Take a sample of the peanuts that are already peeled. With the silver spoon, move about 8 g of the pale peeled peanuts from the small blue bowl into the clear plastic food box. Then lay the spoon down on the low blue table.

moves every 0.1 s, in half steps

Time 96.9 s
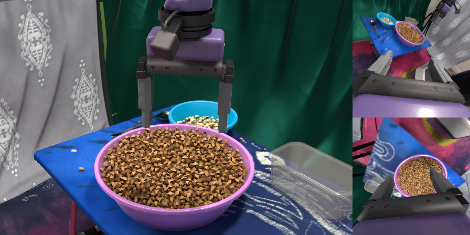C528 R506572383500600500401500511094e497442348 L398564430591539485496471404094e307479402

R500502500500500500460 L500502500
R497504506500496500460
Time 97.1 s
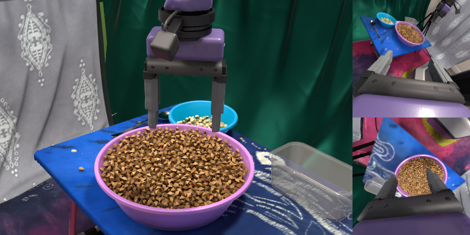C528 R506572383500600500401500511061e497442348 L398564430591539485496471404094e307479402

R496508516499488499474
R490514530499478496500
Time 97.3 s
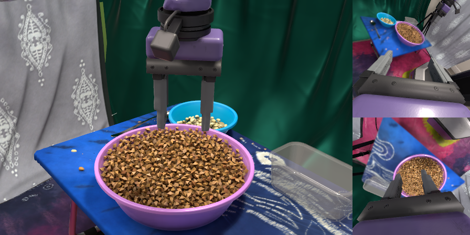C528 R505572384500600500400500508050e497442348 L398564430591539485496471404094e307479402

R486518545497468494500
R480522557496460493500
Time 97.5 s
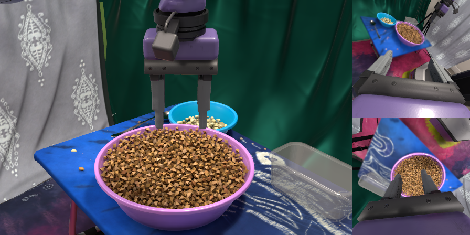C528 R504574388502600499400502500050e496443352 L398564430591539485496471404094e307479402

R476524566496454493500
R474526571496452493500
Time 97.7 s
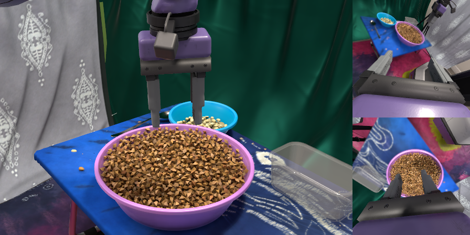C528 R502575393504600498401504487050e495445357 L398564430591540485496471404094e307479402

R474528573496450493500
R474528573496450493500
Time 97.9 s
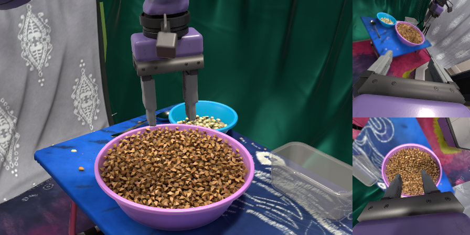C528 R500577398507600497403506474050e494447363 L398564430591540485496471404094e307479402

R474528576497448492500
R474528576497448492500
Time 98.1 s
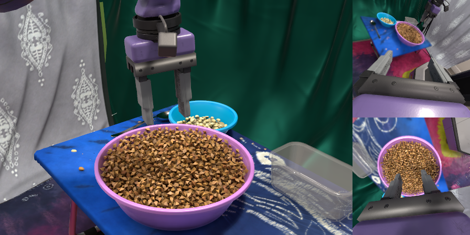C528 R498579404509600497408507461050e493449368 L398564430591540485496471404094e307479402

R474526576497448492500
R473526575496448493500
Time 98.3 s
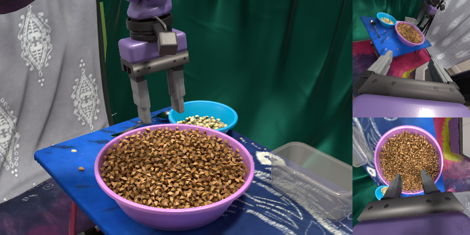C528 R496581410512599497415509449050e491451373 L398564430591540485496471404094e307479402

R474526573494448491500
R474528573494448491500
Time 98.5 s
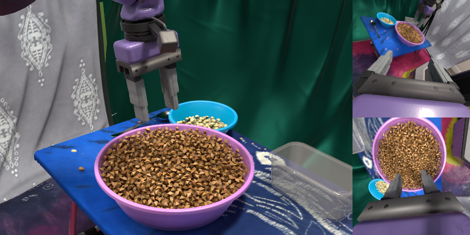C528 R495582414514599498420509440050e490454377 L398564430591540485496471404094e307479402

R474528573496450490500
R474528576497450492500
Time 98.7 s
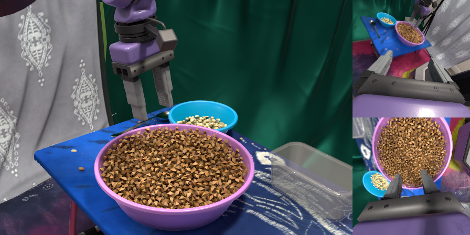C528 R493585421517598498432511427050e488457381 L398564430591540485496471404094e307479402

R474526576497450492500e491540540
R474526576496448493500e496542538
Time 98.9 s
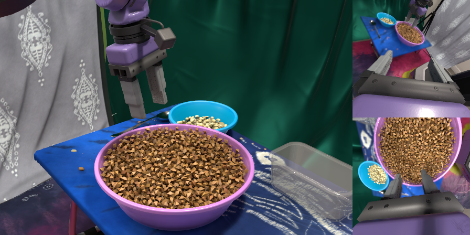C528 R491587427520598500443511419050e487460385 L398564430591539485496471404094e307479402

R474526576496448493500e496544535
R474526576496448493500e491546537
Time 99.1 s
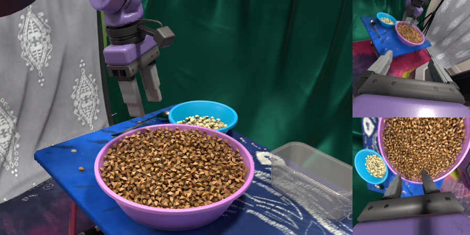C528 R489589433521598501455511411050e486464388 L398564430591540485496471404094e307479402

R474526576497450492500e489546534
R474526576497450492500
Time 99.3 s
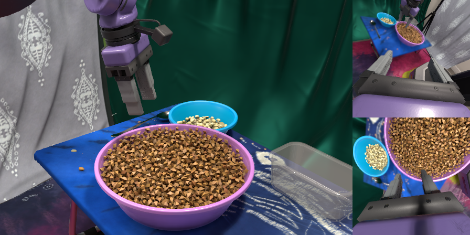C528 R487590437523597502464510407050e486468390 L398564430591539485496471404094e307479402

R474528576497450492500
R474528576496448490500
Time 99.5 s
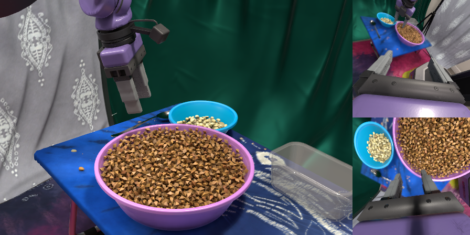C528 R485592443524597504477510403050e485472393 L398564430591539485496471404094e307479402

R474528576494448491500
R472526576496448493500
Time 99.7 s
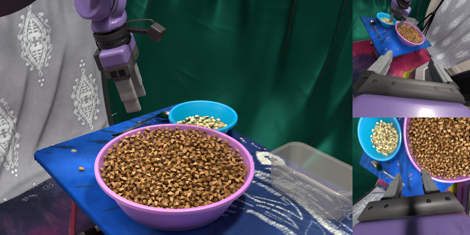C528 R483595450526596507494508401050e484476396 L398564430591539485496471404094e307479402

R474526576496448493500
R474528576497448492500
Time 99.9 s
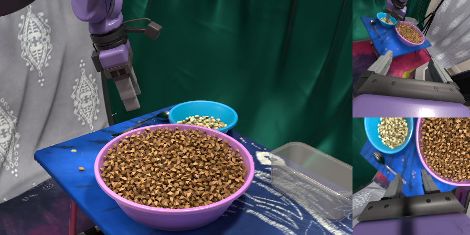C528 R480596456527596509508507401050e483480398 L398564430591540485496471404094e307479402

R476530575497448492500
R479536572497450492500
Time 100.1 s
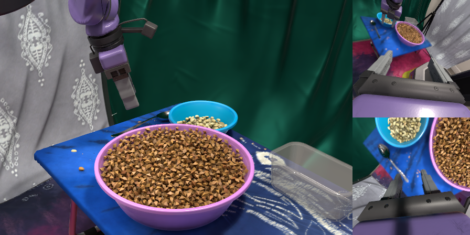C528 R478599462528595512522506403050e482485400 L398564430591539485496471404094e307479402

R483542568497450492500
R490550561496450493500
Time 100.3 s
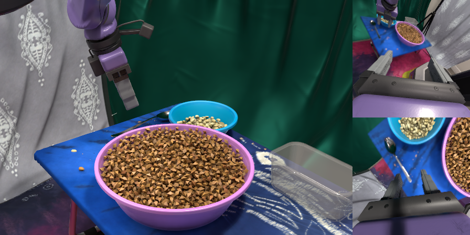C528 R477601466528595514531504405050e480490401 L398564430591540485496471404094e307479402

R496556555496452493500
R500556545497456494500
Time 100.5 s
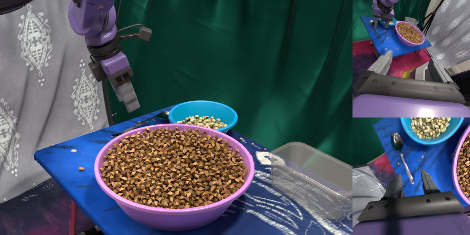C528 R477605470528595516544502410050e480496403 L398564430591539485496471404094e307479402

R503550537499464493500
R503536525500474494500
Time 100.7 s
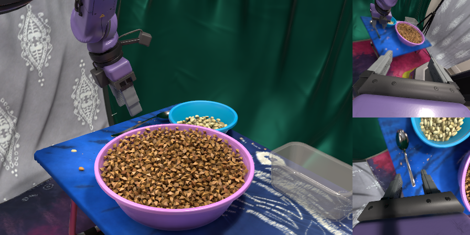C528 R477609473528594518553500415050e479502403 L398564430591540485496471404094e307479402

R501522516
hold
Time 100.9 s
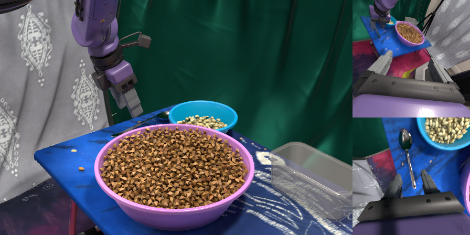C528 R477611475528594519558499419050e478505403 L398564430591539485496471404094e307479402

hold
hold
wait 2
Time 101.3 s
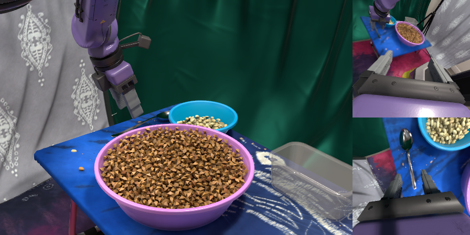C528 R477611475528594520559500419050e478505404 L398564430591539485496471404094e307479402

hold
R500504500
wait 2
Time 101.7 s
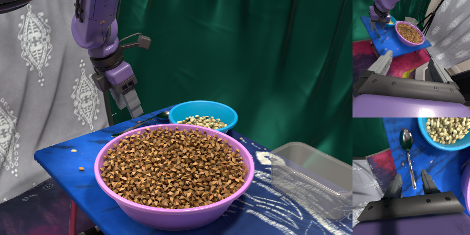C528 R477612475528594520559500419050e478505404 L398564430591539485496471404094e307479402

hold
R500504500500500500480
R504512501
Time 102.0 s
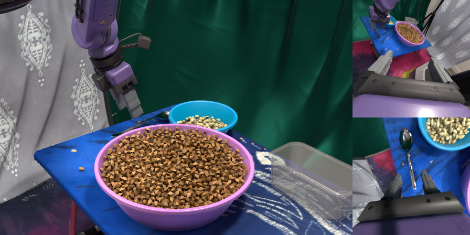C528 R477612475528594520559500419038e478505404 L398564430591539485496471404094e307479402

R507524504
R511538509500500503500
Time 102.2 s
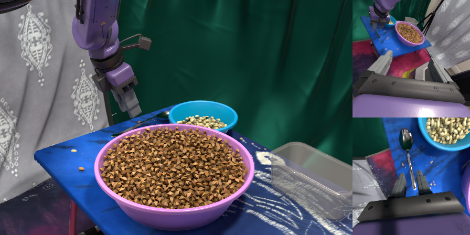C528 R477613476528594520559500419030e478506404 L398564430591539485496471404094e307479402

R513548510
R516548513
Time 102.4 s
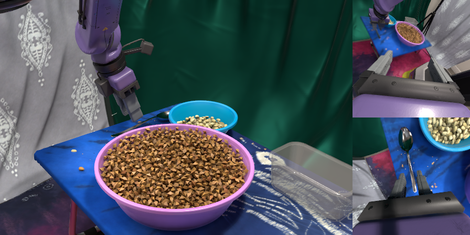C528 R478615476528594520558500419030e478510403 L398564430591539485496471404094e307479402

R514546511
R511538509
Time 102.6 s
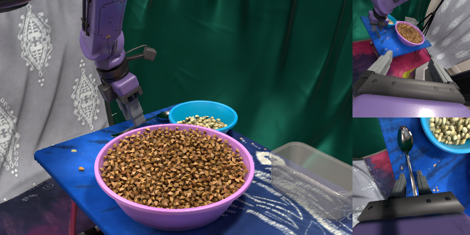C528 R480619477527594520558500419030e478515403 L398564430591539485496471404094e307479402

R508530506
hold
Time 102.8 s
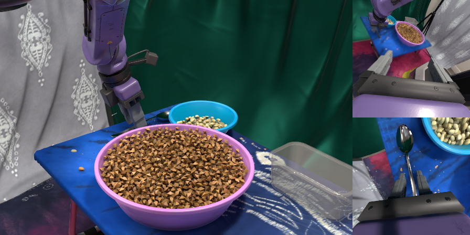C528 R480622478527594520558500419030e477518403 L398564430591539485496471404094e307479402

hold
hold
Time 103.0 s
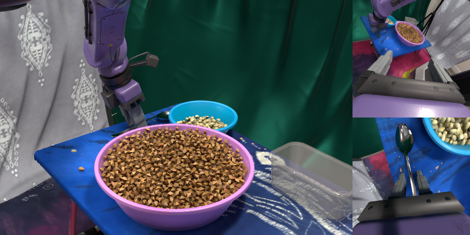C528 R480623478527594520559500419030e477519403 L398564430591539485496471404094e307479402

R501502501500500500470
hold
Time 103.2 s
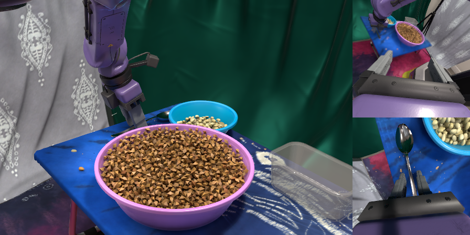C528 R481623478527594520559500419015e477519403 L398564430591539485496471404094e307479402

hold
hold
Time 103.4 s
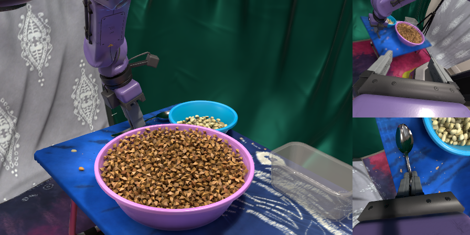C528 R481623478527594520559500419008e477519403 L398564430591539485496471404094e307479402

hold
hold
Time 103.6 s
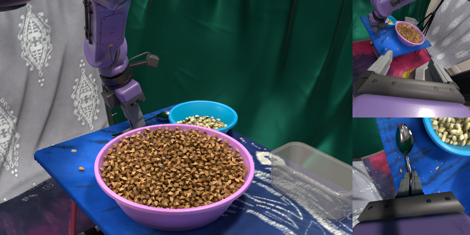C528 R481623478527594520559500419008e477519403 L398564430591539485496471404094e307479402

hold
hold
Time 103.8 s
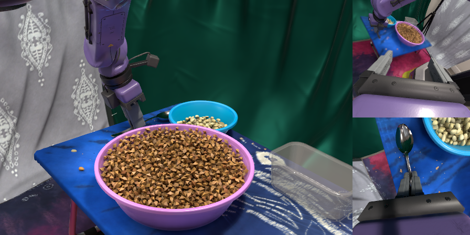C528 R481623478527594520559500419008e477519403 L398564430591539485496471404094e307479402

R500488500
R501468499499502501500
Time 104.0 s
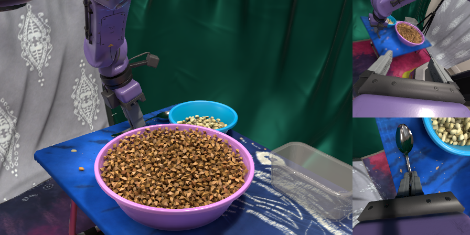C528 R481623478527594520559500419008e477519403 L398564430591539485496471404094e307479402

R506438497499506504500
R511414494496512510500e547420496
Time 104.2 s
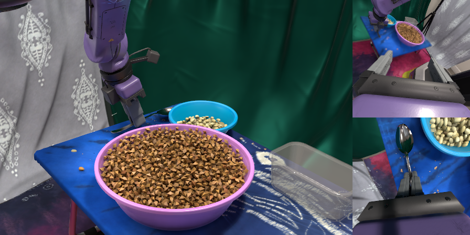C528 R481619478527594519558500418008e478515403 L398564430591539485496471404094e307479402

R518394490494518517500
R525386489491524523500
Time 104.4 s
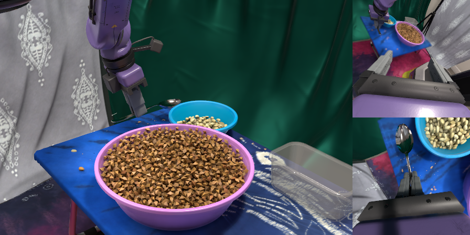C528 R482612477524595517555501416008e482508403 L398564430591539485496471404094e307479402

R531390486490526527500
R535404485489530531500
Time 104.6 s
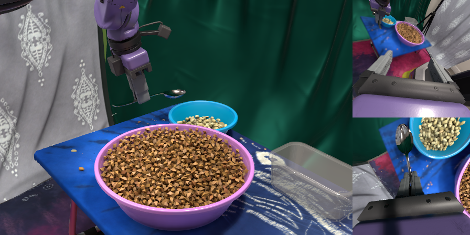C528 R484603476519597514549503413008e488502401 L398564430591539485496471404094e307479402

R541422482489532534500
R545438480487534535500
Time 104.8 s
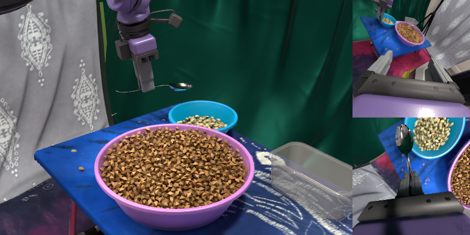C528 R487596475512599510541504409008e493499399 L398564430591539485496471404094e307479402

R547450479489536537500
R550456479487536538500
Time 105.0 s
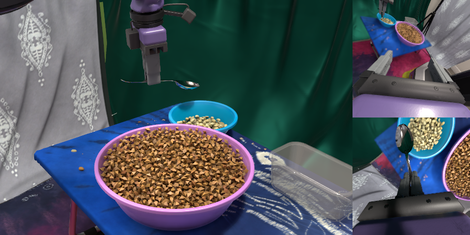C528 R490593474506600507534504406008e498498397 L398564430591539485496471404094e307479402

R548458480487536538500
R545462483489536537500
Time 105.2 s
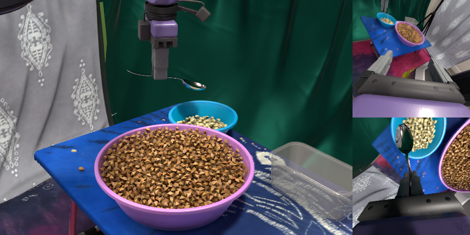C528 R494589472496600503525504403008e502498395 L398564430591539485496471404094e307479402

R533466487489536537500
R514474494491534537500
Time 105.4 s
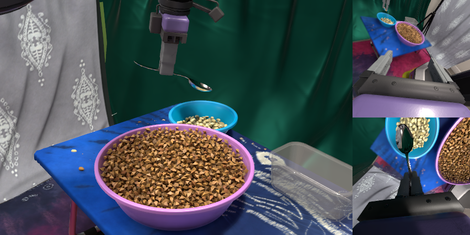C528 R498585471484599501512503401008e505499393 L398564430591539485496471404094e307479402

R489484503494534537500
R467496510496530535500
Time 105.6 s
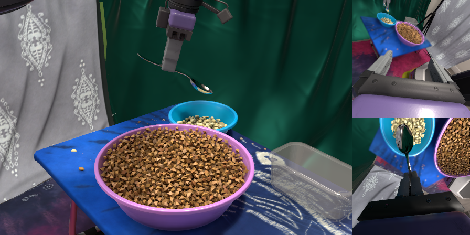C528 R498584471475597500503501400008e506501392 L398564430591539485496471404094e307479402

R456502515499526530500
R456506515500520525500
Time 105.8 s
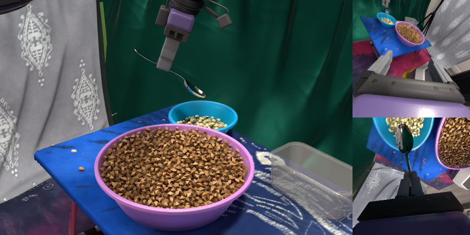C528 R496583471468595501497500400008e506503392 L398564430591539485496471404094e307479402

R469504511501514516500
R483504506501508510500
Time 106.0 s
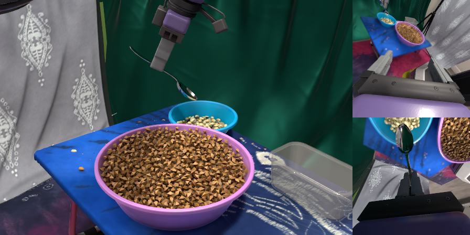C528 R492584473461592504491500400008e506504393 L398564430591539485496471404094e307479402

hold
hold
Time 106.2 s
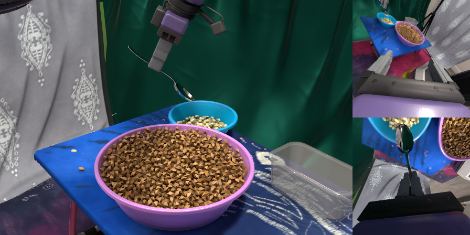C528 R491584473460592504490500401008e506504392 L398564430591539485496471404094e307479402

hold
R497510500500500506500
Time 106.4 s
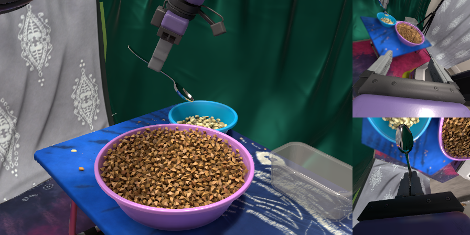C528 R491584473460591505489500401008e506504392 L398564430591539485496471404094e307479402

R496520501500500511500
R496536501501502516500
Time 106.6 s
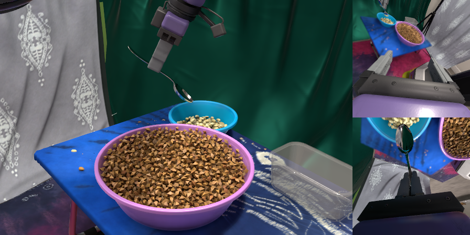C528 R491584473459591505489500401008e506505393 L398564430591539485496471404094e307479402

R500550500503502517500
R503558500503502514500
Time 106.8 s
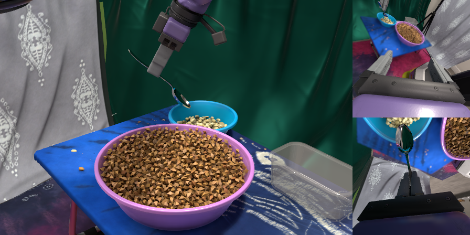C528 R490588473454588505489500401008e506509393 L398564430591539485496471404094e307479402

R507564499
R510564499500500500500
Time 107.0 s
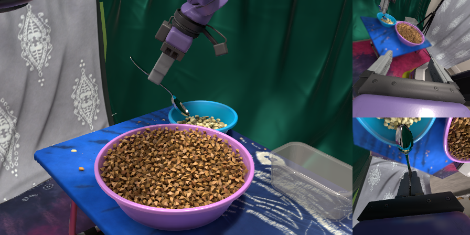C528 R491592473451587506488500401008e504514393 L398564430591540485496471404094e307479402

R513562499499500493500
R516554499497500486500
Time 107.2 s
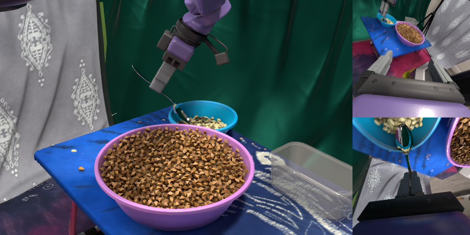C528 R491596473451587505488500401008e502518394 L398564430591539485496471404094e307479402

R517548500497500480500
R518540499499500476500
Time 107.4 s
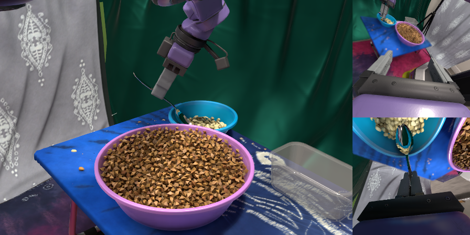C528 R493601473455589505489499401008e500520395 L398564430591539485496471404094e307479402

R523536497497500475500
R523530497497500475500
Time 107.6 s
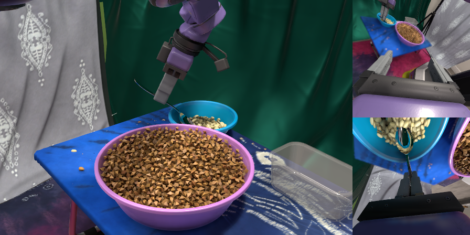C528 R494603473459591504489500401008e499520395 L398564430591539485496471404094e307479402

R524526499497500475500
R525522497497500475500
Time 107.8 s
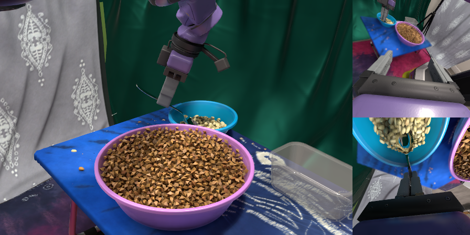C528 R496605472466594503489500401008e498519396 L398564430591539485496471404094e307479402

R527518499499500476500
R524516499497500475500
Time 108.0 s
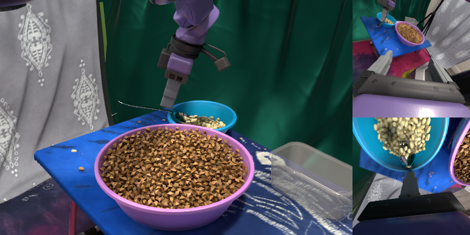C528 R498607472472596503488500401000e498519396 L398564430591539485496471404094e307479402

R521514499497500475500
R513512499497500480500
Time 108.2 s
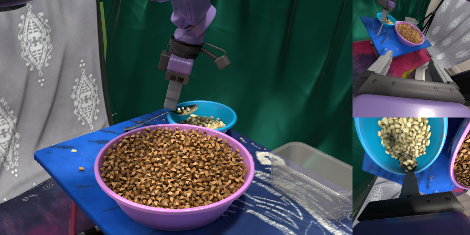C528 R500608472480598502488500401000e497518397 L398564430591539485496471404094e307479402

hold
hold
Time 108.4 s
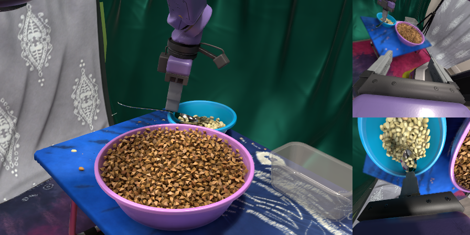C528 R501609472484599502488500401000e497517397 L398564430591539485496471404094e307479402

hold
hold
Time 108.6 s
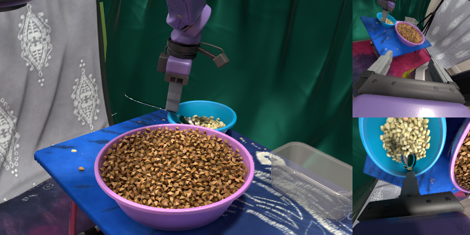C528 R501609472485599502488500401000e497517397 L398564430591539485496471404094e307479402

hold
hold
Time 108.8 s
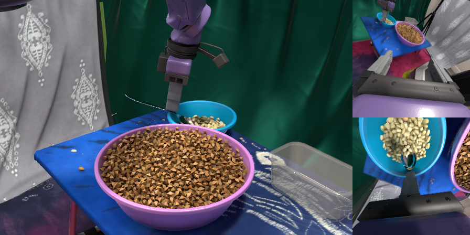C528 R501609472485599502488500401000e497517397 L398564430591539485496471404094e307479402

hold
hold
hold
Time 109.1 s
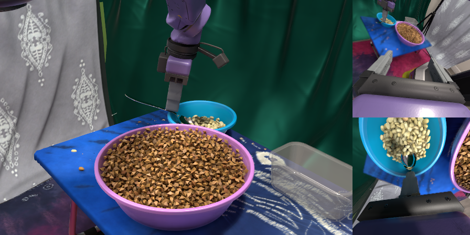C528 R501609472485599502488500401000e497517397 L398564430591539485496471404094e307479402

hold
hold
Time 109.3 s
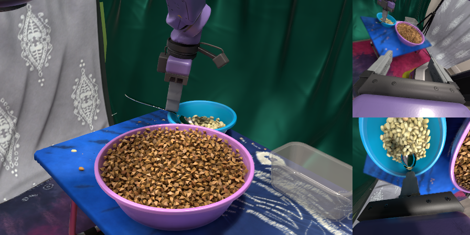C528 R501609472485599502488500401000e497517397 L398564430591539485496471404094e307479402

hold
R496496501500500500528
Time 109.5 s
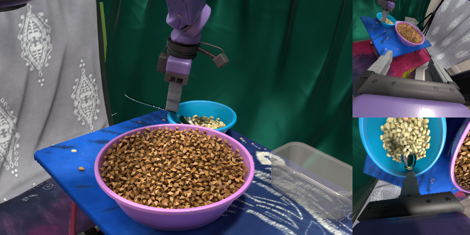C528 R501609472485599502488500401000e497517397 L398564430591539485496471404094e307479402

R490490501
R483484503497500500500
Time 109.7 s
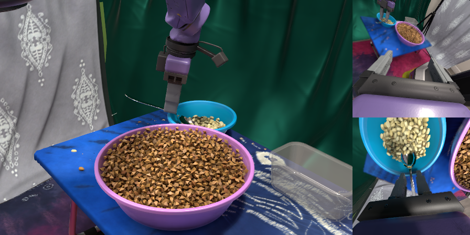C528 R500608472485599502488500401028e497516397 L398564430591539485496471404094e307479402

R475482506
R465486507493502501500
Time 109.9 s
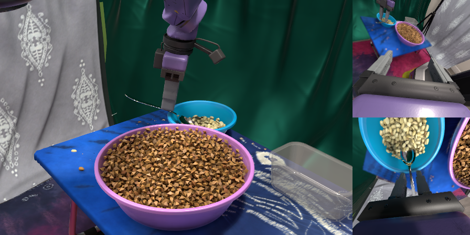C528 R498606472485599501488499401028e496515397 L398564430591539485496471404094e307479402

R458492511492502500500
R458502511490502499500
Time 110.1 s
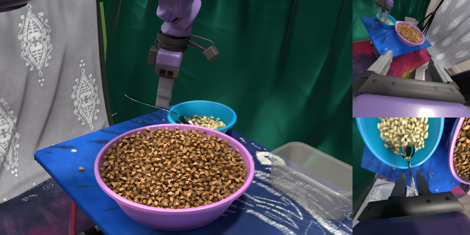C528 R495605473485599498488496401028e494516398 L398564430591539485496471404094e307479402

R459510510492502500500
R469518506
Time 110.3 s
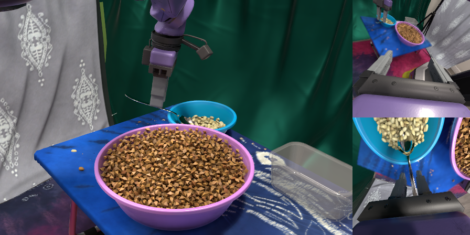C528 R492606474485599496487494401028e490518399 L398564430591539485496471404094e307479402

R476520504
R484522501497500500500
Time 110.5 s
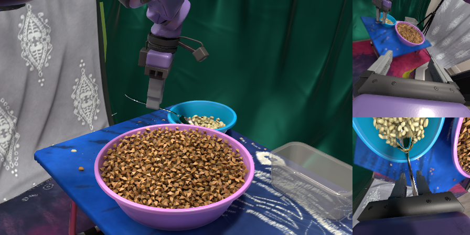C528 R490608474485599495487493401028e488521400 L398564430591539485496471404094e307479402

R489518500
R494514500
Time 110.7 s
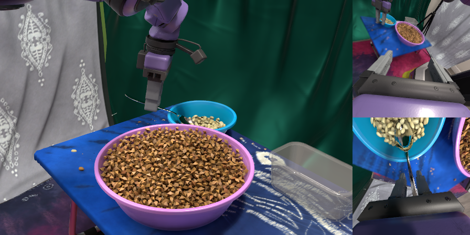C528 R489609474485599495487493401028e485524400 L398564430591539485496471404094e307479402

hold
hold
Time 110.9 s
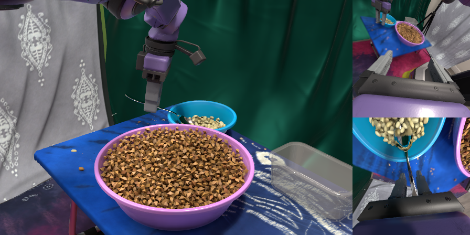C528 R489609474485599495487493401028e485525400 L398564430591539485496471404094e307479402

hold
hold
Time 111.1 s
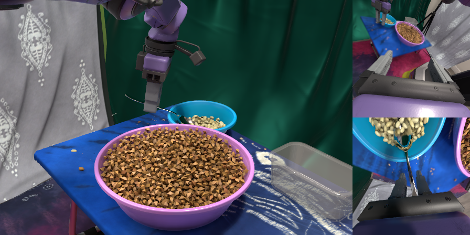C528 R489609474485599495487493401028e484525400 L398564430591539485496471404094e307479402

hold
hold
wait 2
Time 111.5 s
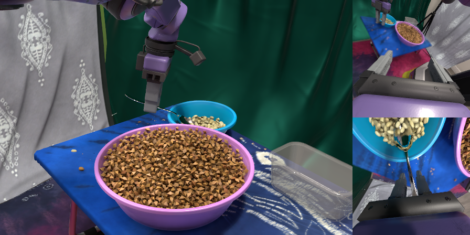C528 R489609474485599495487493401028e484525400 L398564430591539485496471404094e307479402

hold
hold
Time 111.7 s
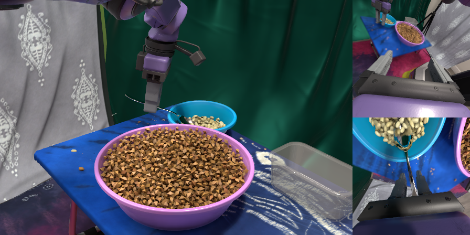C528 R489609474485599495487493401028e484525400 L398564430591539485496471404094e307479402

hold
R500502503500500500472
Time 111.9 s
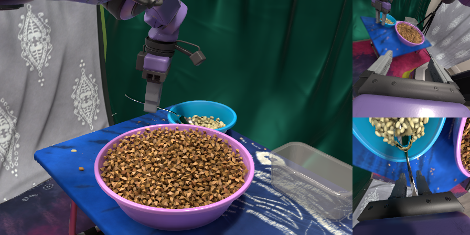C528 R489609474485599495487493401028e484525400 L398564430591539485496471404094e307479402

hold
hold
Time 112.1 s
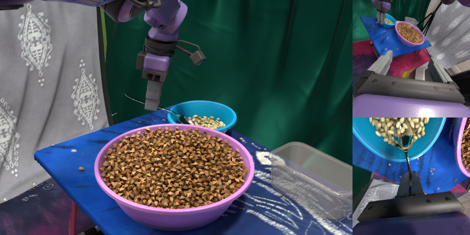C528 R489609474485599495487493401009e484526400 L398564430591539485496471404094e307479402

R500502500
R500500500501500501500
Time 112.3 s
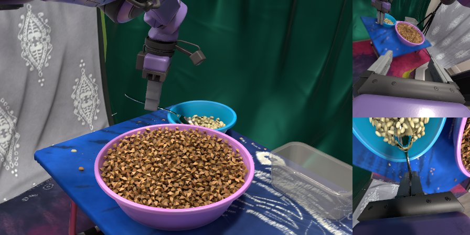C528 R489609474485599495487493401009e484526400 L398564430591539485496471404094e307479402

R499492501504500507500
R499482501508502514500
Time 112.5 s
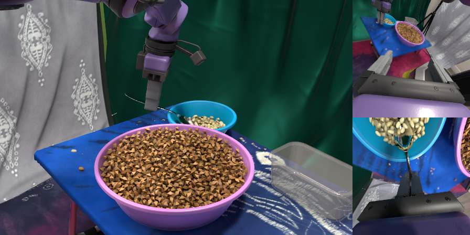C528 R489609474484599495487493401009e485524400 L398564430591539485496471404094e307479402

R497468503513502524500
R497458500514502531500
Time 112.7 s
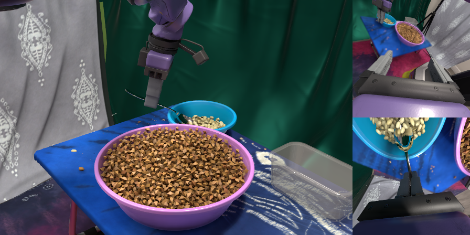C528 R489606474478598499487496401009e490520399 L398564430591539485496471404094e307479402

R496450499514500537500
R497448497513500541500
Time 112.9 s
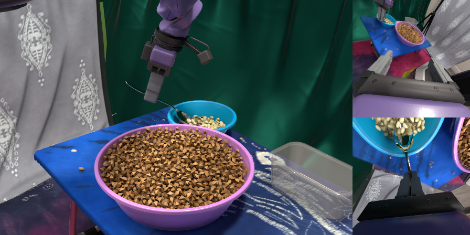C528 R488603474469595503487498401009e495516398 L398564430591539485496471404094e307479402

R500448497511498542500
R503454497508498540500
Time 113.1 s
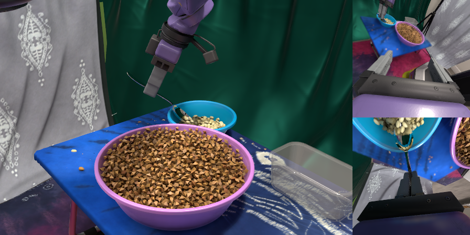C528 R488599474458591505487500401009e500515396 L398564430591539485496471404094e307479402

R506462497507498533500
R506474497504498524500
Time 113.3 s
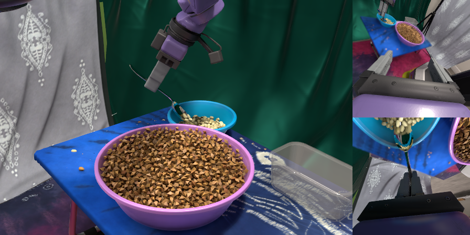C528 R489596474452587506488500401009e502515395 L398564430591539485496471404094e307479402

R503486497501498516500
hold
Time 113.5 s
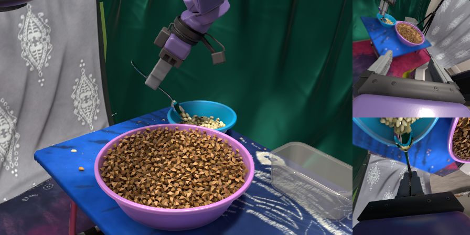C528 R489594473447584506488500401009e503516394 L398564430591539485496471404094e307479402

hold
hold
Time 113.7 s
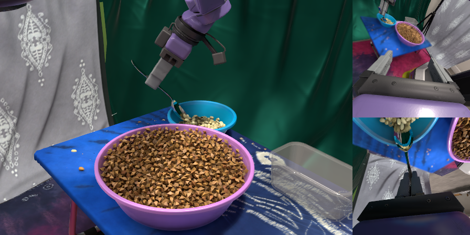C528 R489594473446584506489500401009e503517394 L398564430591539485496471404094e307479402

hold
hold
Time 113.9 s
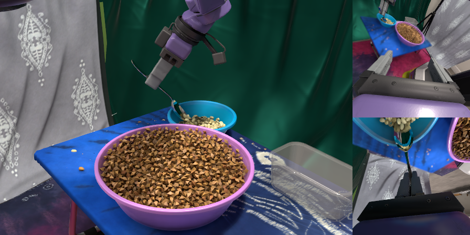C528 R489594473446584506489500401009e502517394 L398564430591539485496471404094e307479402

hold
hold
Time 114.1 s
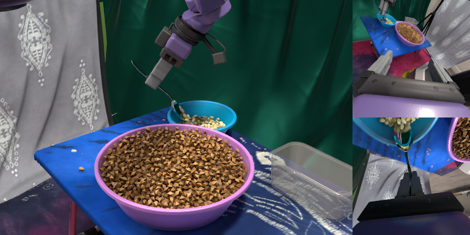C528 R489594473446584506489500401009e502517394 L398564430591539485496471404094e307479402

hold
R500508500
R503514500
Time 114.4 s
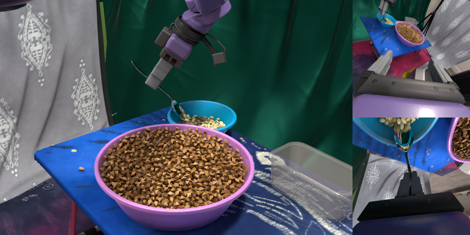C528 R489594473446584506489500401009e502517394 L398564430591539485496471404094e307479402

R507524499500500497500
R510530499500500494500
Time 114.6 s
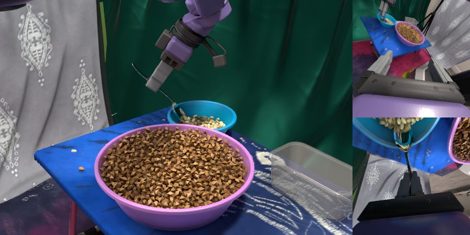C528 R489596473446584506489500401009e502518394 L398564430591539485496471404094e307479402

R510534499499500490500
R510538499499500487500
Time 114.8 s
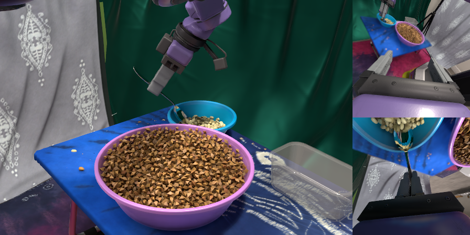C528 R490598473448585506489500401009e501519395 L398564430591539485496471404094e307479402

R513540499499500482500
R516538499497502477500
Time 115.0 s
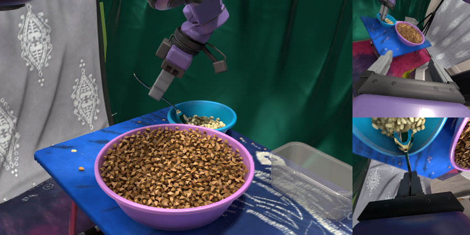C528 R491602473452588505489500401009e500521395 L398564430591539485496471404094e307479402

R518534499497500472500
R518530499497500472500
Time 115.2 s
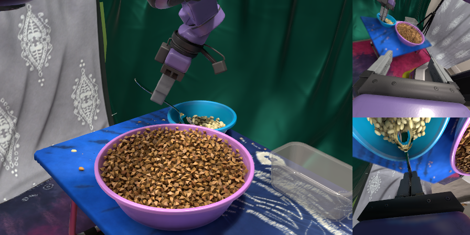C528 R492604473459591505489500401009e499520395 L398564430591539485496471404094e307479402

R523528497496500473500
R525524497496500476500
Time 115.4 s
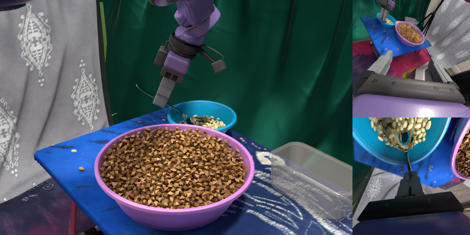C528 R494606473465594504489500401009e498519396 L398564430591539485496471404094e307479402

R527520499497500477500
R524518499497500477500
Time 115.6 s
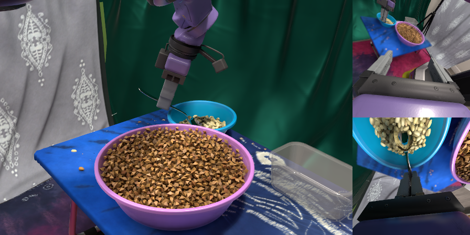C528 R496607472471596503489500401009e497520396 L398564430591539485496471404094e307479402

R521516499499500476500
R521514499497500475500
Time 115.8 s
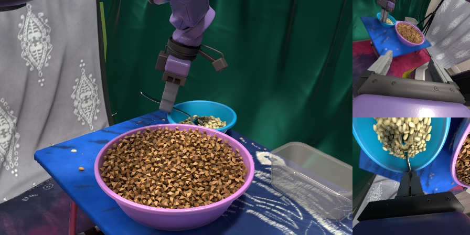C528 R498609472477597503489500401009e497519397 L398564430591539485496471404094e307479402

R518510499497500472500
R514510497496500470500
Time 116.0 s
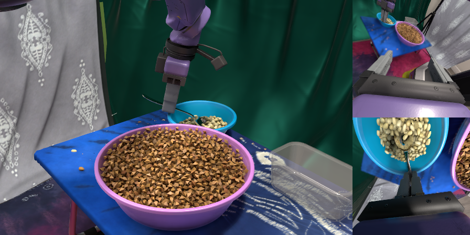C528 R499609472484599502489500401009e496518397 L398564430591539485496471404094e307479402

R511506500497500469500
R508504500496500467500
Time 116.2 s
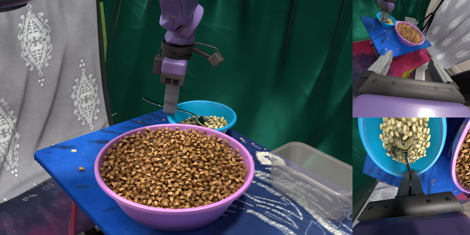C528 R500610472492600501489500401009e495516398 L398564430591539485496471404094e307479402

R506502500496500465500
R503500500494500460500
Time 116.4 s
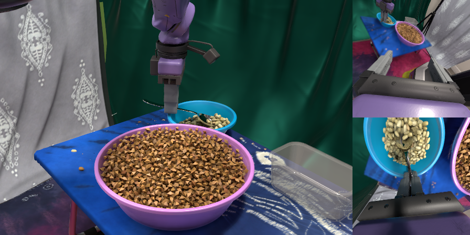C528 R500610472501600500488500401009e493514399 L398564430591539485496471404094e307479402

R500500500494500458500
R500498500496500456500
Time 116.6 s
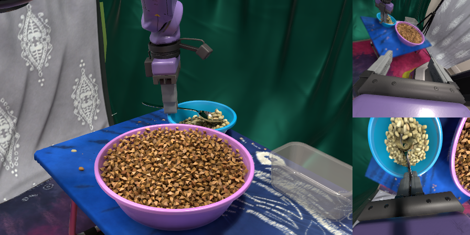C528 R500610472509600499488500401009e489513400 L398564430591539485496471404094e307479402

R497498500496500456500
R496496501496500456500
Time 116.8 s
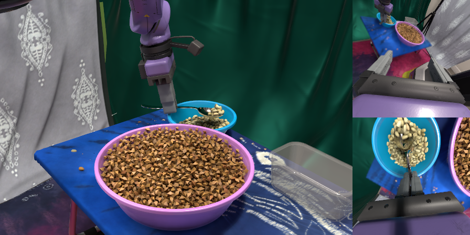C528 R500610472523597497488500401009e485512402 L398564430591539485496471404094e307479402

R494496503494500458500
R494494503496500459500
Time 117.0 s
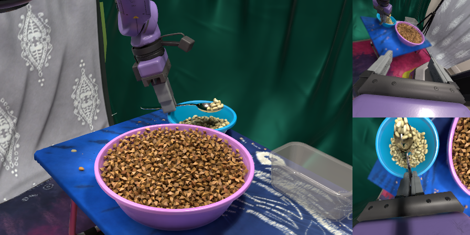C528 R500609472532595497488500401009e481513403 L398564430591539485496471404094e307479402

R494496500496500465500
R496496501497500472500
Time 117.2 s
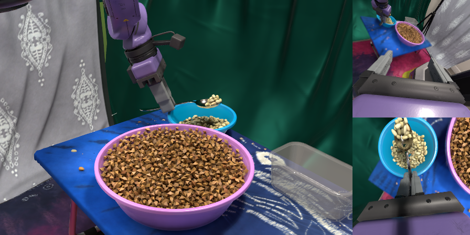C528 R499609472541591496488500401009e476515403 L398564430591539485496471404094e307479402

hold
R499500501499500490500
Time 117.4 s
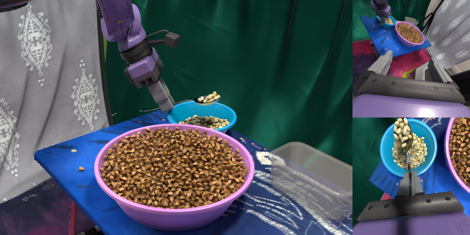C528 R499608472547588495488500401009e474516404 L398564430591539485496471404094e307479402

hold
hold
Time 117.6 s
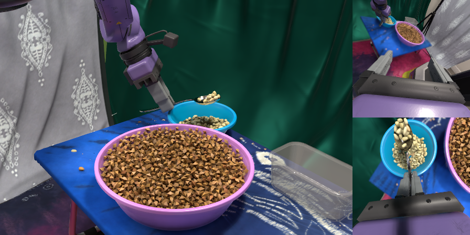C528 R499608472548588495488500401009e473517403 L398564430591539485496471404094e307479402

hold
hold
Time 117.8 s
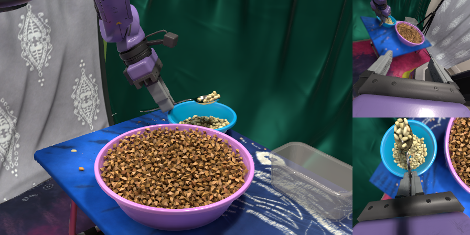C528 R499608472548587495488500401009e473517403 L398564430591539485496471404094e307479402

hold
R493496501500502503500
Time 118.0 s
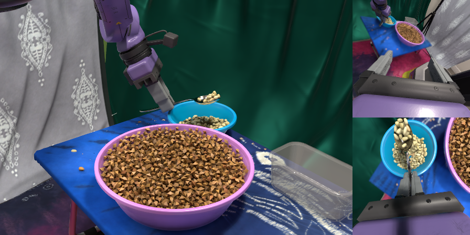C528 R499608472548587495488500401009e473517403 L398564430591539485496471404094e307479402

R486488503500504506500
R482478501501506510500
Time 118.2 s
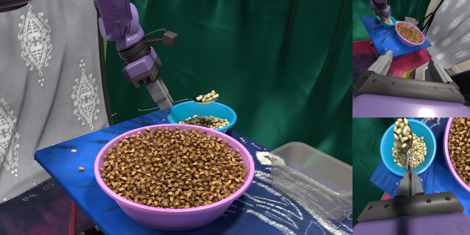C528 R498607472547588494487500401009e473516404 L398564430591539485496471404094e307479402

R484474496501508513500
R499474484503510514500
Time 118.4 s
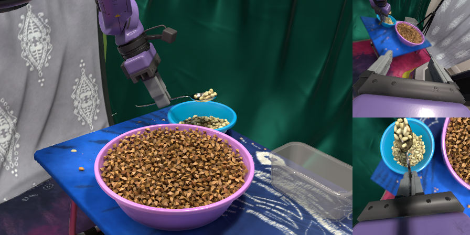C528 R497605472544590494485500401009e474514404 L398564430591539485496471404094e307479402

R514476472501514513500e544434496 Le499500499
R537482455501516513500
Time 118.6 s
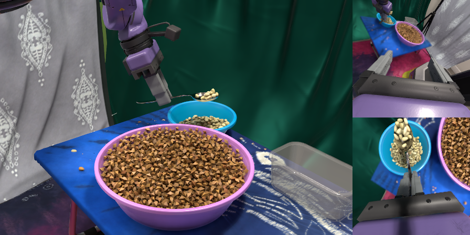C528 R498603470540591493482501402009e476509404 L398564430591539485496471404094e307479402

R557486441501518510500
R572492431501518507500
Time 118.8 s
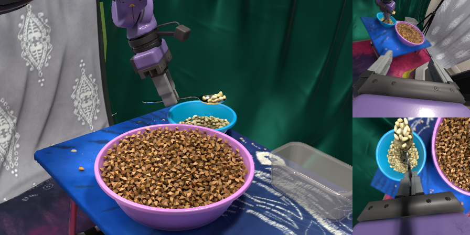C528 R501602467538592492479500402009e481503403 L398564430591539485496471404094e307480402

R584496422501520504500
R591498418500520503500
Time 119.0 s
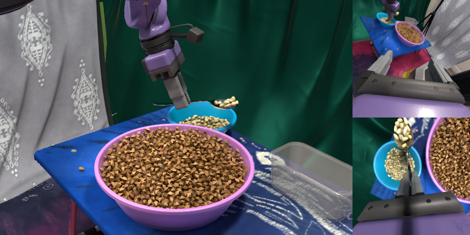C528 R509602460536593490472501404009e486498401 L398564430591539485496471404094e307480402

R595498417500520503500
R595498417500520503500
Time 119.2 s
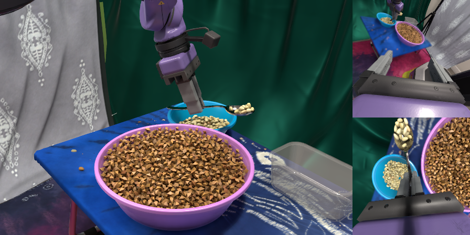C528 R514601455535593489469501405009e491494399 L398564430591539485496471404094e307480402

R595500417500520503500
R595500417500520503500
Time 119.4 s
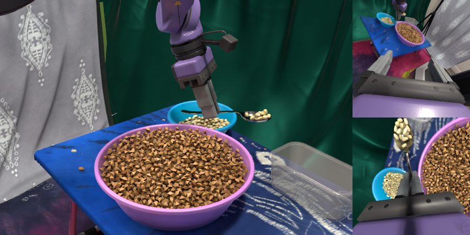C528 R522601449534593488464501407009e495491397 L398564430591539485496471404094e307480402

R595500417501520504500
R592500420501520504500
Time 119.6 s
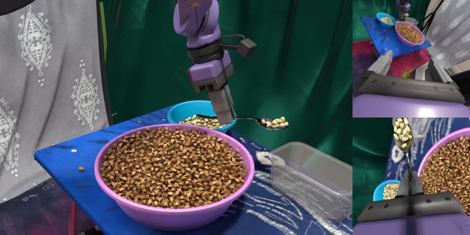C528 R529601443532594486459501409009e500489394 L398564430591539485496471404094e307480402

R585500427501518507500
R568502438503516508500
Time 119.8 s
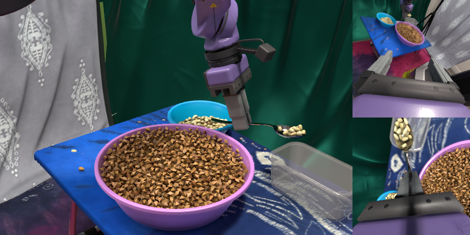C528 R538601436529594485453500412009e505488391 L398564430591539485496471404094e307480402

R551500452506514511500
R527502470508510514500
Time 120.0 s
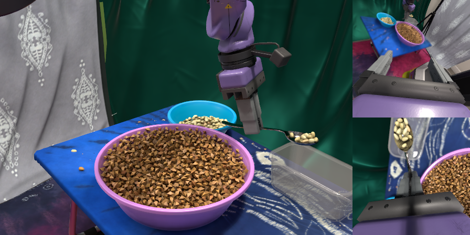C528 R541601432526596485450500413009e509487387 L398564430591539485496471404094e307480402

R509500486508508517500
R493502499508504517500e537500466
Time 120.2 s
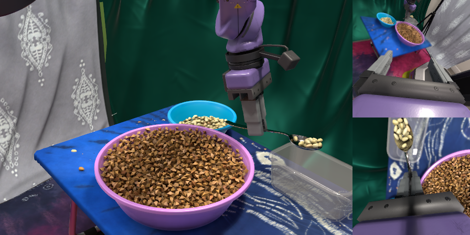C528 R542601431522597487449500414009e512486385 L398564430591539485496471404094e307480402

R484502507510502516500
R486502508
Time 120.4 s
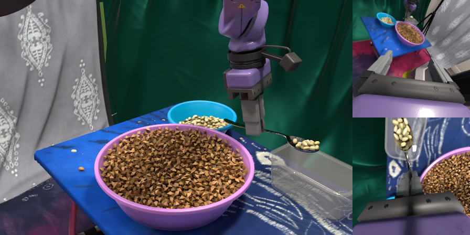C528 R541601431518598489448500415009e515487382 L398564430591539485496471404094e307480402

hold
hold
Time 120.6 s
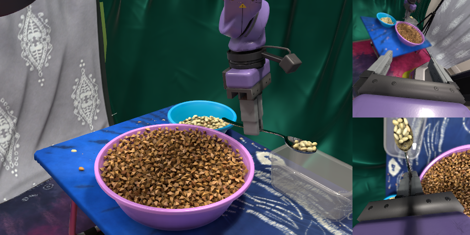C528 R540601432515598491448500415009e516487381 L398564430591539485496471404094e307480402

hold
hold
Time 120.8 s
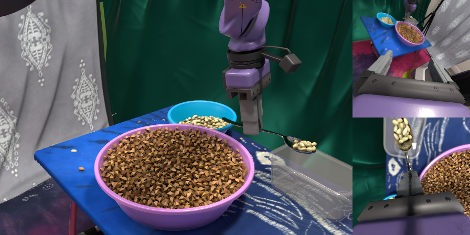C528 R540601432515598491448500415009e516487381 L398564430591539485496471404094e307480402

hold
R500500500504500507500
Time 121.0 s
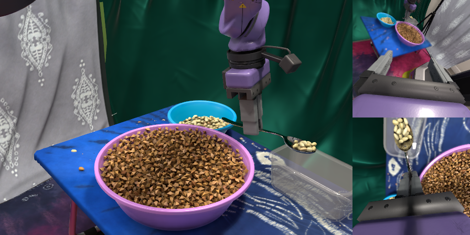C528 R540601432515598491448500415009e516487381 L398564430591539485496471404094e307480402

R500500503507500513500
R500500503514502523500
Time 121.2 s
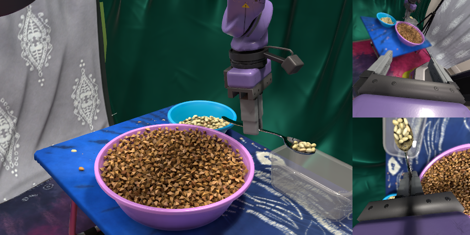C528 R540601432513599492448500415009e517487380 L398564430591539485496471404094e307480402

R501498501518502530500
R503498500523502537500
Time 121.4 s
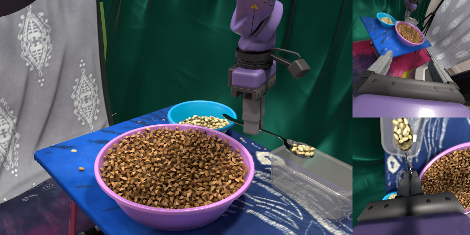C528 R540601432506600496447500415009e521488377 L398564430591539485496471404094e307480402

R504494499525500540500
R506492497525500542500
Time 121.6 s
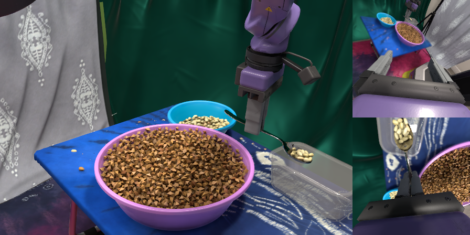C528 R540600432496600502447499415009e526490371 L398564430591539485496471404094e307480402

R510490496527500544500
R513488493527500544500
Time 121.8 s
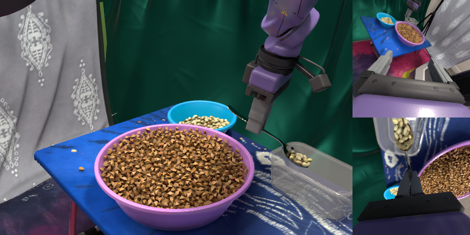C528 R541599432481598510448499415009e530493365 L398564430591539485496471404094e307480402

R514484492530500544500
R514482492528500543500
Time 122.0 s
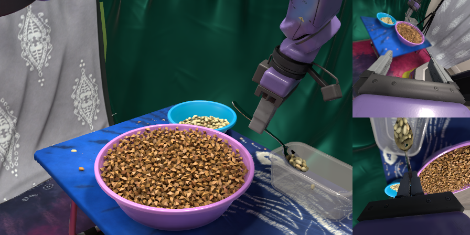C528 R542598431470594517448499415009e533497359 L398564430591539485496471404094e307480402

R514478492528500543500
R516476490527500544500
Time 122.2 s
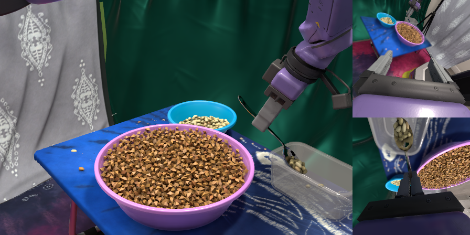C528 R543596430460588524448499415009e535501355 L398564430591539485496471404094e307480402

R518472490527500544500
R521468487527502544500
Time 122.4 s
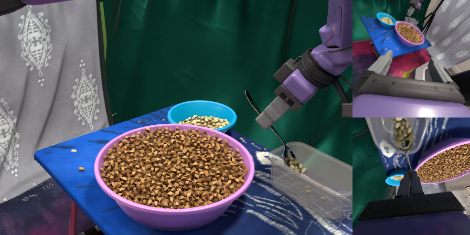C528 R544594430450581530448499415009e536504353 L398564430591539485496471404094e307480402

R525466486528502543500
R528464483528502543500
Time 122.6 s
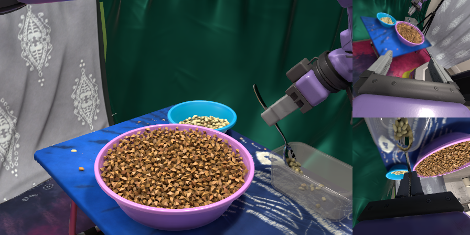C528 R545592429443575534448499415009e536507352 L398564430591539485496471404094e307480402

R531462483528500543500
R531462483527500541500
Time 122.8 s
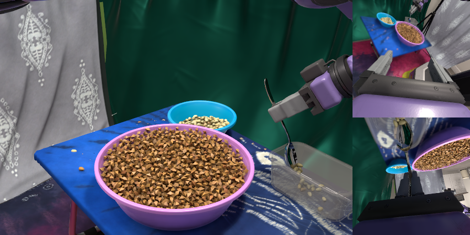C528 R549588427433563540447499415009e536510352 L398564430591539485496471404094e307480402

R528462483525500537500
R521462487520500528500
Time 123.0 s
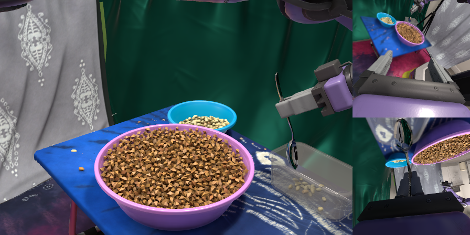C528 R551585426428553544447499415009e535514354 L398564430591540485496471404094e307480402

R513460490513498518500
R500452500504498507500
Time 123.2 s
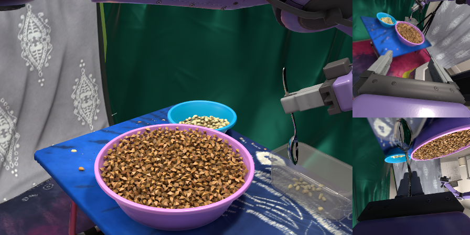C528 R552582425425548546448500415009e535516355 L398564430591540485496471404094e307480402

R487442507497496494500
R466442520492490483500
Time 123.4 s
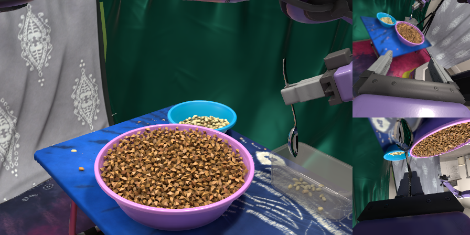C528 R551579426425548545448499415009e536514353 L398564430591539485496471404094e307480402

R446450534487484473500
R422468549486478469500
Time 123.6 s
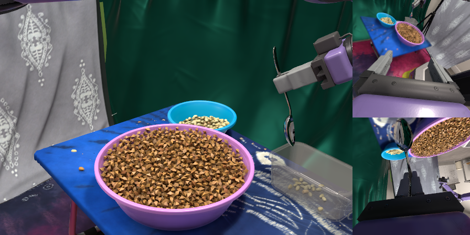C528 R547574428427556540452500412009e537509350 L398564430591539485496471404094e307480402

R405486561486472466500
R392500568487468465500
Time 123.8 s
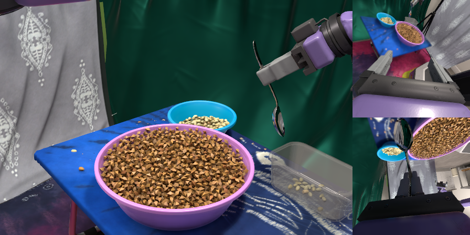C528 R539573433430564532459500409009e537505350 L398564430591539485496471404094e307480402

R387510570487466465500
R388514566489466466500
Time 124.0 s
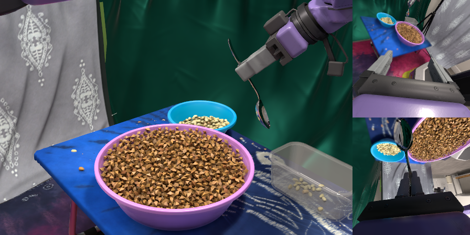C528 R533573437432569526465501406009e536502354 L398564430591539485496471404094e307480402

R395516562489468469500
R411514552492472475500
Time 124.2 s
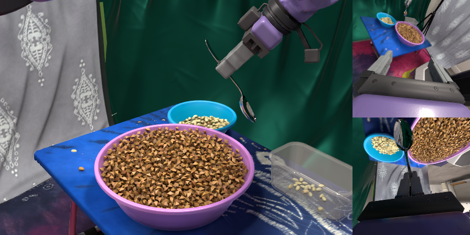C528 R522574443438577516476500403009e533500360 L398564430591539485496471404094e307480402

R428512541493478479500
R455510525
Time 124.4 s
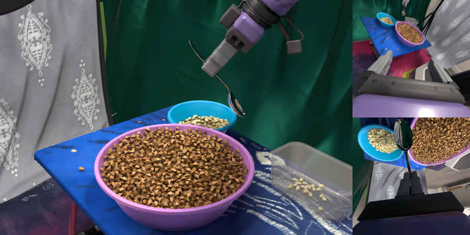C528 R518575445441580512481500402009e531498365 L398564430591539485496471404094e307480402

hold
R491504506
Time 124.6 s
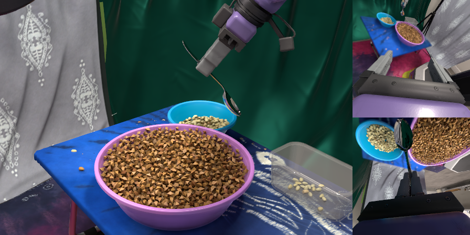C528 R515576447443582509483500401009e529497367 L398564430591539485496471404094e307480402

hold
hold
hold
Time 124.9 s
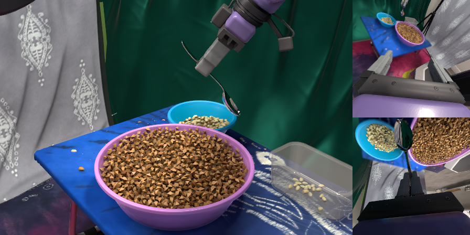C528 R515576447443582509483500401009e529497367 L398564430591539485496471404094e307480402

R489504506500496494500
R479510513501490487500
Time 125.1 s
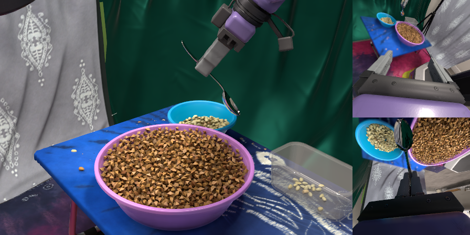C528 R515576447443582509484500401009e529497368 L398564430591539485496471404094e307480402

R463516523504484479500e486490523
R452522531507480473500
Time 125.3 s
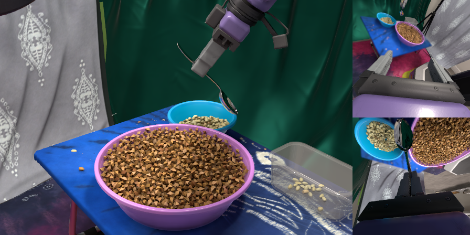C528 R512577449446584508487501401009e528496369 L398564430591539485496471404094e307480402

R443526537509474469500
R438530539509472466500
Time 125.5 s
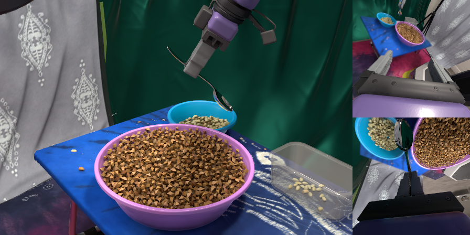C528 R510578450451587507492503400009e526495372 L398564430591539485496471404094e307479402

R438534542509470463500
R439536541509470460500
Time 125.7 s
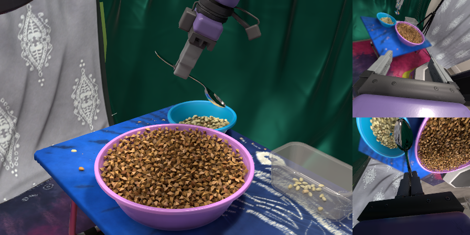C528 R503581454460592505502506400009e523494376 L398564430591539485496471404094e307479402

R443538542509470460500
R446538542510470462500
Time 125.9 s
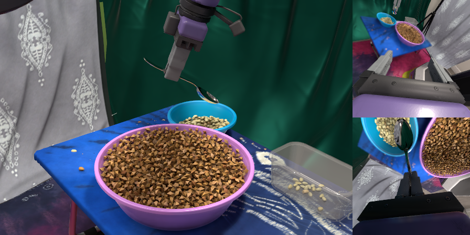C528 R499584457470595504511507401009e518493381 L398564430591539485496471404094e307479402

R449538542510470462500
R452540542510470462500
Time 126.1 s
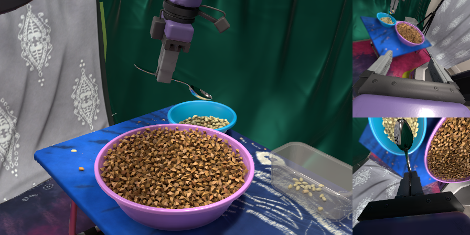C528 R495586461479598504519508402009e513492385 L398564430591539485496471404094e307479402

R455542542511470460500
R457542542511470460500
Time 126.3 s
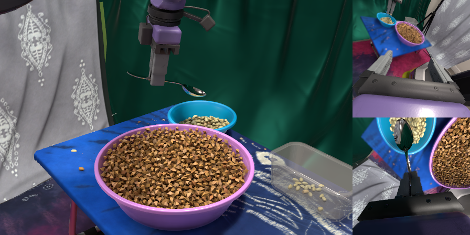C528 R492589463486599505526508404009e508492390 L398564430591540485496471404094e307479402

R462544544510470462500
R463548542510470462500
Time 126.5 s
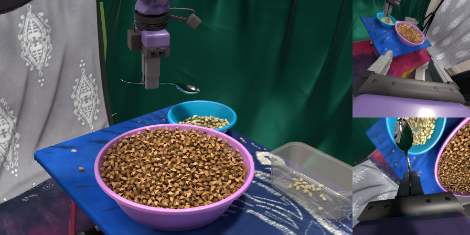C528 R489592466496600507535508406009e502492394 L398564430591539485496471404094e307479402

R466556542509470463500
R467568541510472465500
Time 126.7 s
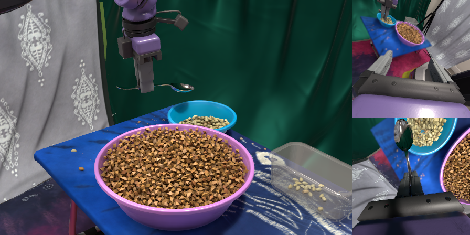C528 R485597470508599510545506411009e495494397 L398564430591540485496471404094e307479402

R470584538507476467500
R472598534507480473500
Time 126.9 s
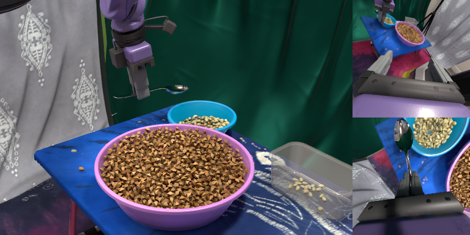C528 R483602473516598513551503414009e489498401 L398564430591540485496471404094e307479402

R474602525506484477500
R480598520506488483500
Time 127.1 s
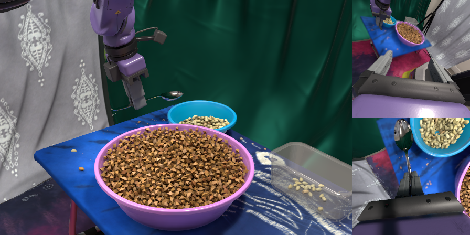C528 R482608475520597514555501416009e483505403 L398564430591540485496471404094e307479402

R487582513504492490500
R494566506
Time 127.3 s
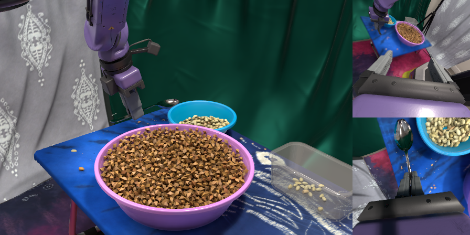C528 R480617477525595517558499418009e479512403 L398564430591540485496471404094e307479402

R497548503
R499532501
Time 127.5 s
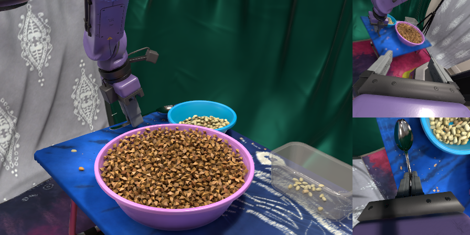C528 R479621477525595517558500419009e477517403 L398564430591540485496471404094e307479402

hold
hold
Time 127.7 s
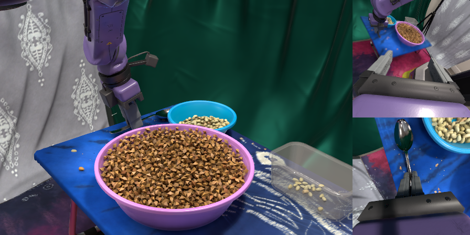C528 R479622477525595517559500419009e477518403 L398564430591539485496471404094e307479402

R501504501
hold
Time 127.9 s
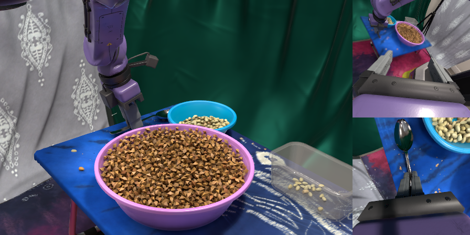C528 R479623477525595518558500419009e476519403 L398564430591539485496471404094e307479402

hold
hold
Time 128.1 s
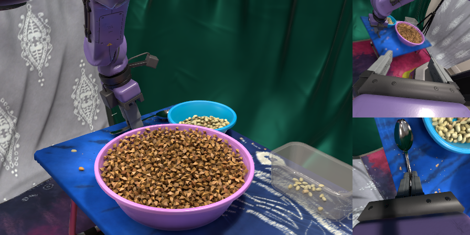C528 R479623477525595518558500419009e476519403 L398564430591539485496471404094e307479402

hold
R500502500500500500525
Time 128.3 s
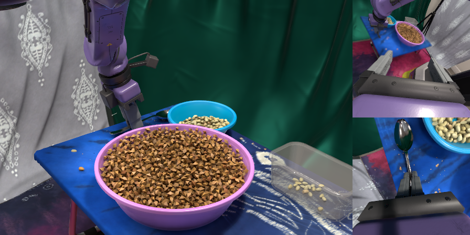C528 R479623477525595518558500419009e476519403 L398564430591539485496471404094e307479402

hold
hold
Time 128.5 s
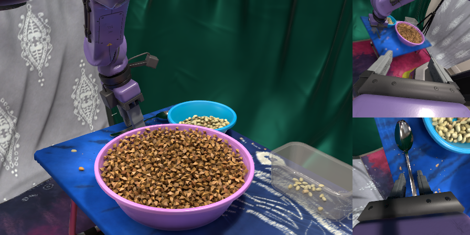C528 R479623477525595518558500419034e476519403 L398564430591539485496471404094e307479402

hold
hold
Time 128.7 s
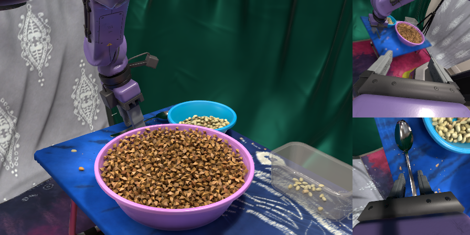C528 R479623477525595518558500419034e476519403 L398564430591539485496471404094e307479402

R499496499
R496484496500500500540
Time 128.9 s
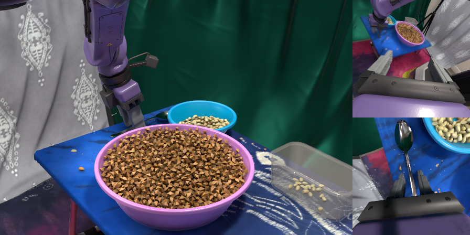C528 R479623477525595518558500419034e476519403 L398564430591539485496471404094e307479402

R492464494500500500540
R486444491500500500540e516430504
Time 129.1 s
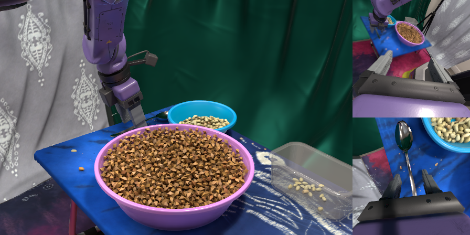C528 R479621477525595518558500419070e477516403 L398564430591539485496471404094e307479402

R480424486500500500524e518410501 Le501498499
R476406482e517394497
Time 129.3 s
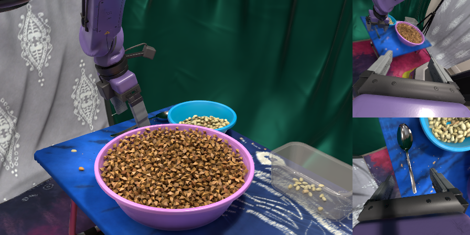C528 R477616476525595518558500419094e478510403 L398564430591539485496471404094e307480402

R472396480e514390492
R472392480
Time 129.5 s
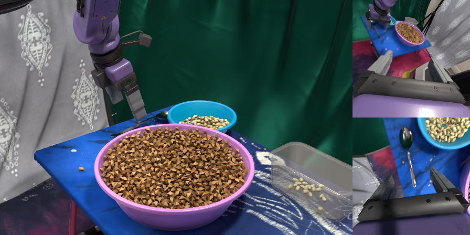C528 R475608474525595518559500419094e479501403 L398564430591539485496471404094e307479402

R475402480499500499500
R477418483
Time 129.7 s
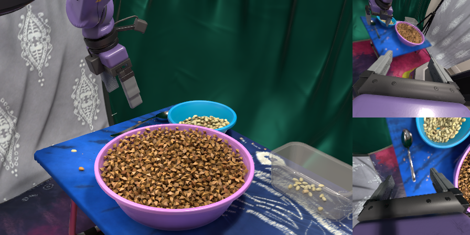C528 R473600473525595518558500419094e480494402 L398564430591539485496471404094e307479402

R484442487
hold
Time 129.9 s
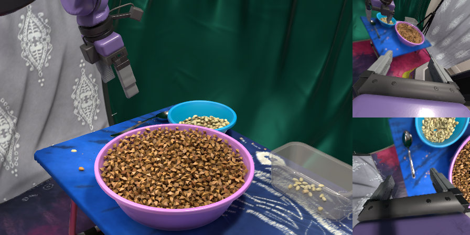C528 R472594472525595518559500419094e480489401 L398564430591539485496471404094e307479402

hold
R499498499
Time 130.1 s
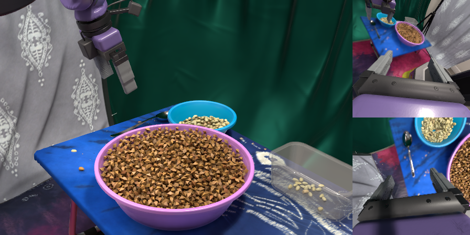C528 R471592471525595518559500419094e480487401 L398564430591539485496471404094e307479402

hold
hold
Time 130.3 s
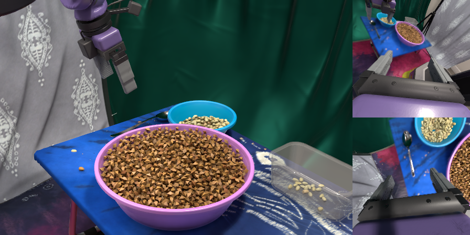C528 R471592471525595518559500419094e480487401 L398564430591539485496471404094e307479402

hold
hold
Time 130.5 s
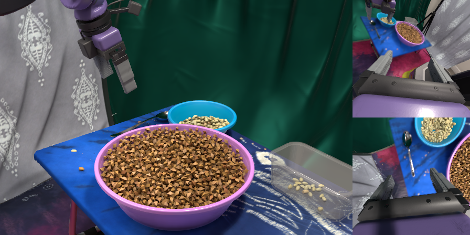C528 R471592471525595518559500419094e480487401 L398564430591539485496471404094e307479402

hold
hold
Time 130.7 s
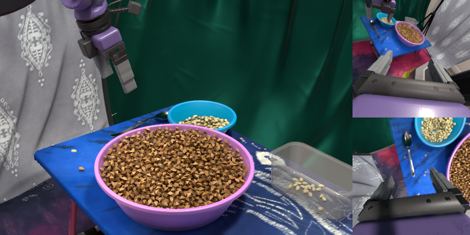C528 R471592471525595518559500419094e480487401 L398564430591539485496471404094e307479402

hold
hold
hold
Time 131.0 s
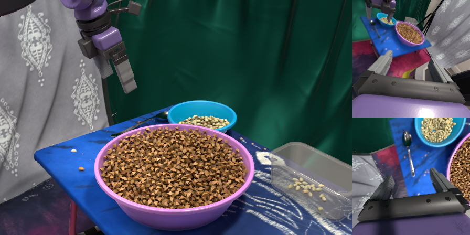C528 R471592471525595518559500419094e480487401 L398564430591539485496471404094e307479402

hold
hold
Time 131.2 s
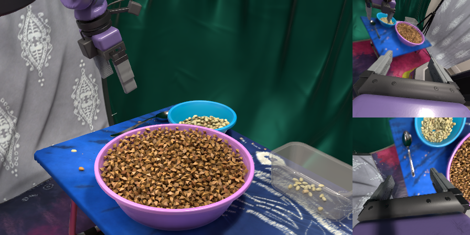C528 R471592471525595518559500419094e480487401 L398564430591539485496471404094e307479402

hold
hold
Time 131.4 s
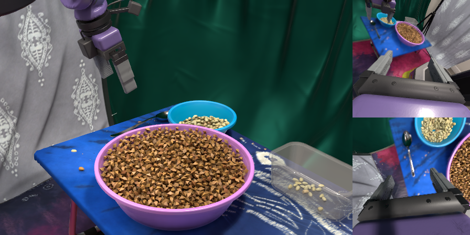C528 R471592471525595518559500419094e480487401 L398564430591539485496471404094e307479402

hold
hold
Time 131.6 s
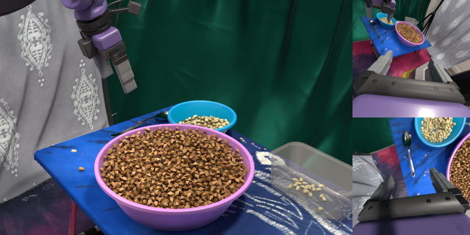C528 R471592471525595518559500419094e480487401 L398564430591539485496471404094e307479402

hold
hold
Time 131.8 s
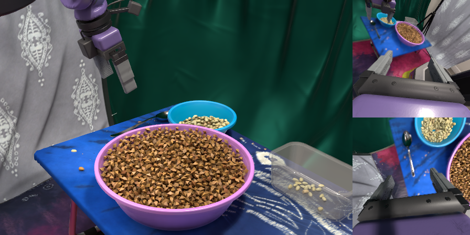C528 R471592471525595518559500419094e480487401 L398564430591539485496471404094e307479402

hold
hold
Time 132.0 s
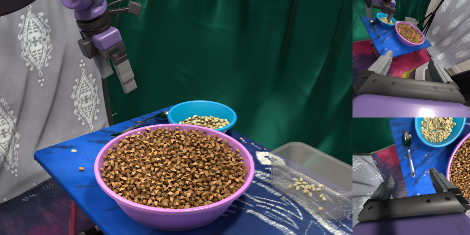C528 R471592471525595518559500419094e480487401 L398564430591539485496471404094e307479402

done
